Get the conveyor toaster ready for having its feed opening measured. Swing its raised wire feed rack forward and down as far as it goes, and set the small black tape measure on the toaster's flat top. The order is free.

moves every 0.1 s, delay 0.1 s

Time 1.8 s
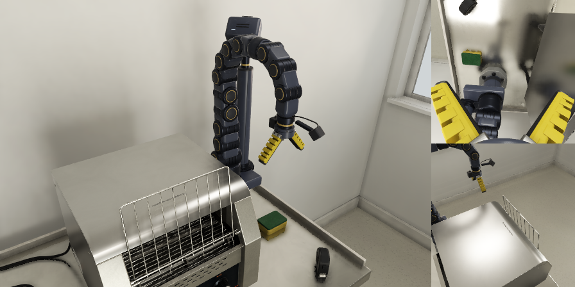C528 R543619447500600500417500444088e519554488

hold
R500501500
R502503500500501500500
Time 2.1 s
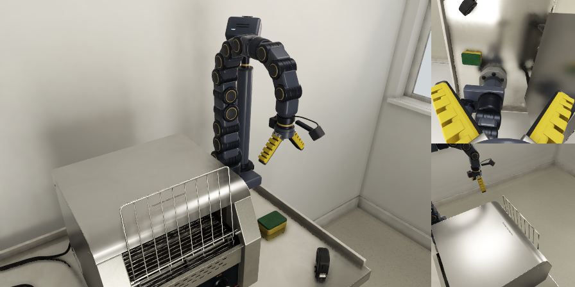C528 R543619447500600500417500444088e519554488

R504507501500502500500
R506511501500503500500
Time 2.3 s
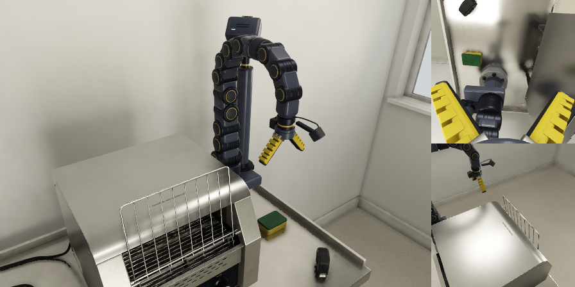C528 R544619448500600500417500445088e519554488

R509516501500505500500
R512520501500506500500
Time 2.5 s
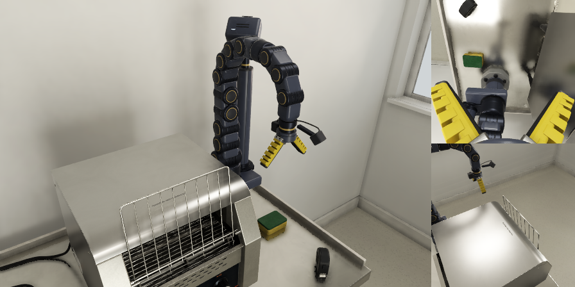C528 R545622448500600500415500447088e521555488

R514524502500507500500
R517528502500508500500
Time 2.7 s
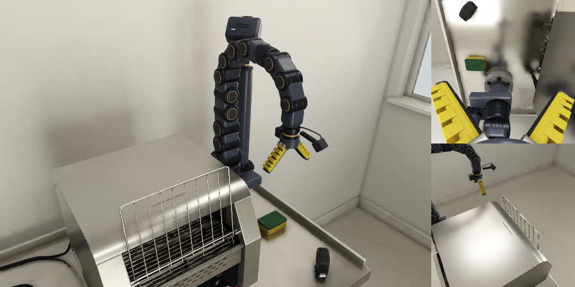C528 R548627448500600501413500451088e523557487

R518532502500510500500
R519533501500511500500
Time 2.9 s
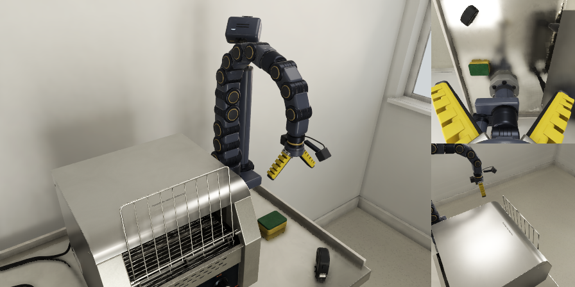C528 R552634448500600501410500457088e527559486

R520535502500511499500
R521539502499511500500
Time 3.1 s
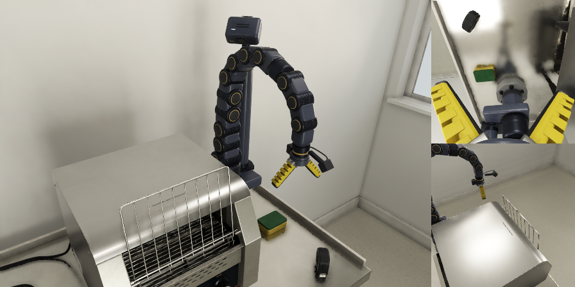C528 R556641448500600501406500465088e533562484

R522541502500511500500
R523539503500512500500
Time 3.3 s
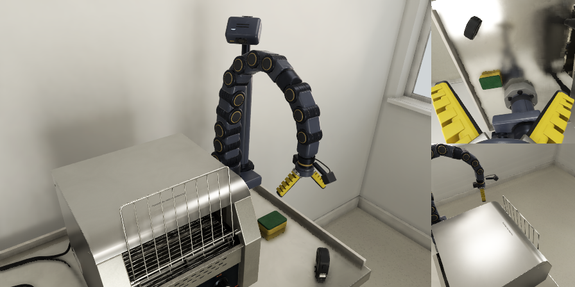C528 R560650449500600501404500473088e538566482

R522539503500512499500
R522539503499511499500
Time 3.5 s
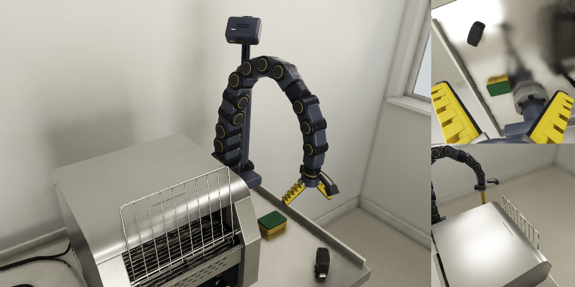C528 R565659450500600501402500482088e545571480

R521538503500511500500
R520536503500511500500
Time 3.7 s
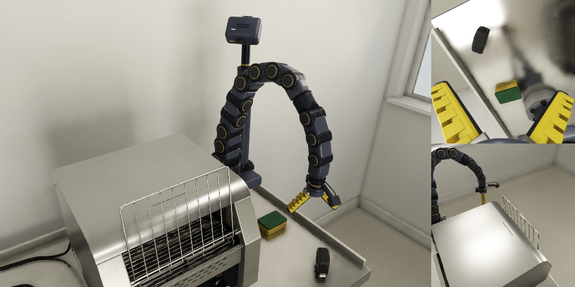C528 R570667450500600500400500490088e551576478

R519534503500510500500
R518532503500509499500
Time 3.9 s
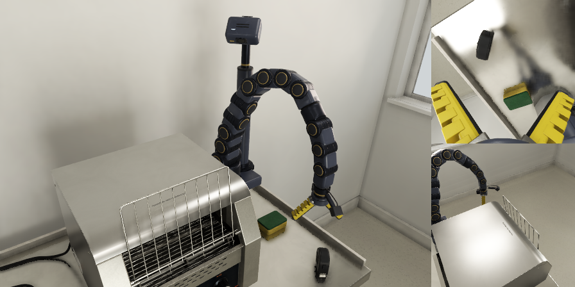C528 R574675451500600500400500498088e557582476

R517529503500509499500
R515524501499508500500
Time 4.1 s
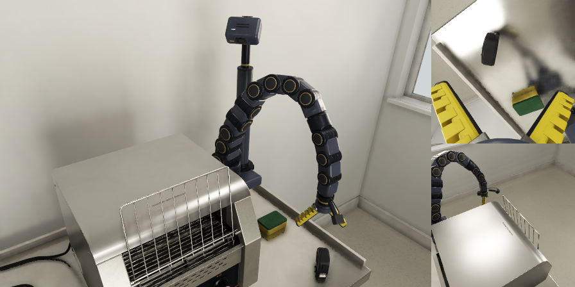C528 R578682451500600501400500505088e563587474

R512520501500506500500
R509517501500505499500
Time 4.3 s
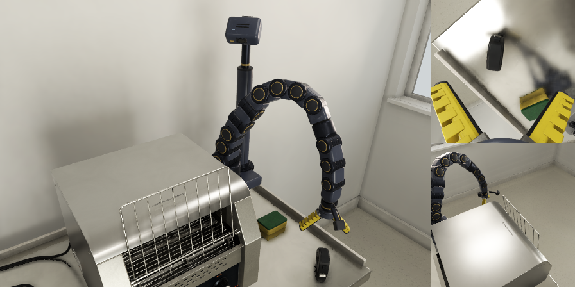C528 R581687452500600500401500511088e567591473

R507512501
R505509500500502500500
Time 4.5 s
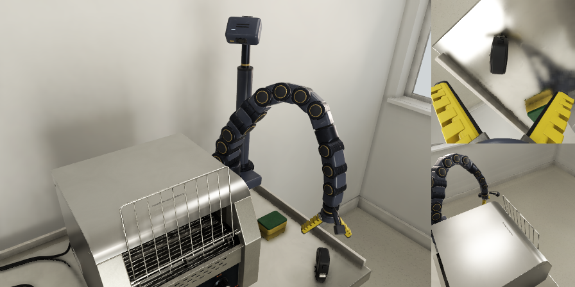C528 R583690452501600500401501514088e569595472

R503505500
hold
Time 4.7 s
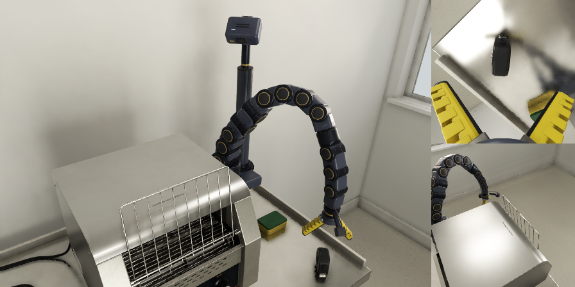C528 R584692452500600500401500516088e571596472

hold
R500503500
R500507500500500500496
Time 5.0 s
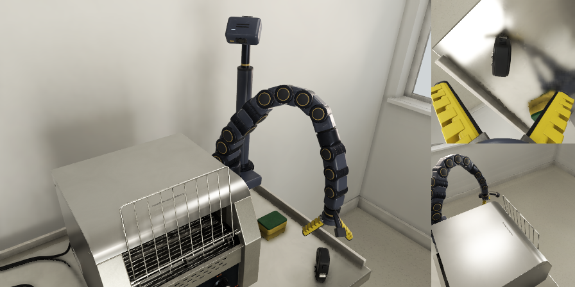C528 R584692452500600500401500516088e571597472

R500512500
R500516500500499500491
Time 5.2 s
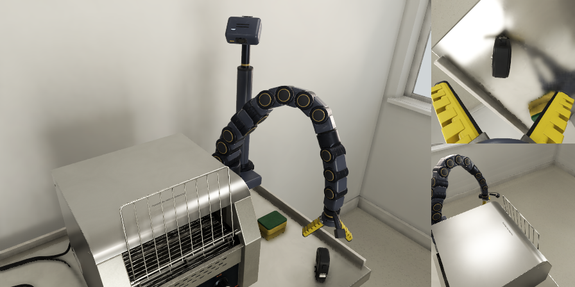C528 R584694452500600500401500516088e571598471

R499521501
R498525501500500500487
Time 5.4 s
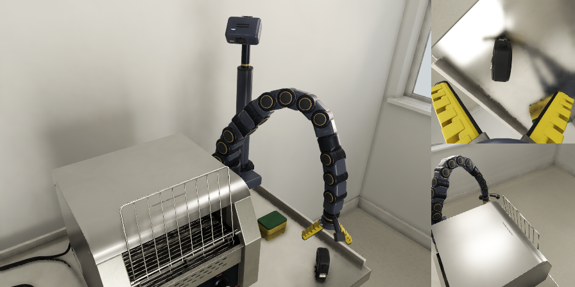C528 R584697452500600500401500515088e572600470

R499527501
R499526501500499500495
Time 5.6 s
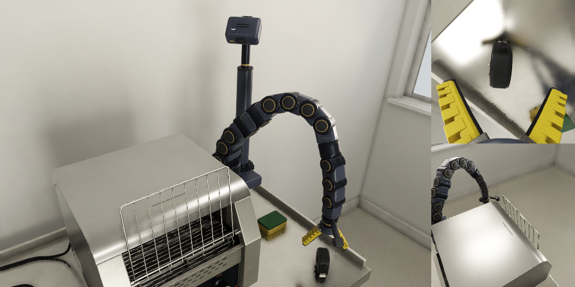C528 R584702452500600500401500515077e574605468

R499524500
R499521499
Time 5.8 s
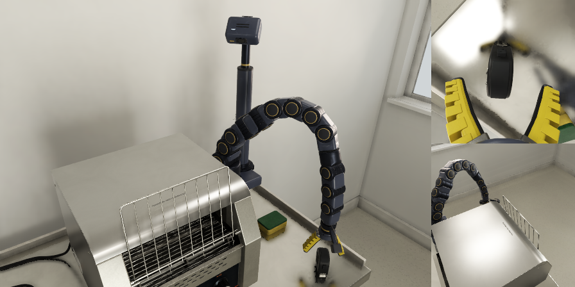C528 R583708452500600501401500514073e575609466

R500514500
R500509500
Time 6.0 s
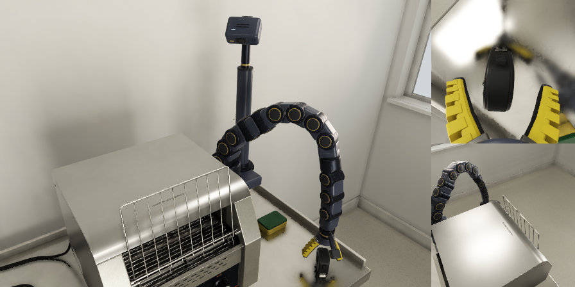C528 R583713452500600501401500514072e576614464

hold
hold
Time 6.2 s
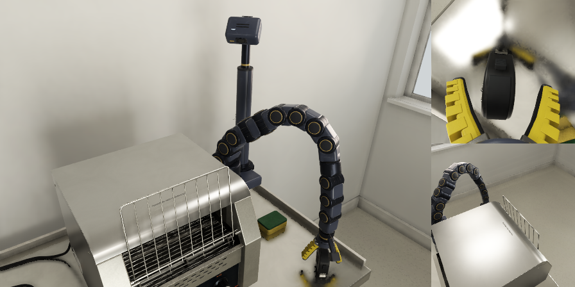C528 R583715452500600501401500514072e577615464

R500500500500500500460
R500500500500500500460
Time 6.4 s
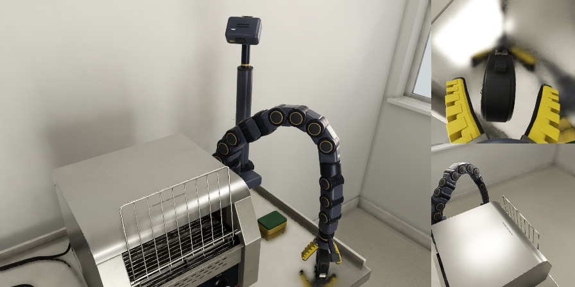C528 R583715452500600500401500514072e577616463

R500500500500500500460
R500500500500500500460
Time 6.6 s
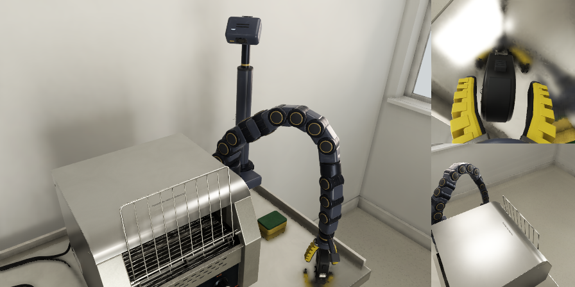C528 R583715452500600500401500514046e577616464

R500500500500500500465
hold
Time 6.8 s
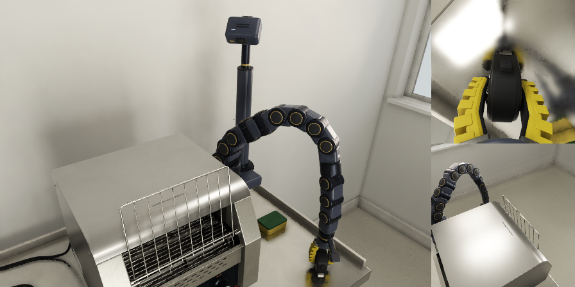C528 R583715452500600500401500514034e577616463

hold
hold
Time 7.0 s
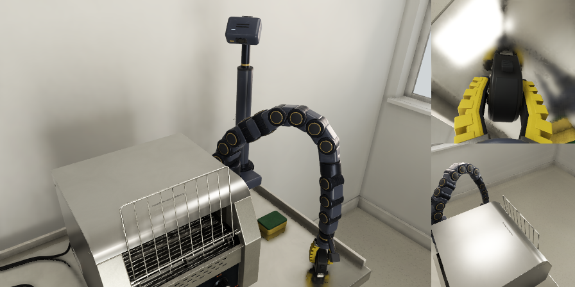C528 R583715452500600500401500514031e577615464

hold
hold
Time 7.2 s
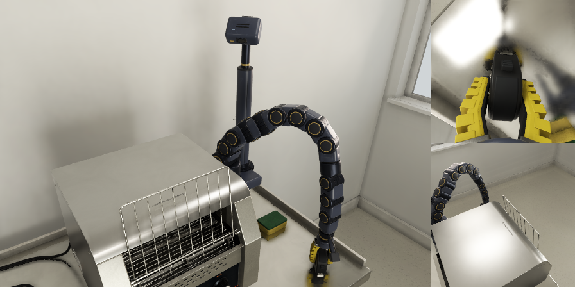C528 R583715452500600500401500514030e577615464

R500499500
R500496500
R500489500
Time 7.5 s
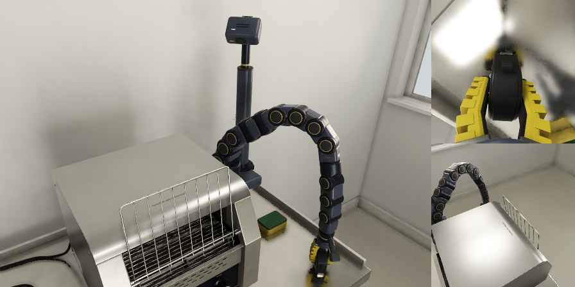C528 R583715452500600501401500514030e577615464

R500483500
R500477500
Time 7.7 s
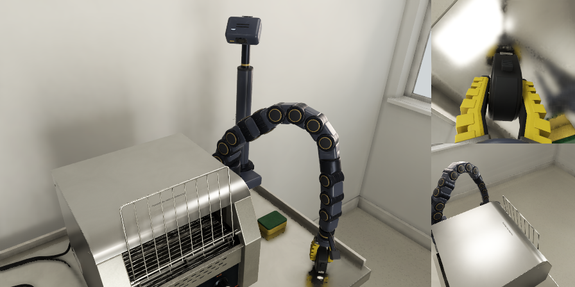C528 R583712452500600500401500514030e576613464

R499472500
R499467500
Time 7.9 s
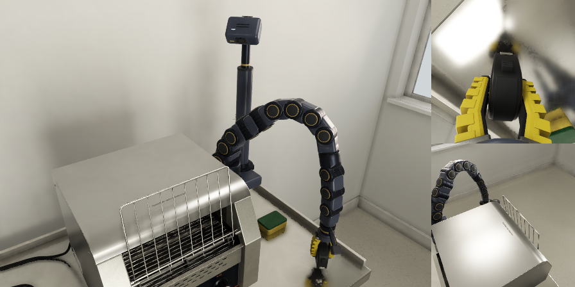C528 R583707452500600500401500514030e575609466

R498463499
R497459499500500500500
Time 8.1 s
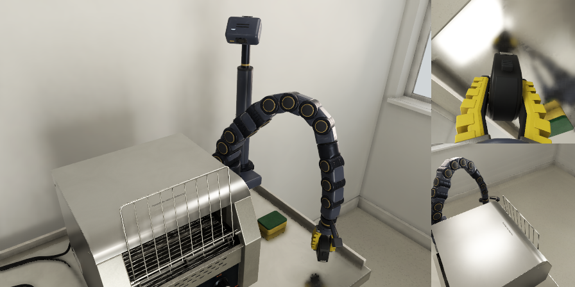C528 R583699452500600500401500514030e573604468

R496458499
R495456499
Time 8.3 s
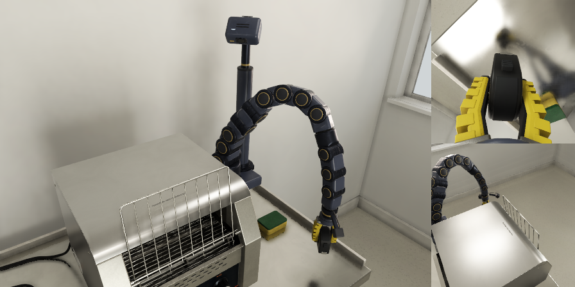C528 R582690452501600500401501514030e570597471

R493455498
R491455497
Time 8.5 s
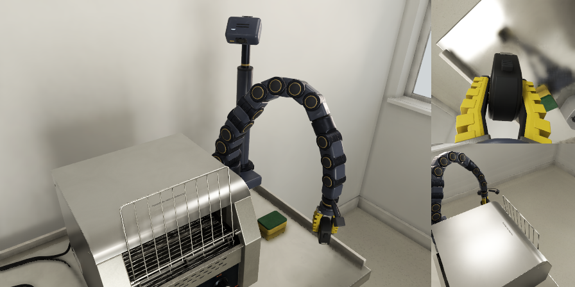C528 R581680452501600500401501514030e566590475

R490455496
R489456496
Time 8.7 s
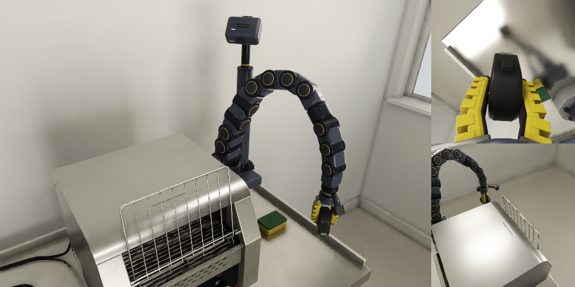C528 R579671451501600500401501514030e562583478

R487457496
R485458497
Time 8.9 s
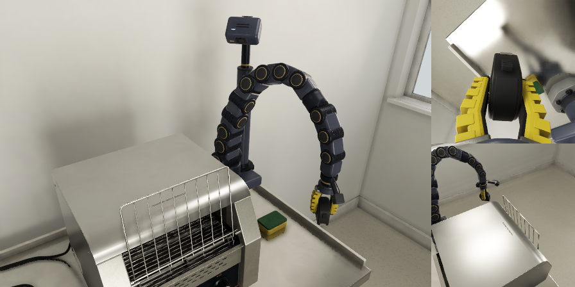C528 R576661450501600500401501514030e557577481

R483457496
R482456494
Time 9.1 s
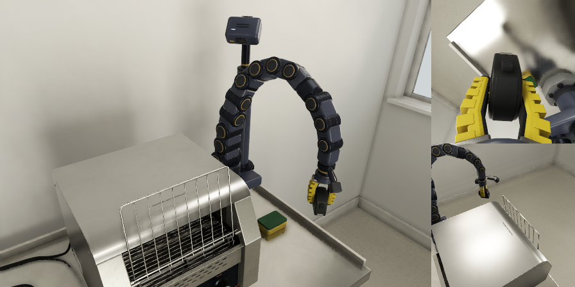C528 R573652450501600500401501514030e552572483

R480455493
R478457494
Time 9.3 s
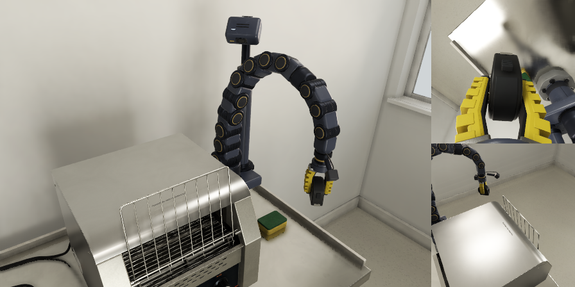C528 R568642448501600500401501514030e547567485

R476459495
R476460495
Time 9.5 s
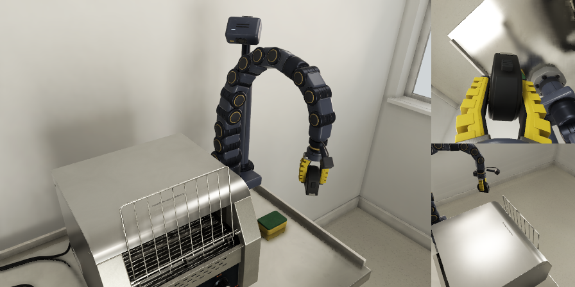C528 R564633447501600500401501514030e542563486

R475461494
R472463493
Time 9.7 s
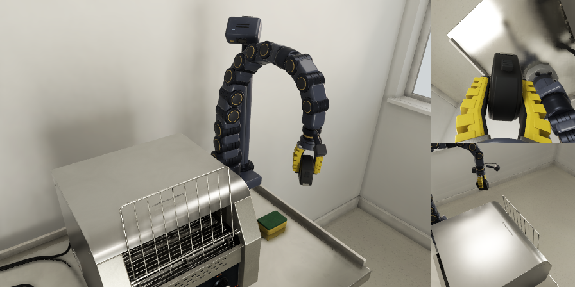C528 R558624446501600500401500514030e537559488

R470466494
R468467494
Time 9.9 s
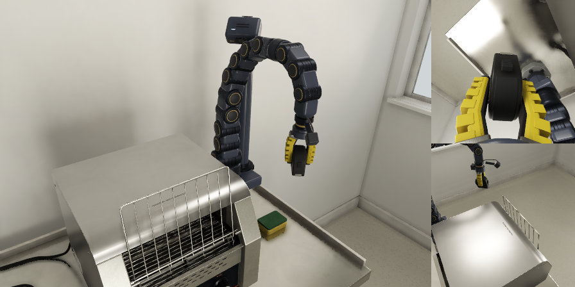C528 R552616445501600500401500514030e532556488

R466469495
R464472495
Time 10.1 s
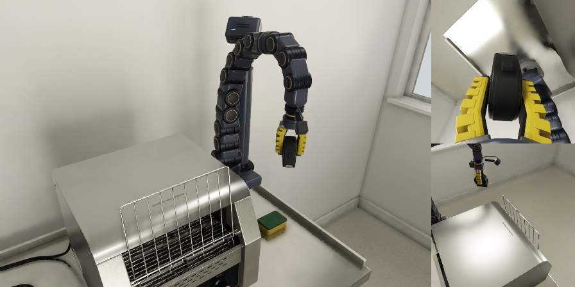C528 R545609444501600500401501514030e527553488

R461475495
R458480495
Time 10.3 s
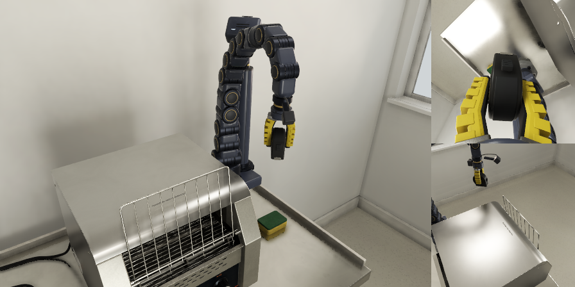C528 R537603442501600500401501514030e522551488

R456483494
R455487493
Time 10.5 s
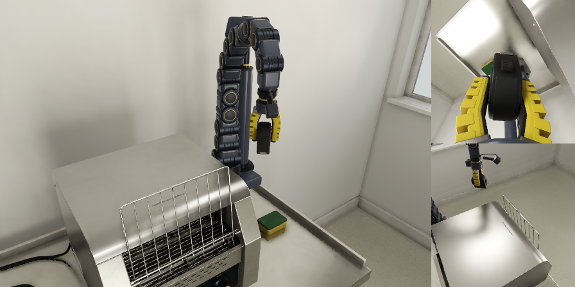C528 R527599441501600500401501514030e516550488

R455491493
R454495494
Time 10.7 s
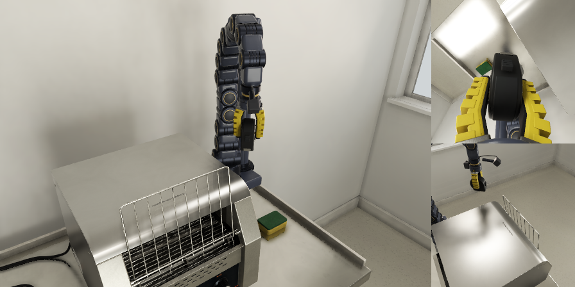C528 R517597440501600500401501514030e511549487

R454498495
R454501496
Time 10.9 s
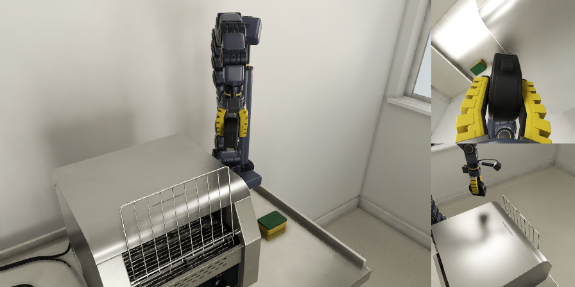C528 R507596439501600500401501514030e505549486

R454503497
R456505498
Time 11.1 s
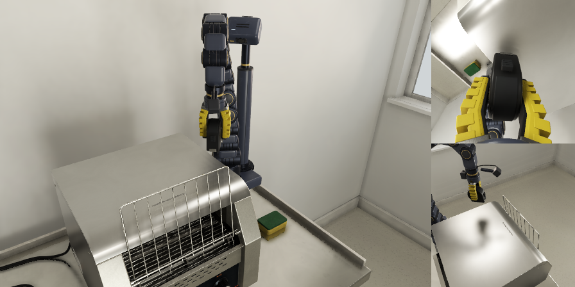C528 R497596438501600500401501514030e500549486

R457506498
R460507497
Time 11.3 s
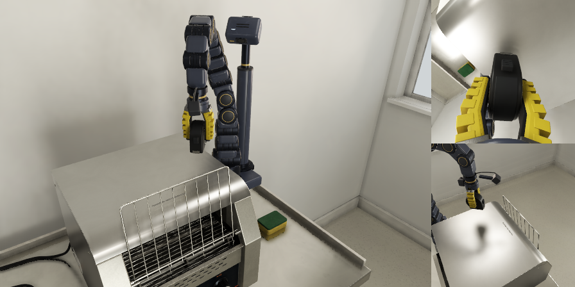C528 R488597437501600500401501514030e494550485

R464508497
R469508498
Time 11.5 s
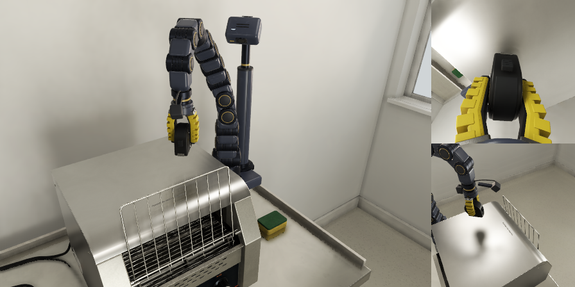C528 R479599437501600500401501514030e490552484

R473507499
R477506499
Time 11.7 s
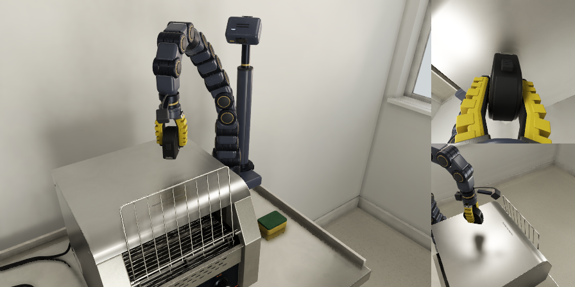C528 R472601436501600501401500514030e486553482

R481504499
R487503499
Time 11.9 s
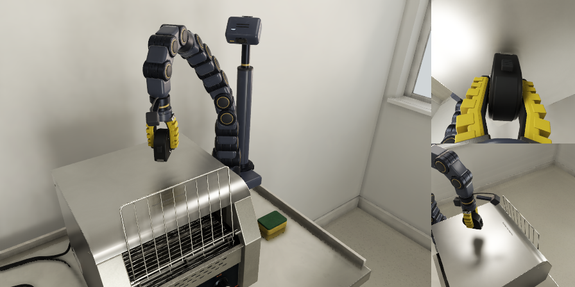C528 R468602436501600501401501514030e483554482

R493502499
R497501499
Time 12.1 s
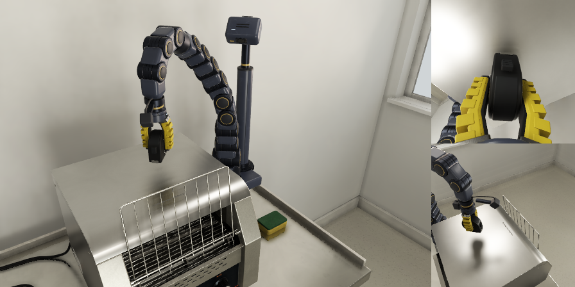C528 R465603436500600500401500514030e481555481

hold
hold
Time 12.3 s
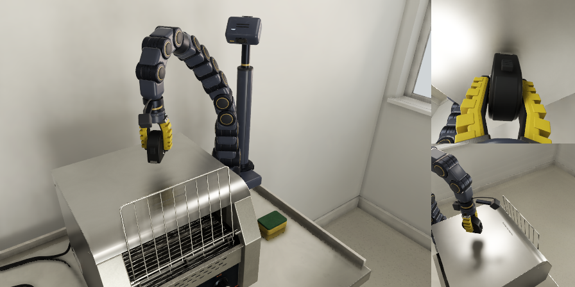C528 R465603436500600500401500514030e481555481

hold
R500501500
R500503500
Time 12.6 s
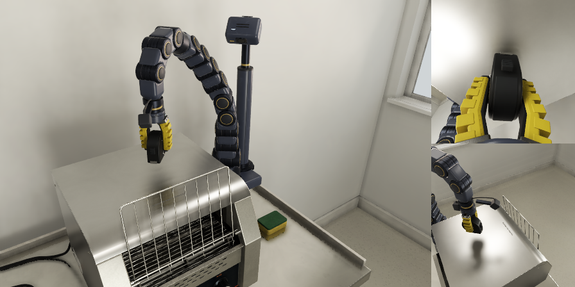C528 R465603436500600500401500514030e481555481

R500505500
R500505500
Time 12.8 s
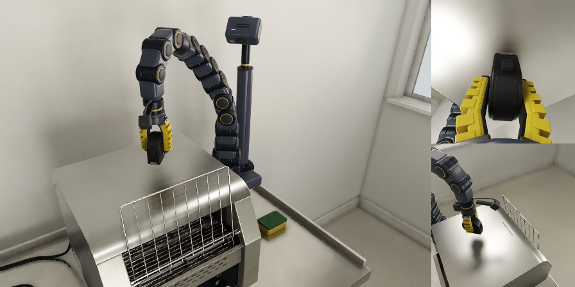C528 R465604436500600500401500514030e481555481

R500504501
R500504501
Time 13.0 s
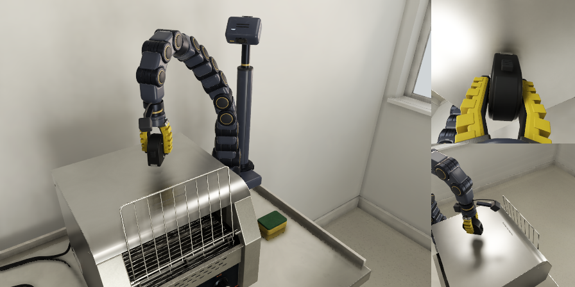C528 R465606436500600500401500514030e481556481

R500505501
R500505500
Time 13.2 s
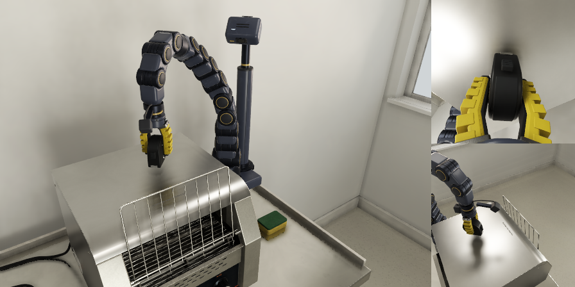C528 R465607436500600500401500514030e480556482

R500504500
R500503500
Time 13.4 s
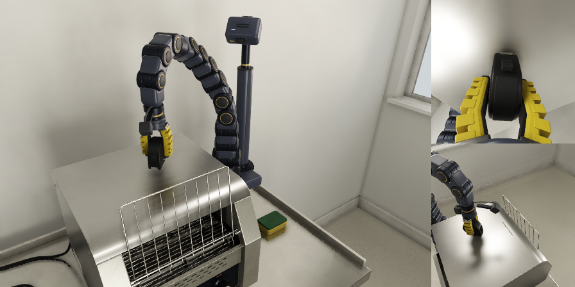C528 R465608436500600500401500514030e480556482

R500502500
R499502500
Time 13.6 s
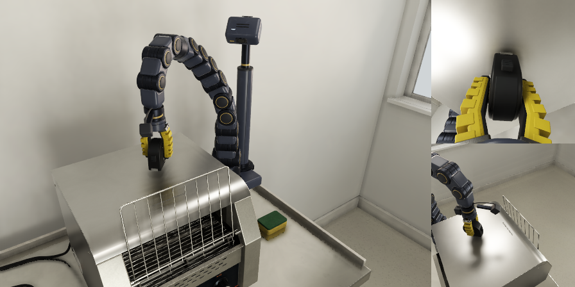C528 R465609436500600501401500514030e480557482

R499502500
R500502500
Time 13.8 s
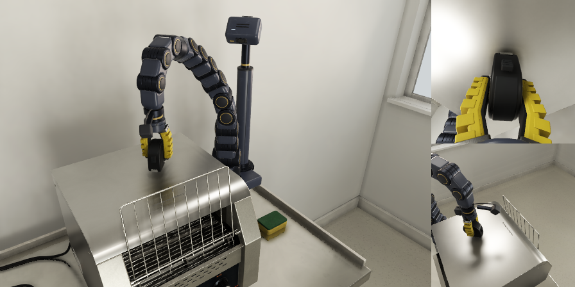C528 R465609436500600500401500514030e480557482

hold
R500501500
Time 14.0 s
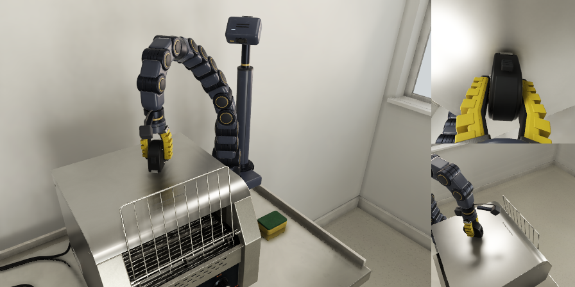C528 R465610436500600500401500514030e479557482

R500502500
R500503501
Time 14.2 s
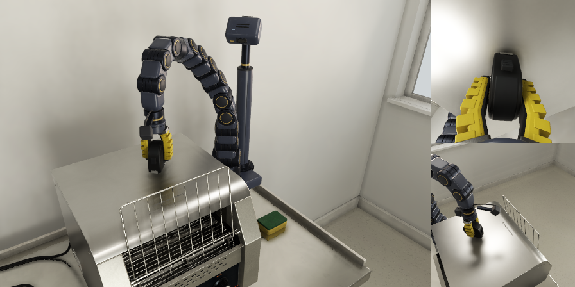C528 R465610436500600500401500514030e479557482

R500503501
R500502500
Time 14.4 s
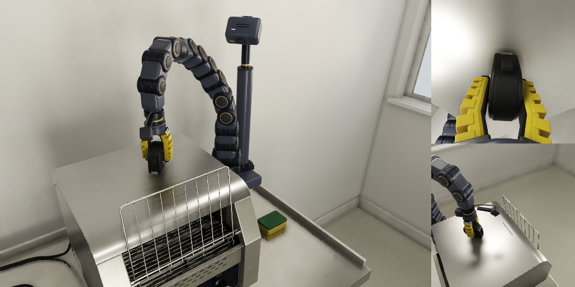C528 R465611436500600500401500514030e479557482

R500502500
R500503500
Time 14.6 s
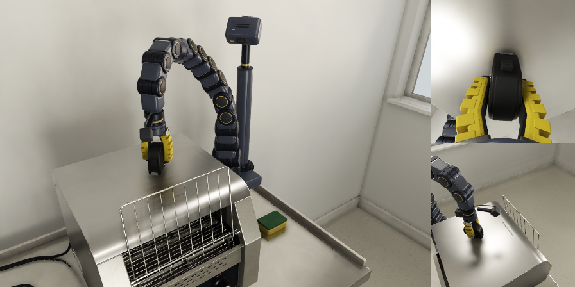C528 R465611436500600500401500514030e479557482

R500503500
R500499500
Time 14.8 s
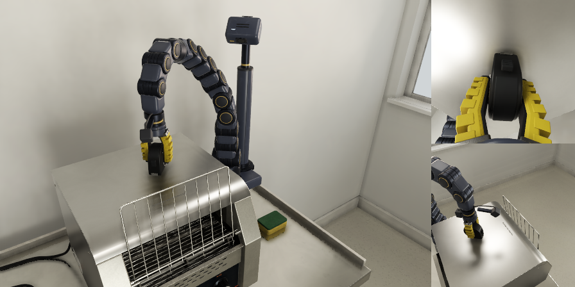C528 R465612436500600500401500514030e479558482

hold
R500500500
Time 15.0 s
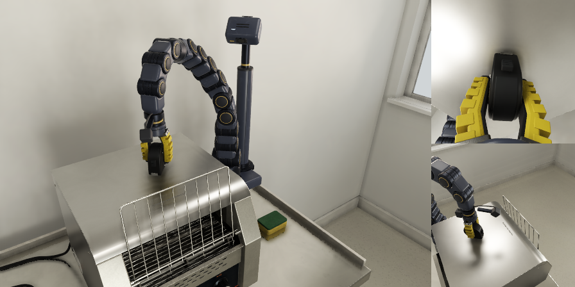C528 R465612436500600500401500514030e479558482

hold
hold
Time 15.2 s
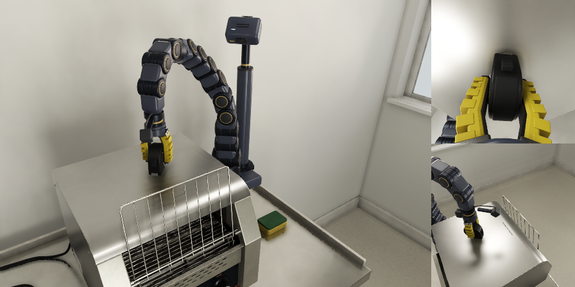C528 R465612436500600500401500514030e479558482

hold
R500500500500500500536
hold
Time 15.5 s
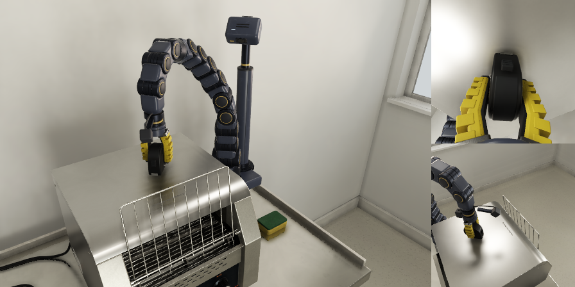C528 R465612436500600500401500514030e479558482

hold
hold
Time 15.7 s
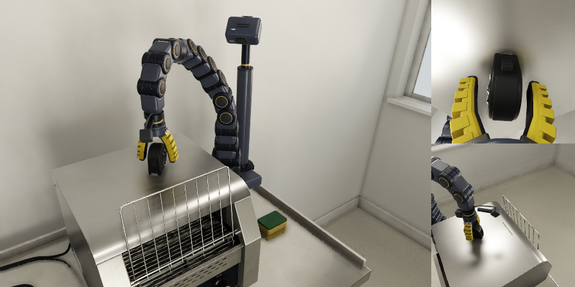C528 R465612436500600500401500514062e479558482

hold
R501496500
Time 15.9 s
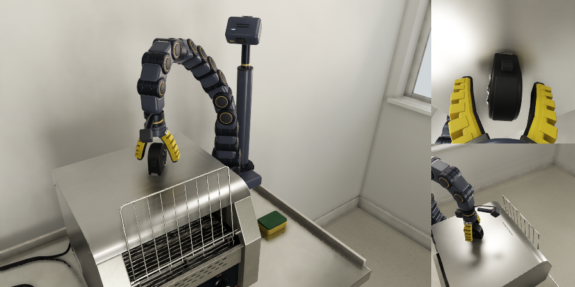C528 R465612436500600500401500514063e479558482

R501491500
R501485500
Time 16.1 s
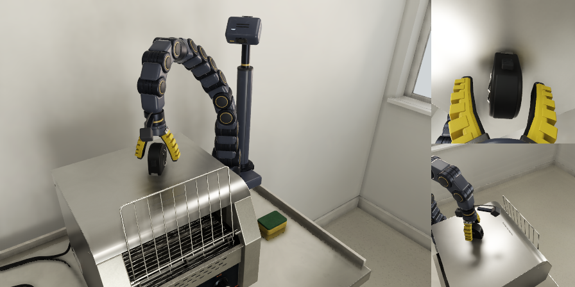C528 R465611436500600500401500514063e479557482

R500479500
R500478500
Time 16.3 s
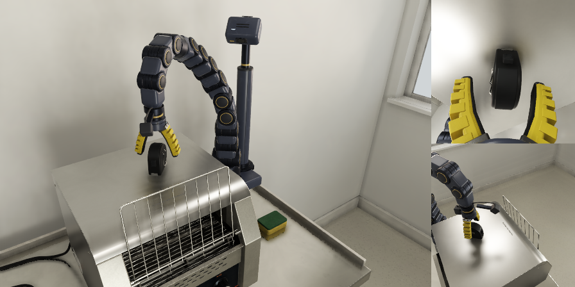C528 R465607436500600500401500514063e480556482

R501480501e510492496
R501482500499500500500e516490493
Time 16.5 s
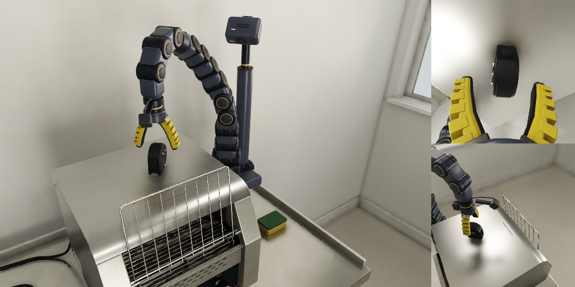C528 R465602436500600500401500514063e481555481

R500489500e518491491
R500496499e514496491
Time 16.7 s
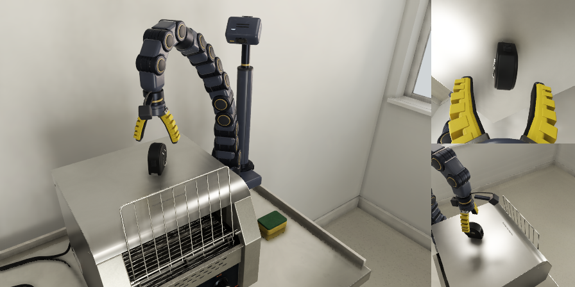C528 R465598436500600500401500514063e484553480

Re506499494
hold
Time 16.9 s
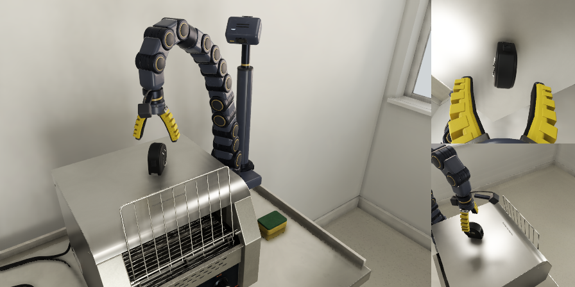C528 R465598436500600500401500514063e488552478

hold
R501500499
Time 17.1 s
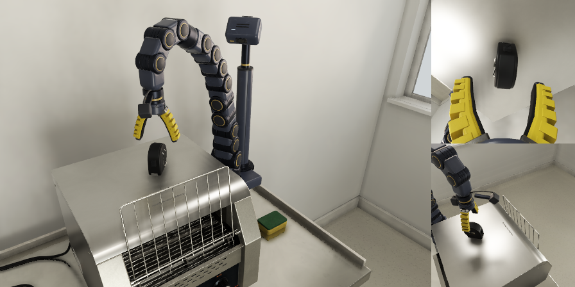C528 R465598436500600500401500514063e488552478

R503499497498502501500
R506498495497503502500
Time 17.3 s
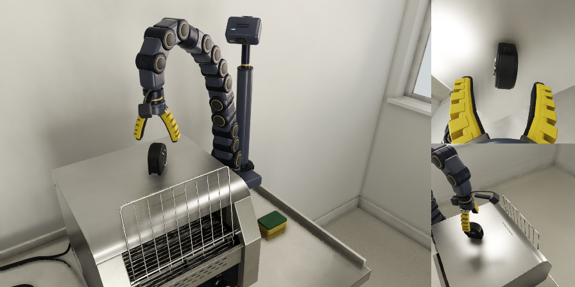C528 R465598436500600499401500514063e488552478

R510497494496503502500
R513495492495503502500
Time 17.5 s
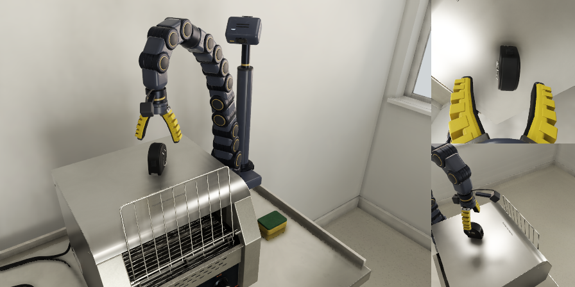C528 R467597434499600497401499517063e489551478

R515493490495503502495
R516493489494504503500
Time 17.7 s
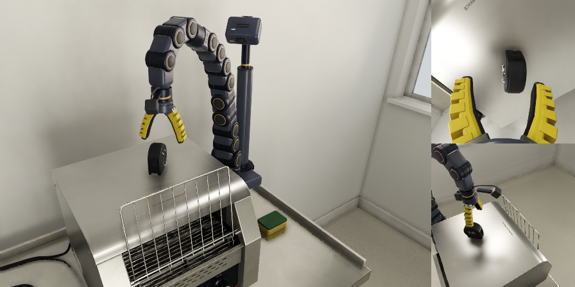C528 R470596432497600493402498519063e492551479

R517493488494505503495
R518493487493505503500
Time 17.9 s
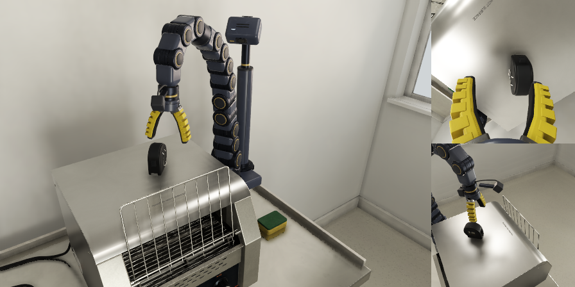C528 R473595430494599489403497522058e495550480

R518493487492505503495
R518493488491506504500
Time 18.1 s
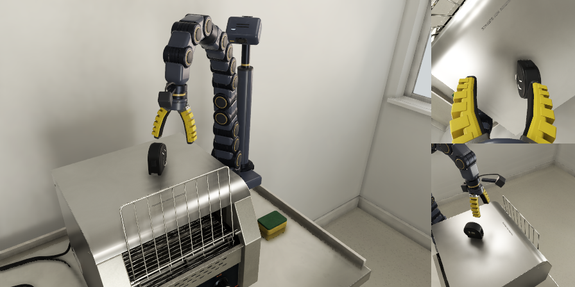C528 R477593427491598484404496526055e498550480

R519493488491507504495
R519493487490507505500
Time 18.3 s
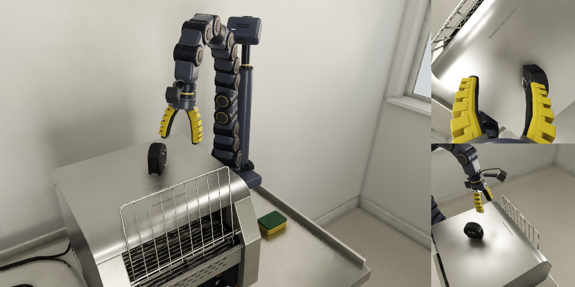C528 R481592424487597478405495531052e502550481

R519494488490507505495
R519494489490508505500
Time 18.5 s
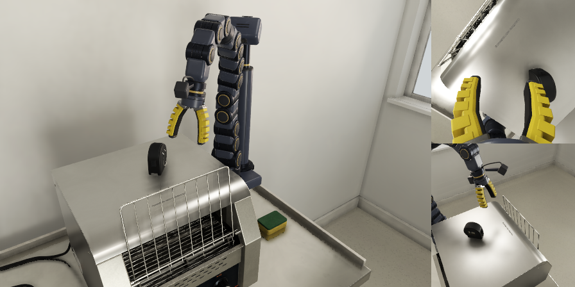C528 R485590421482594471407494537048e507550482

R520495490489508505496
R521495490488508505500
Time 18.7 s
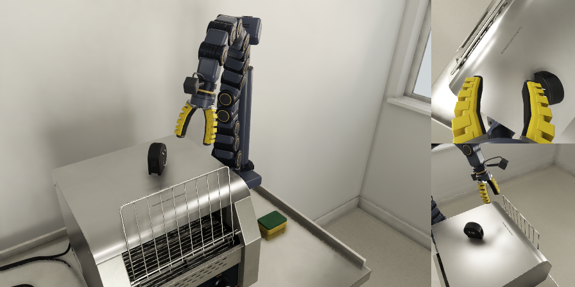C528 R489589419477591466410493543046e512550483

R521495490488508505495
R521497490488509506500
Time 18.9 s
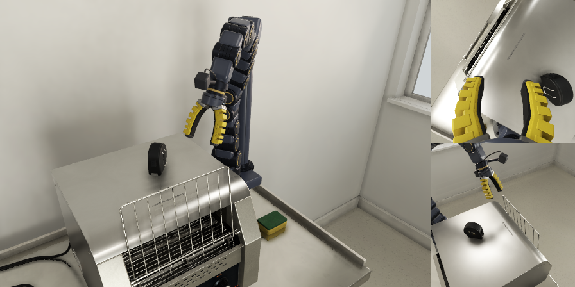C528 R494587417471587459413494549043e519551485

R520501492489509506500
R512501495493505503500
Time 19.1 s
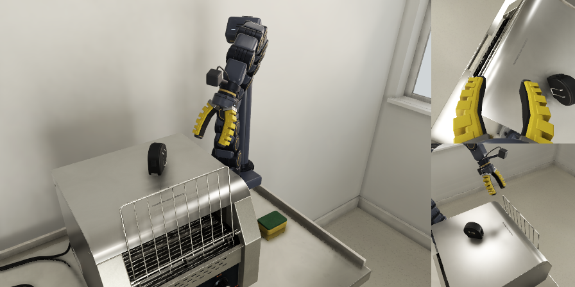C528 R498587414464581454417495555042e525553486

R504499499497501501500e497498505
R501499500e487493505
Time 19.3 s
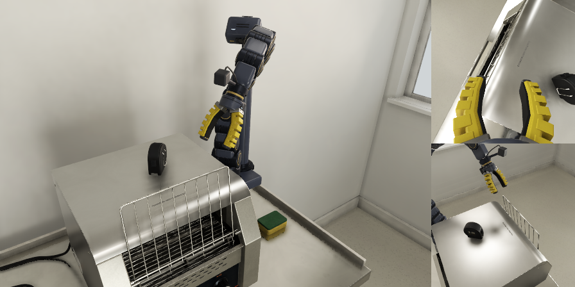C528 R500587413462579452419496558042e530555486

R501500500500500500500e485493503
Re485494502
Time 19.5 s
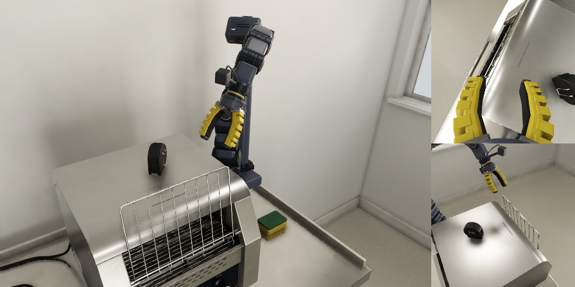C528 R500587414462578451418496558042e527553487

Re485495501
Re485496500
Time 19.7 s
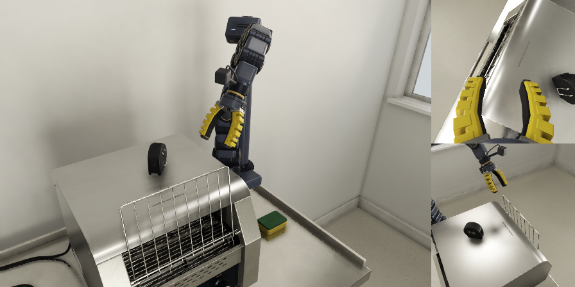C528 R500587414462578451418496558042e524552488

Re485497500
Re485498499
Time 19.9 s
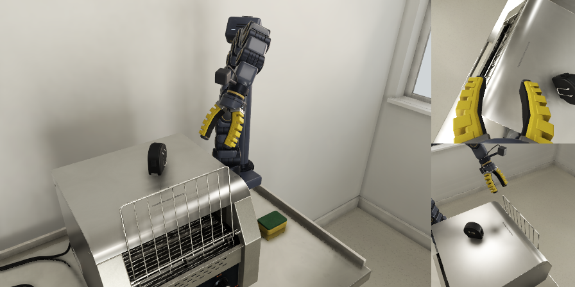C528 R500587414462578451418496558042e520551488

Re484498499
Re484499498
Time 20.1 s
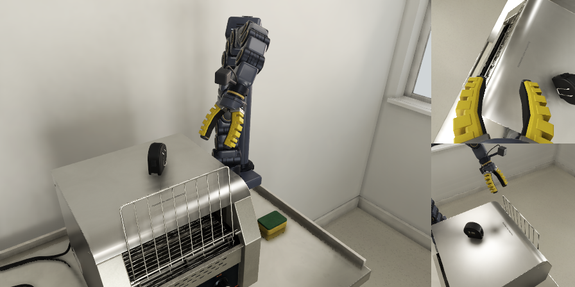C528 R500587414462578451418496558042e517551488

Re484500497
Re484501497
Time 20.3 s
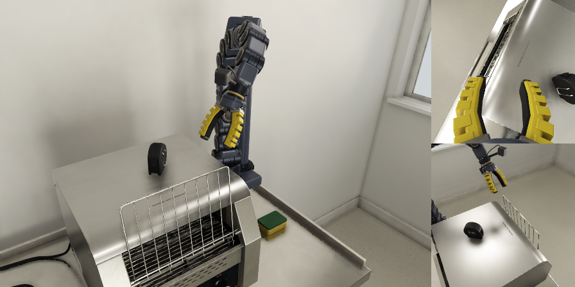C528 R500587414462578451418496558042e514550488

R504501499498502501495e493502498
R512505497493506504500e513503502
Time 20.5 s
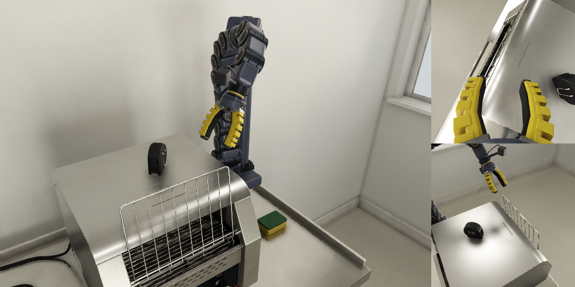C528 R500587414461578451419496558042e510551487

R518509497489508506500
R519513500487509506500
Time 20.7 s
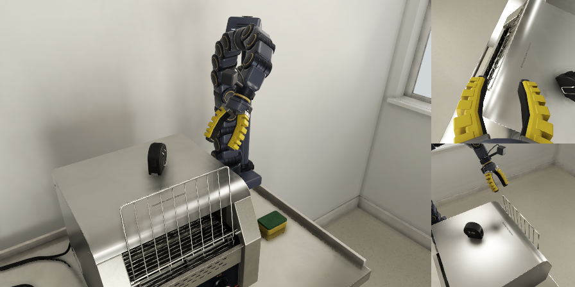C528 R503588413456573448422497562039e512551487

R517516502487509505500
R515517504488509505500
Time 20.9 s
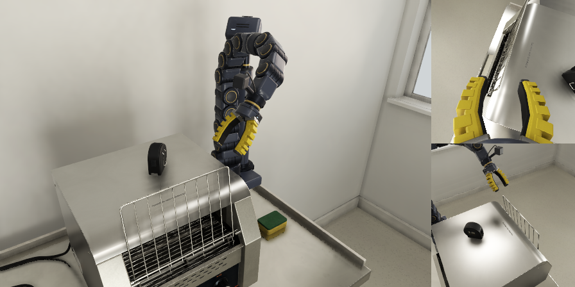C528 R507591413449566444426500568039e520553489

R513518505489509505500
R511518505489508505500
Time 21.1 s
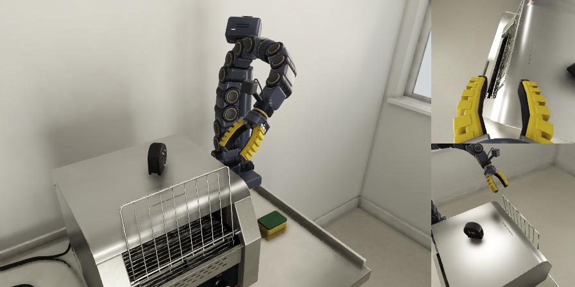C528 R510594414443558443431504572039e528556491

R509516505489508505500
R507513504490507505500
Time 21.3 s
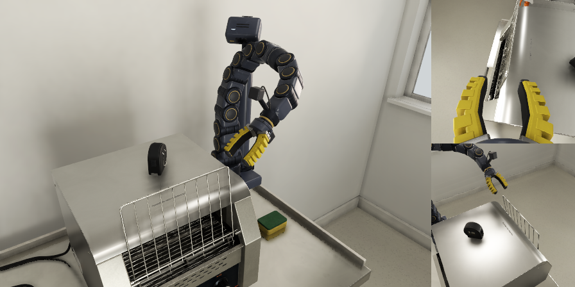C528 R512598415437551442435507576039e535560492

R505511503491507504500
R504507502491506504500
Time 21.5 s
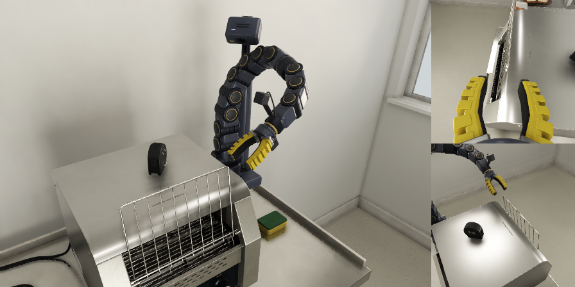C528 R513601416432544442439511579039e542564493

R503503501493504503500
R501501501
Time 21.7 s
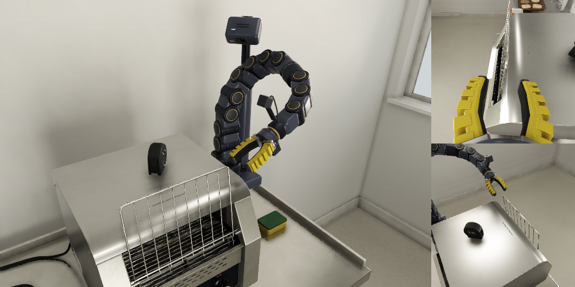C528 R514602416428539442442514580039e547568494

hold
R500500500500501500500
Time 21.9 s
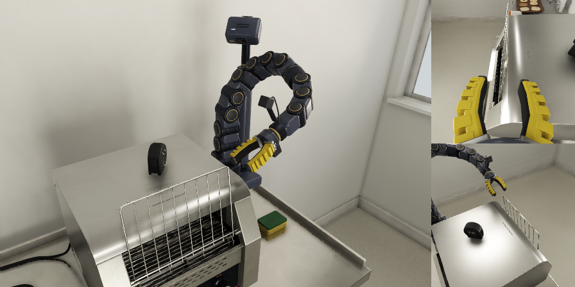C528 R514602416428538442443515581039e548570494

hold
hold
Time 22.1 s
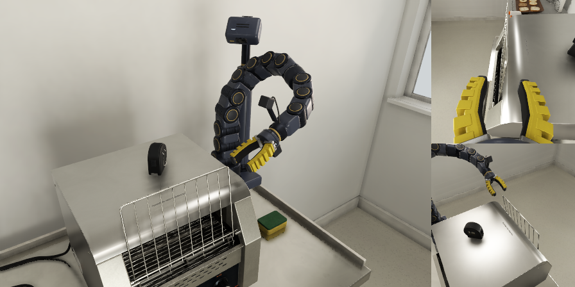C528 R514602416427537442443515581039e549570494

R498501499500500500497
R496502497
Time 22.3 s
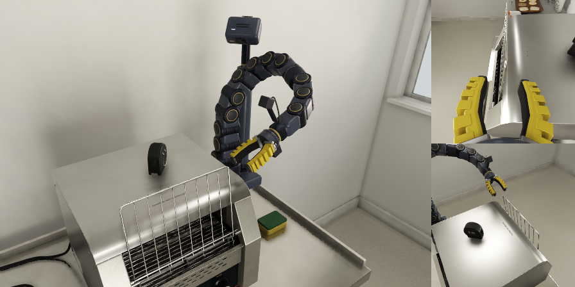C528 R514602416427538442443515581039e549570493

R493503494500500500495
R490504493500500500491
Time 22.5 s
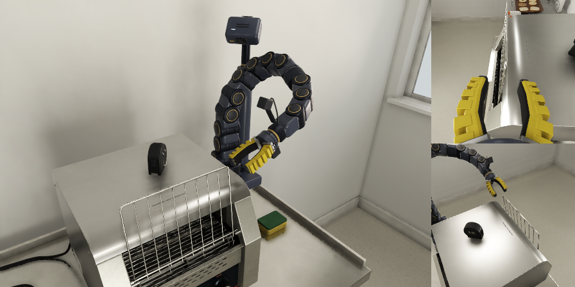C528 R513603415427537442443515581035e549570493

R486505492
R484506491500500501495
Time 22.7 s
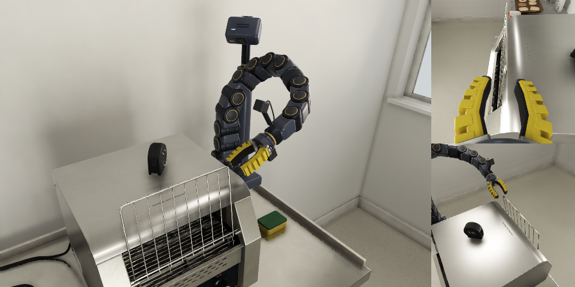C528 R511603414427537442444515581031e548571491

R485507491
R487506491501500500497
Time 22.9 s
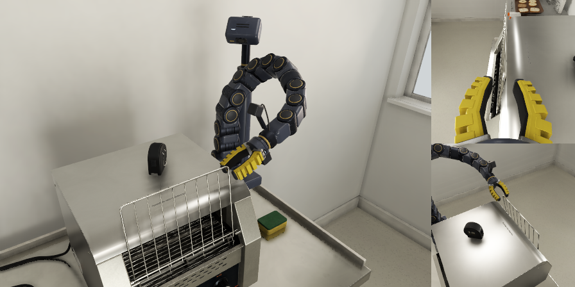C528 R507605412427537443444515581027e547571489

R491504493
R494503496
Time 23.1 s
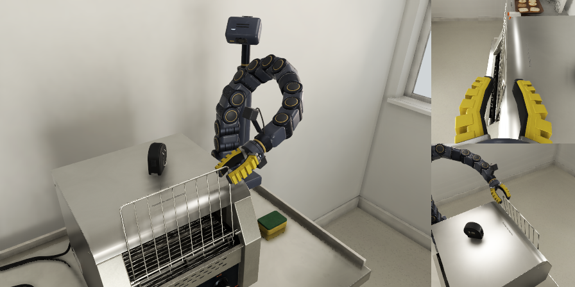C528 R504606410427538443444514581026e547572487

R497502498
hold
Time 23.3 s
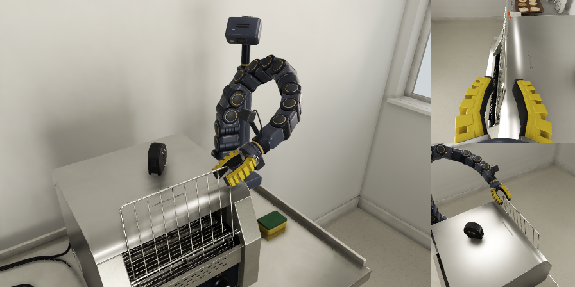C528 R504607409427538443444514581026e546572485

hold
R500500500500500500482
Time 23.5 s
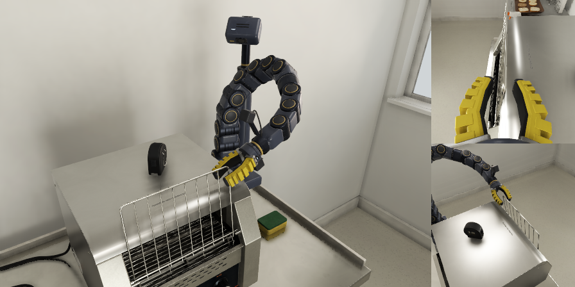C528 R503607409427537443444514581026e546572485

hold
hold
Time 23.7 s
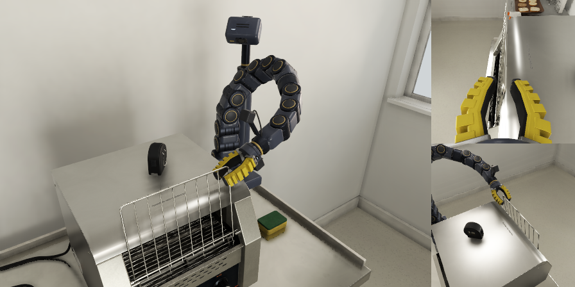C528 R503607409427537443444514581012e546572485

hold
hold
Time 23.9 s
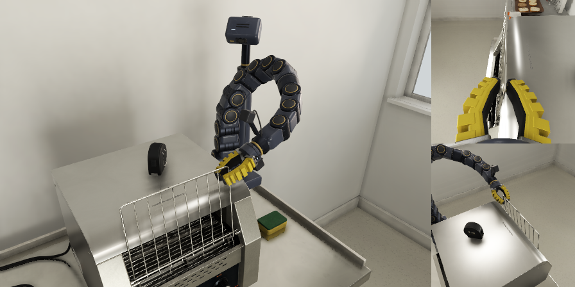C528 R503607409427537443444514581009e546572485

hold
R501500499500500501497
R502499497502500502500
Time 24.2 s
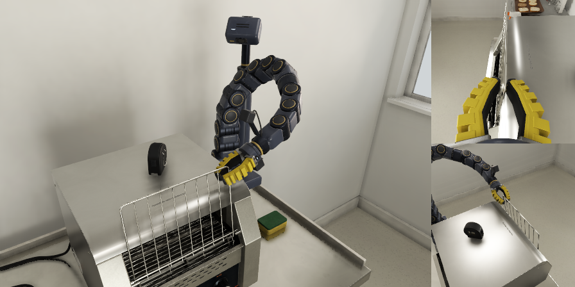C528 R503607409427537443444514581009e546572485

R503499495503500502500
R503500495504500502500
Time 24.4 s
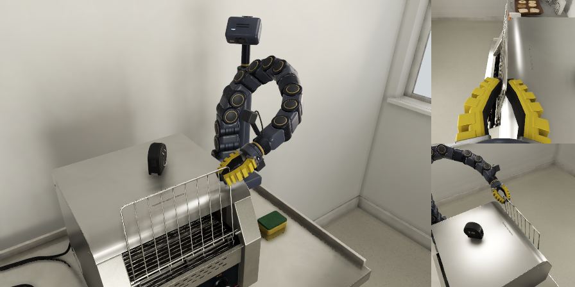C528 R504606408426537444443512582004e546572484

R504500495504500503500
R504500494503500503500
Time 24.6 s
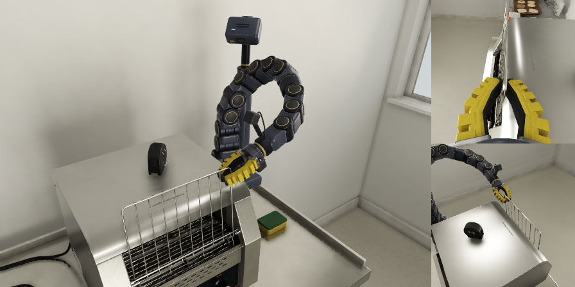C528 R505606407426538445443508582004e546572483

R503499494503499502500
R502499495504500502500
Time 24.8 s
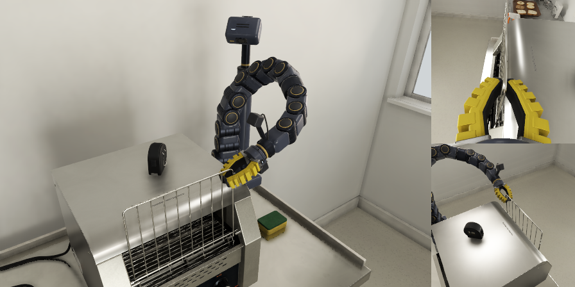C528 R506606406425537445443505582004e547572481

R502499496504500503500
R503500495503500503500
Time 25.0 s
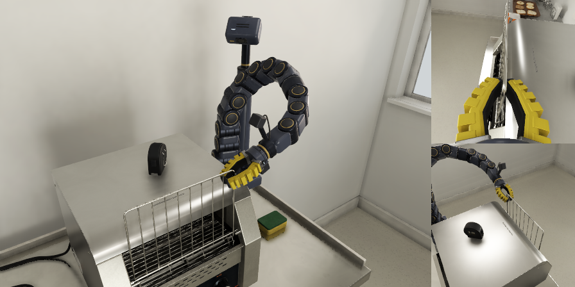C528 R506606405424538447443502582004e547572480

R503501495503500502500
R503501495504500502500
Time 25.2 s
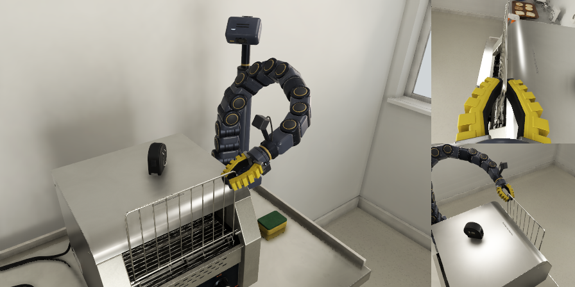C528 R507606404424537447443499582004e547572478

R503501495504500502497
R503500495503500503500
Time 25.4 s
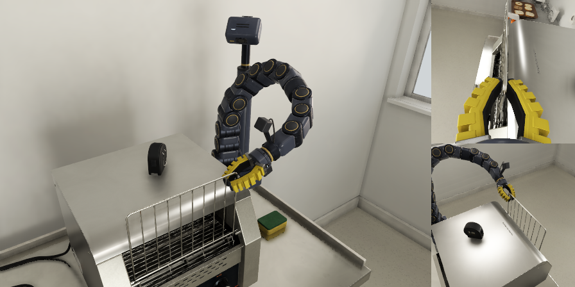C528 R508607403423538449443495582004e547572477

R503500495503500503500
hold
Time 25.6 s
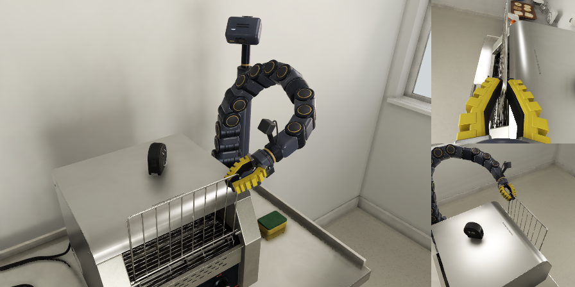C528 R509606402422537449443492582001e548572475

hold
hold
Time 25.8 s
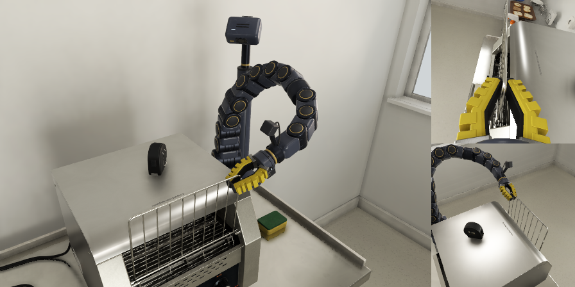C528 R509607401422537450443491582001e548572474

R500500500
hold
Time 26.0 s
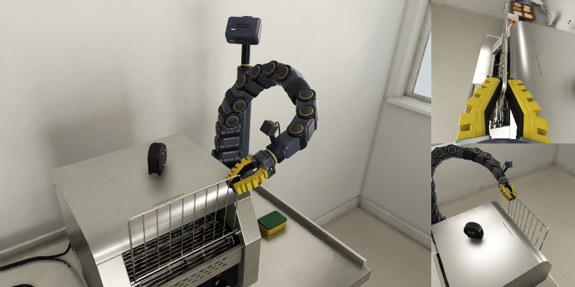C528 R509607401422537450443491582001e548572474

hold
hold
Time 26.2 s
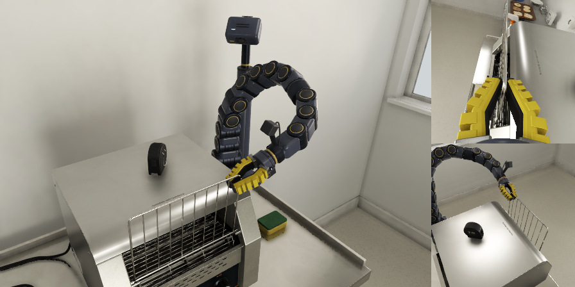C528 R509607401422537450443491582000e548573474

hold
R500500499501500500500
R501501497502500501500
R502501496503500503500
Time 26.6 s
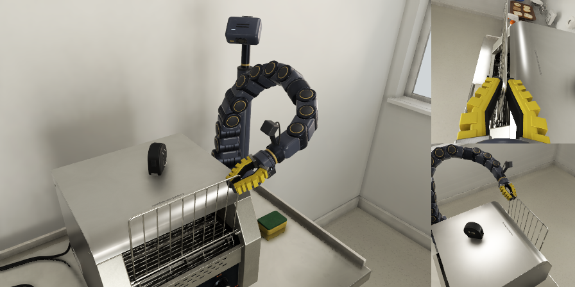C528 R509607401422538450443490582000e548572474

R503501495504500503500
R503502495504500503500
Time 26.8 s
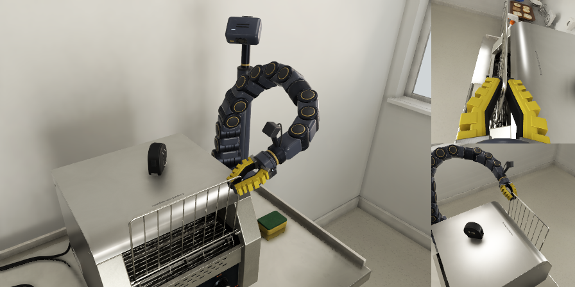C528 R510607401421537451443487581000e548573473

R503502495504500503500
R503502495504500502500
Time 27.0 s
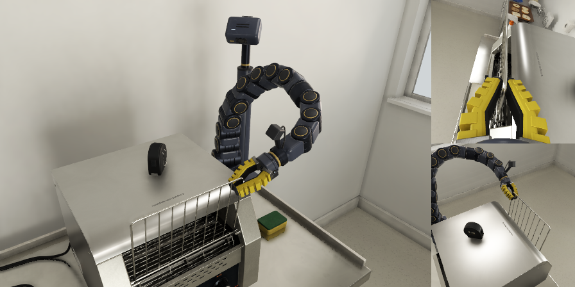C528 R511607399420537452444484581000e549573471

R502502495504500502500
R502502496503500502500
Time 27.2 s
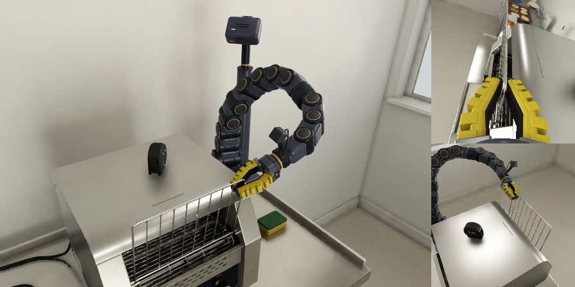C528 R511607398420537453444480580000e549574469

R502502496503500502500
R503503495504500502500
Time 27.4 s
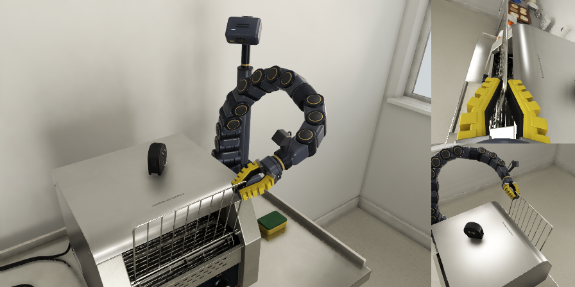C528 R512607397419537454444477580001e549574468

R503503495504500503500
R502503495504500503500
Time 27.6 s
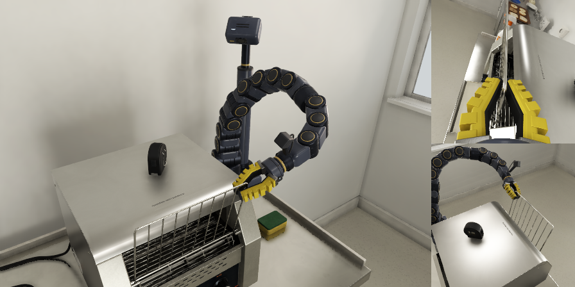C528 R513608397419537455445474579000e550575466

R499500502499500499500
R497499504498500498500
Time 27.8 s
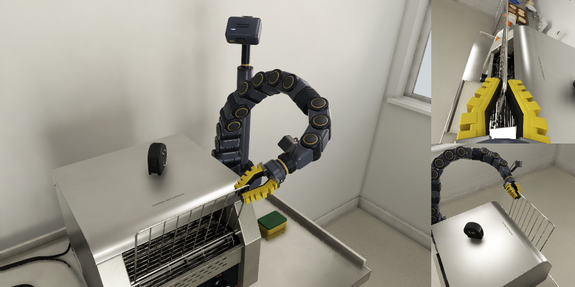C528 R513608395418536456445471578001e550575465

hold
hold
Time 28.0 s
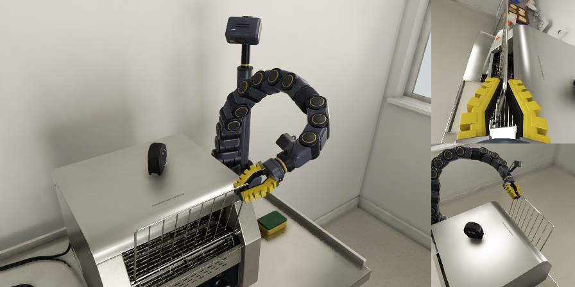C528 R513608396418536455445473579001e550575466

hold
hold
R500501499501500501505
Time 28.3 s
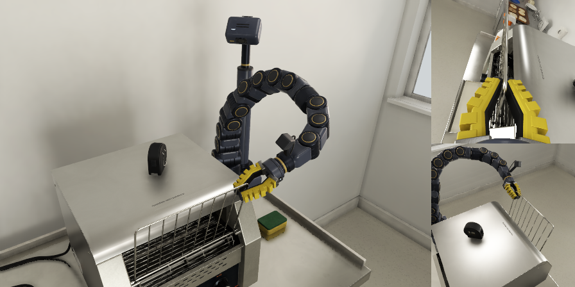C528 R513608396418536455445473579000e550575466

R501501498
R502501496501500501507
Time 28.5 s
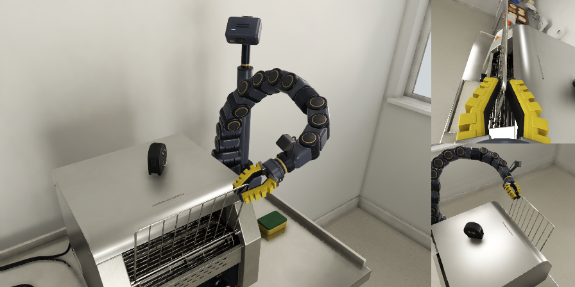C528 R513608396418536456445472579013e550575466

R503501496502500502500
R503501496503500502500
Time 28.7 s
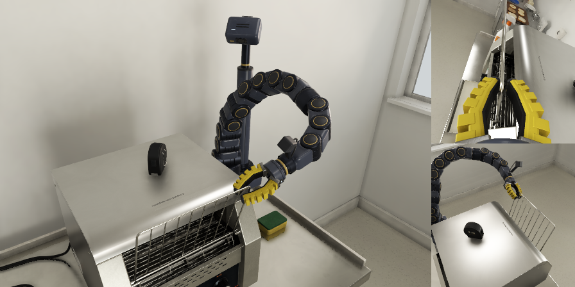C528 R513608395418536456445471579009e550575465

R503501496504500502500
R502502496504500503500
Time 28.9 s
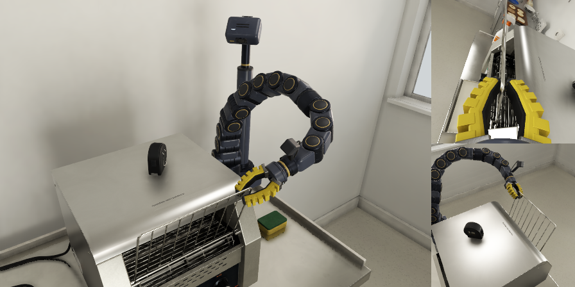C528 R514609395417536457446468578008e550576464

R503503496504500503500
R503503495503500503500
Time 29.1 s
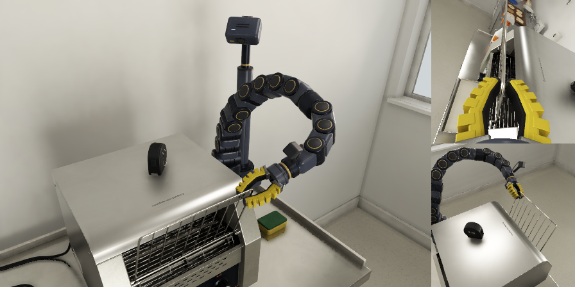C528 R514609394416535458447464577008e551577462

R503503495503499502500
R503502495503500502500
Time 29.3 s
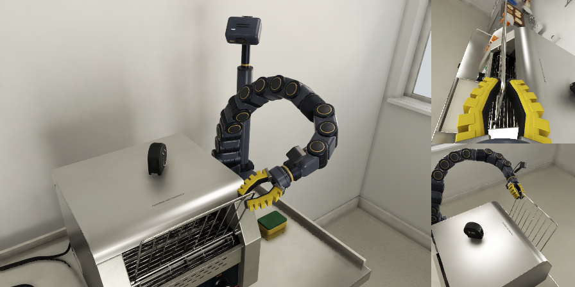C528 R515610393416534459447462576008e551578461

R503502496504500503500
R503503496504500503500
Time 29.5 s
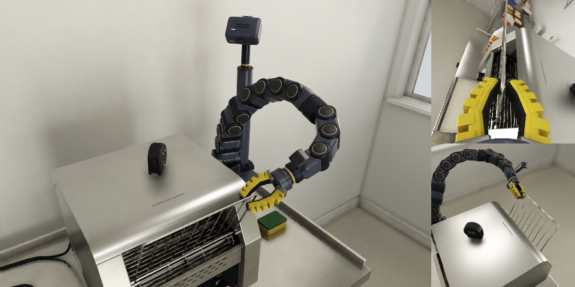C528 R516610392415534460448459575008e552579459

R503503496504500502500
R503502496503500502500
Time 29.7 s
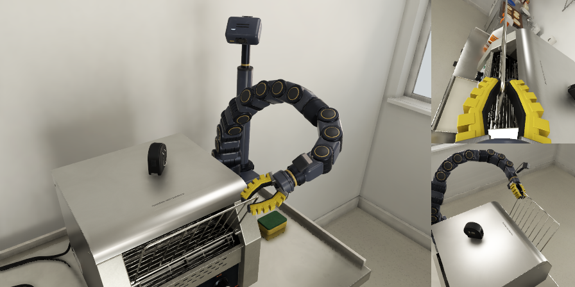C528 R516611391414534461449455573008e552580458

R503502496503500503500
R503502496503500503500
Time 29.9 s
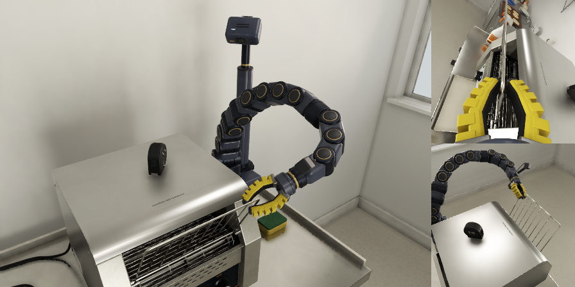C528 R517611390414533462450453572008e553580456

R502503496504500502500
R502503496504500502500
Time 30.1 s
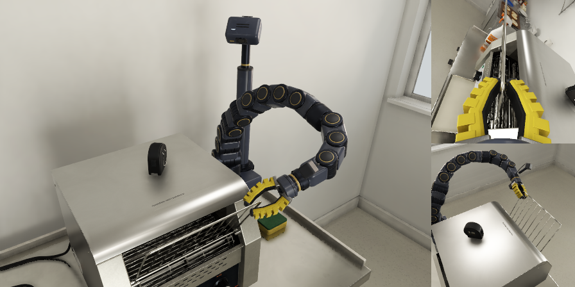C528 R518612389413532462451450571008e553582455

R502503496503500503500
R503503496503500503500
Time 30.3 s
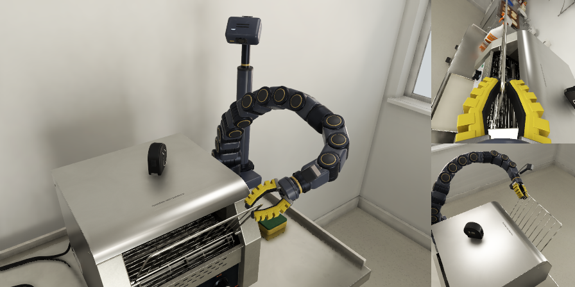C528 R518613388413532463451447570008e553582453

R503504496504500502500
R503504496504500502500
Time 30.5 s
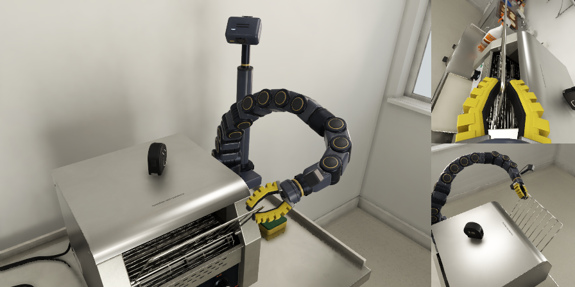C528 R519613387412531464453444568008e554584452

R503503496503500502500
R503503496503500503500
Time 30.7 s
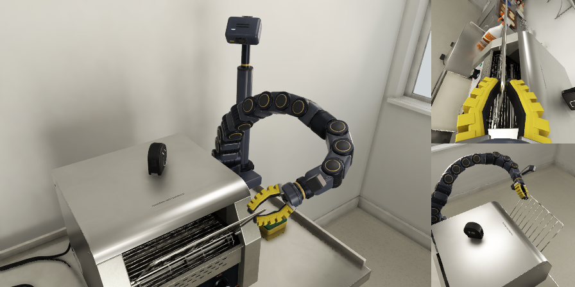C528 R519614386411531465454442567008e554585451

R502503496504500503500
R502504496504500503500
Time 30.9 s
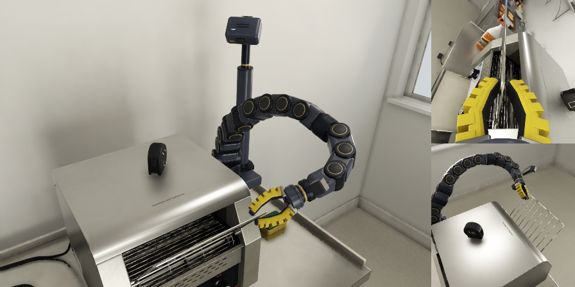C528 R520615386411530466455439565008e555586449

R503504496503500502500
R503504497503500502500
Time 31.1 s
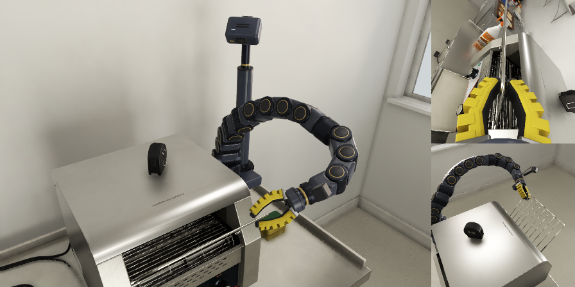C528 R520616385410529467456436563008e555588448

R503504497503500502500
R503504497504500503500
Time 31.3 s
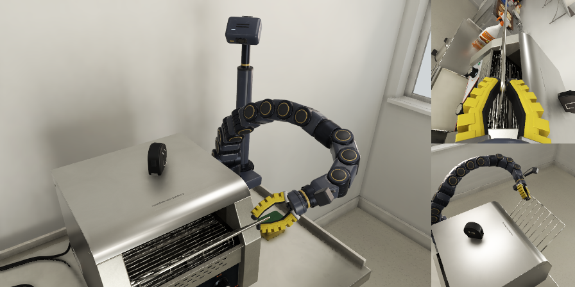C528 R521617384410528468457434562008e556589447

R503503497504499503500
R502504497503500502500
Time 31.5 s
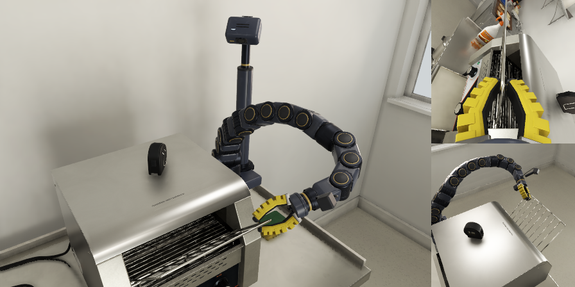C528 R522617383409527468458432560008e556590445

R502504497503500502500
R502505497504500503500
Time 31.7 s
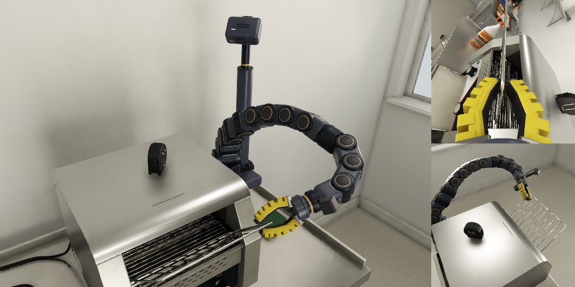C528 R522618383409527469459430558008e556592444

R502504497504500503500
R502504496503500502500
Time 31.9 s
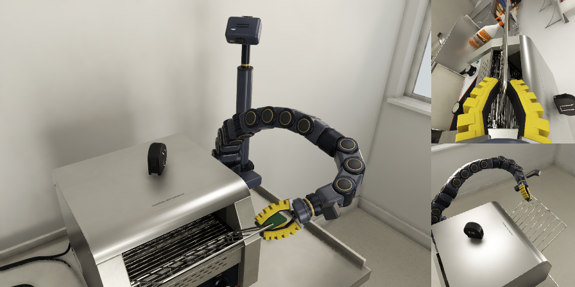C528 R523619382408526469461427556008e557593443

R502505496503500502500
R500500500500500500500
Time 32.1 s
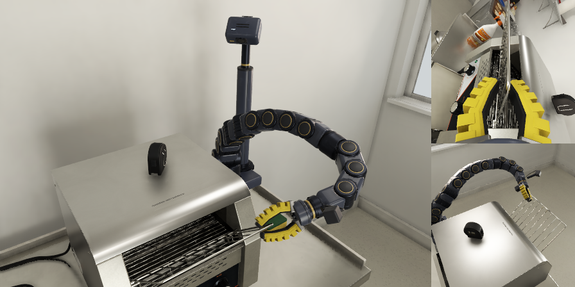C528 R523620382408524470463425555010e557594442

R499499500500499499500
hold
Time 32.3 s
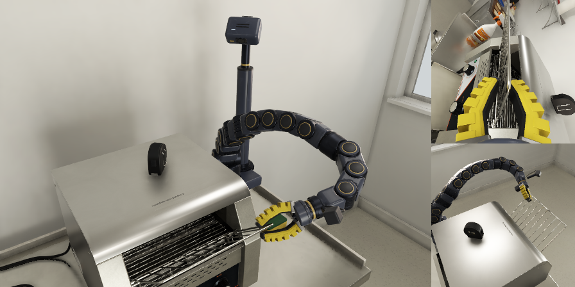C528 R523619382408525470463425555009e557595442

hold
R500500500
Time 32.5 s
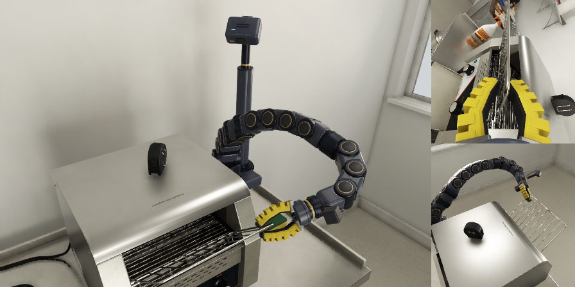C528 R523619382408525470462425554009e557594442

hold
R500500500501500501518
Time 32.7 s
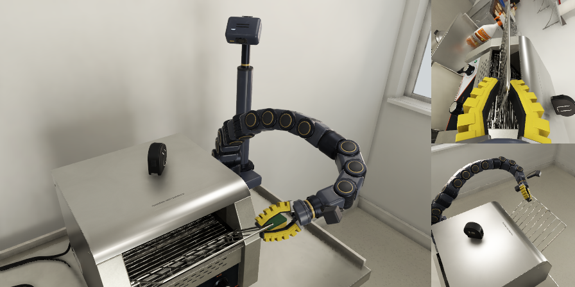C528 R523619382408525470462425554009e557594442

R500500499
hold
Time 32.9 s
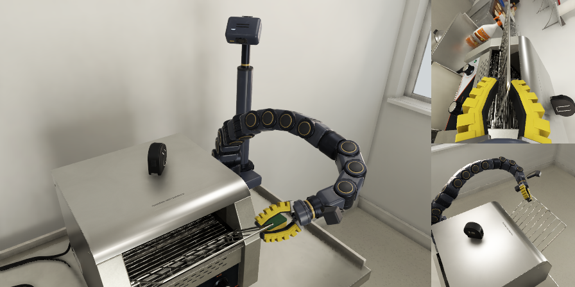C528 R523620382408524470463424553021e557594442

hold
R500500501
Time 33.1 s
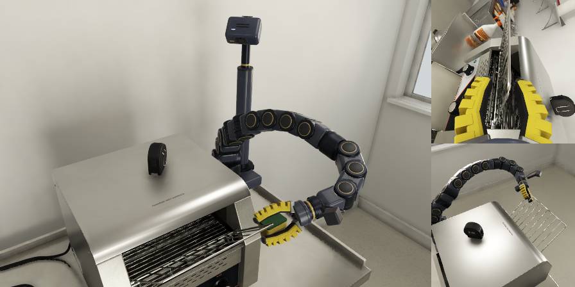C528 R523619382408524470463424553028e557595442

R503499502
R508499505500500500510
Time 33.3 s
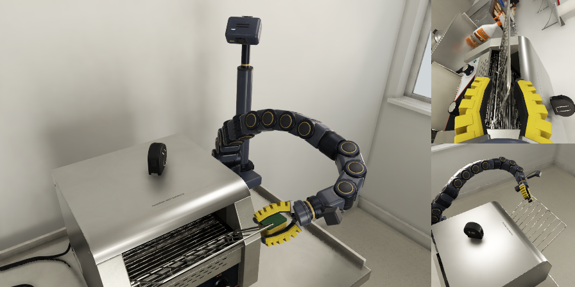C528 R523619382408524470463424553028e557595442

R513499508
R518498511500500500522
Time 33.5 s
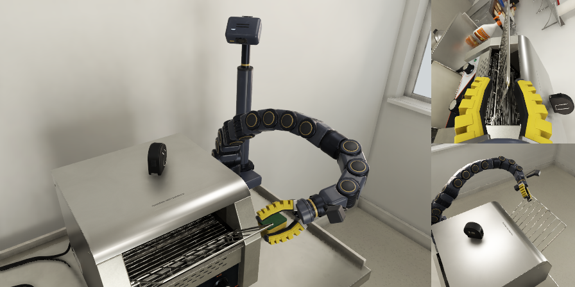C528 R525619383408524470463424553034e558595443

R523498514
R526499516500500500513
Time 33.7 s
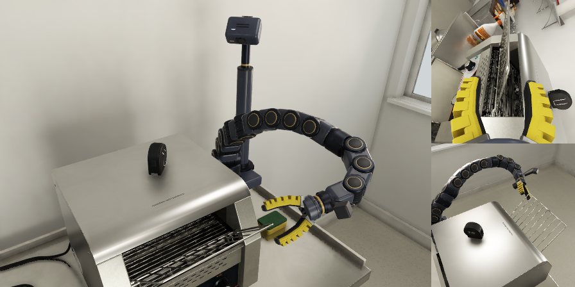C528 R529619386408524470463424553052e560595445

R529499517
R529498517500500500512e518501511
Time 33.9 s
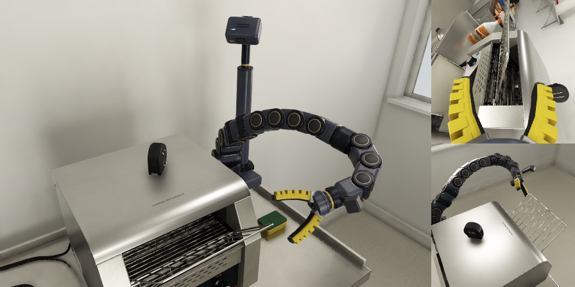C528 R535618389408524470462424553065e564595447

R523498514e516500509
R518499511e514498507
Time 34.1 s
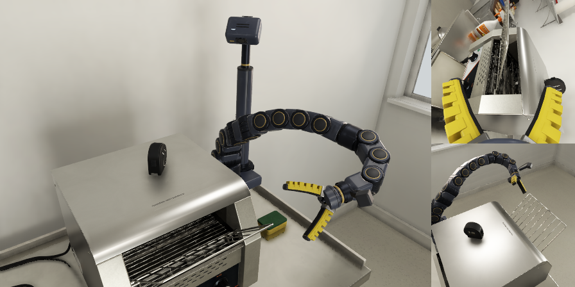C528 R541618393408524470462424553077e567595450

R515499510e513494506
R511500508e511494505
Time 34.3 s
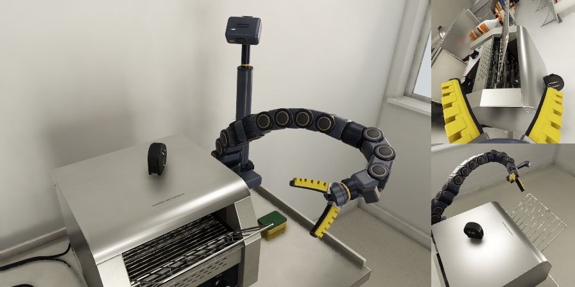C528 R545618395408524470462424553077e570595452

R505500504e505496502
R501500501e502498499
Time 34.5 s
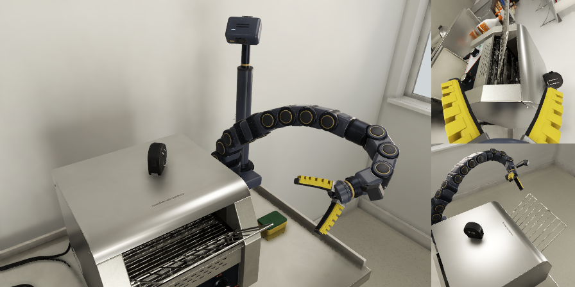C528 R547618397408524470463424553077e573593453

Re501499499
hold
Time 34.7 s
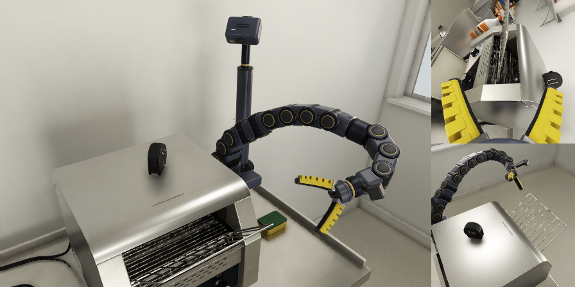C528 R547618397408524470463424553078e573593453

hold
hold
hold
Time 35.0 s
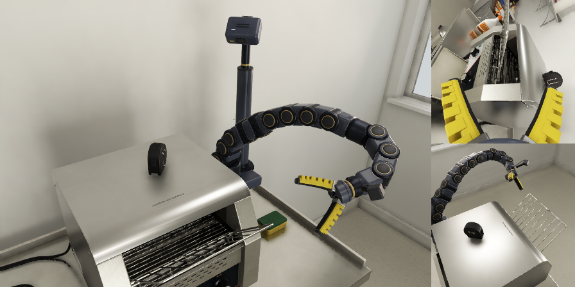C528 R547618397408524470463424553078e573593453

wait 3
Re501504501
Re501506502
Re502508503
Re503511504
Re504514505
Re505517506
Re507521508
Re509525510
Re512531512
Re515536514
Re518543516
R500501500e522550518
Re521548517
Re516539515
Re511531512
R503500502500500500507e512528512
R511501506e519530516
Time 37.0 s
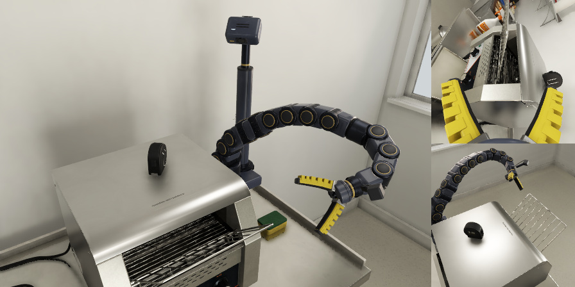C528 R547618397408524470463424553078e573593453

R514502509501500500508e524532519
R514502511e545577529
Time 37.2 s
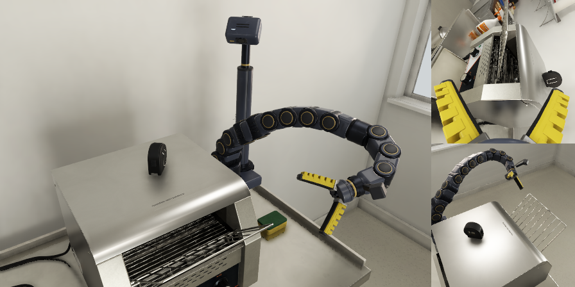C528 R549617397408524470463425554085e574594453

R504505514
hold
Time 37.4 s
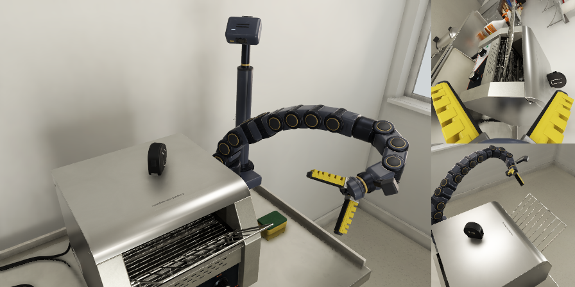C528 R556617395411532466455427551088e578595454

hold
hold
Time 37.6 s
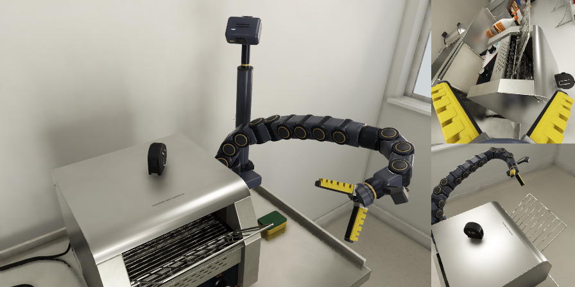C528 R558621395412533467453426548088e583605456

hold
hold
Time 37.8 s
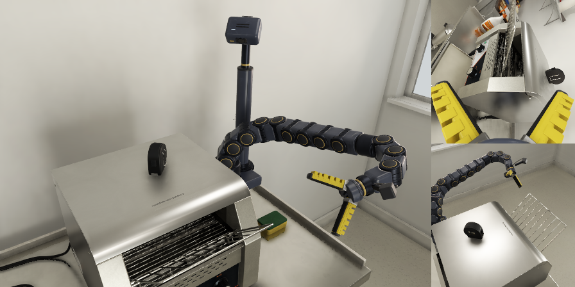C528 R553618399408526470462424553088e585612460

hold
hold
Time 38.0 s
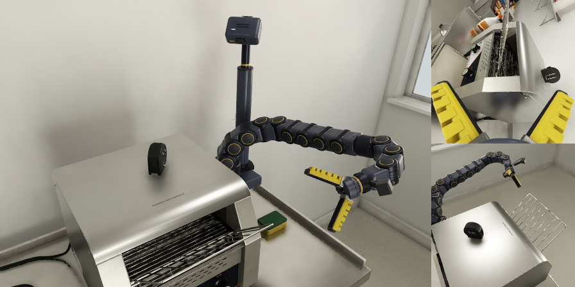C528 R552617400408524470463424553088e585613461

hold
hold
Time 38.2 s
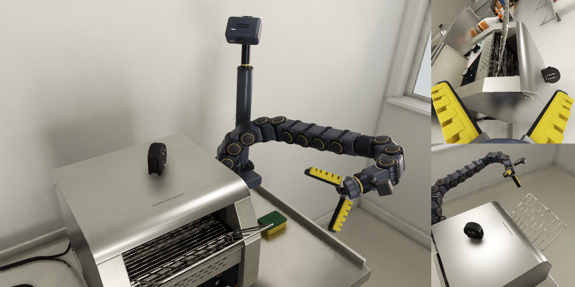C528 R552618400408524470463424553088e585613461

hold
hold
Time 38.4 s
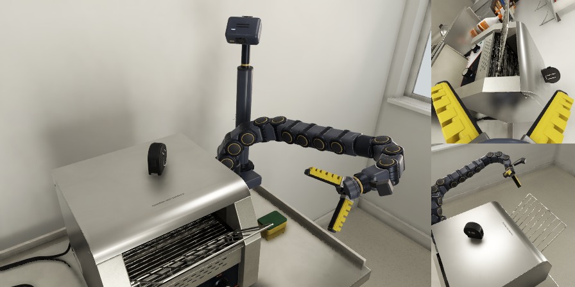C528 R552618400408524470463424553088e585613461

hold
hold
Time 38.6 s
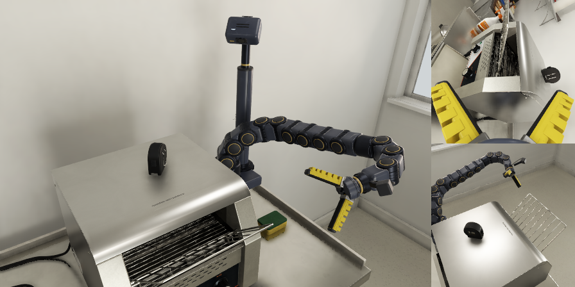C528 R552618400408524470463424553088e585613461

hold
hold
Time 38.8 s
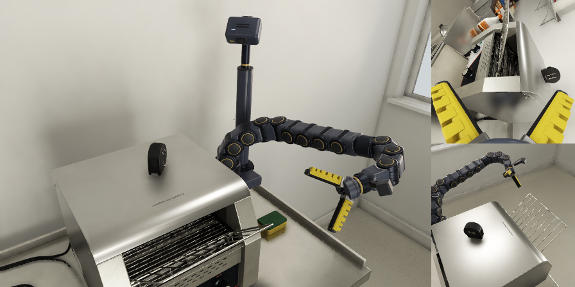C528 R552618400408524470463424553088e585613461

done
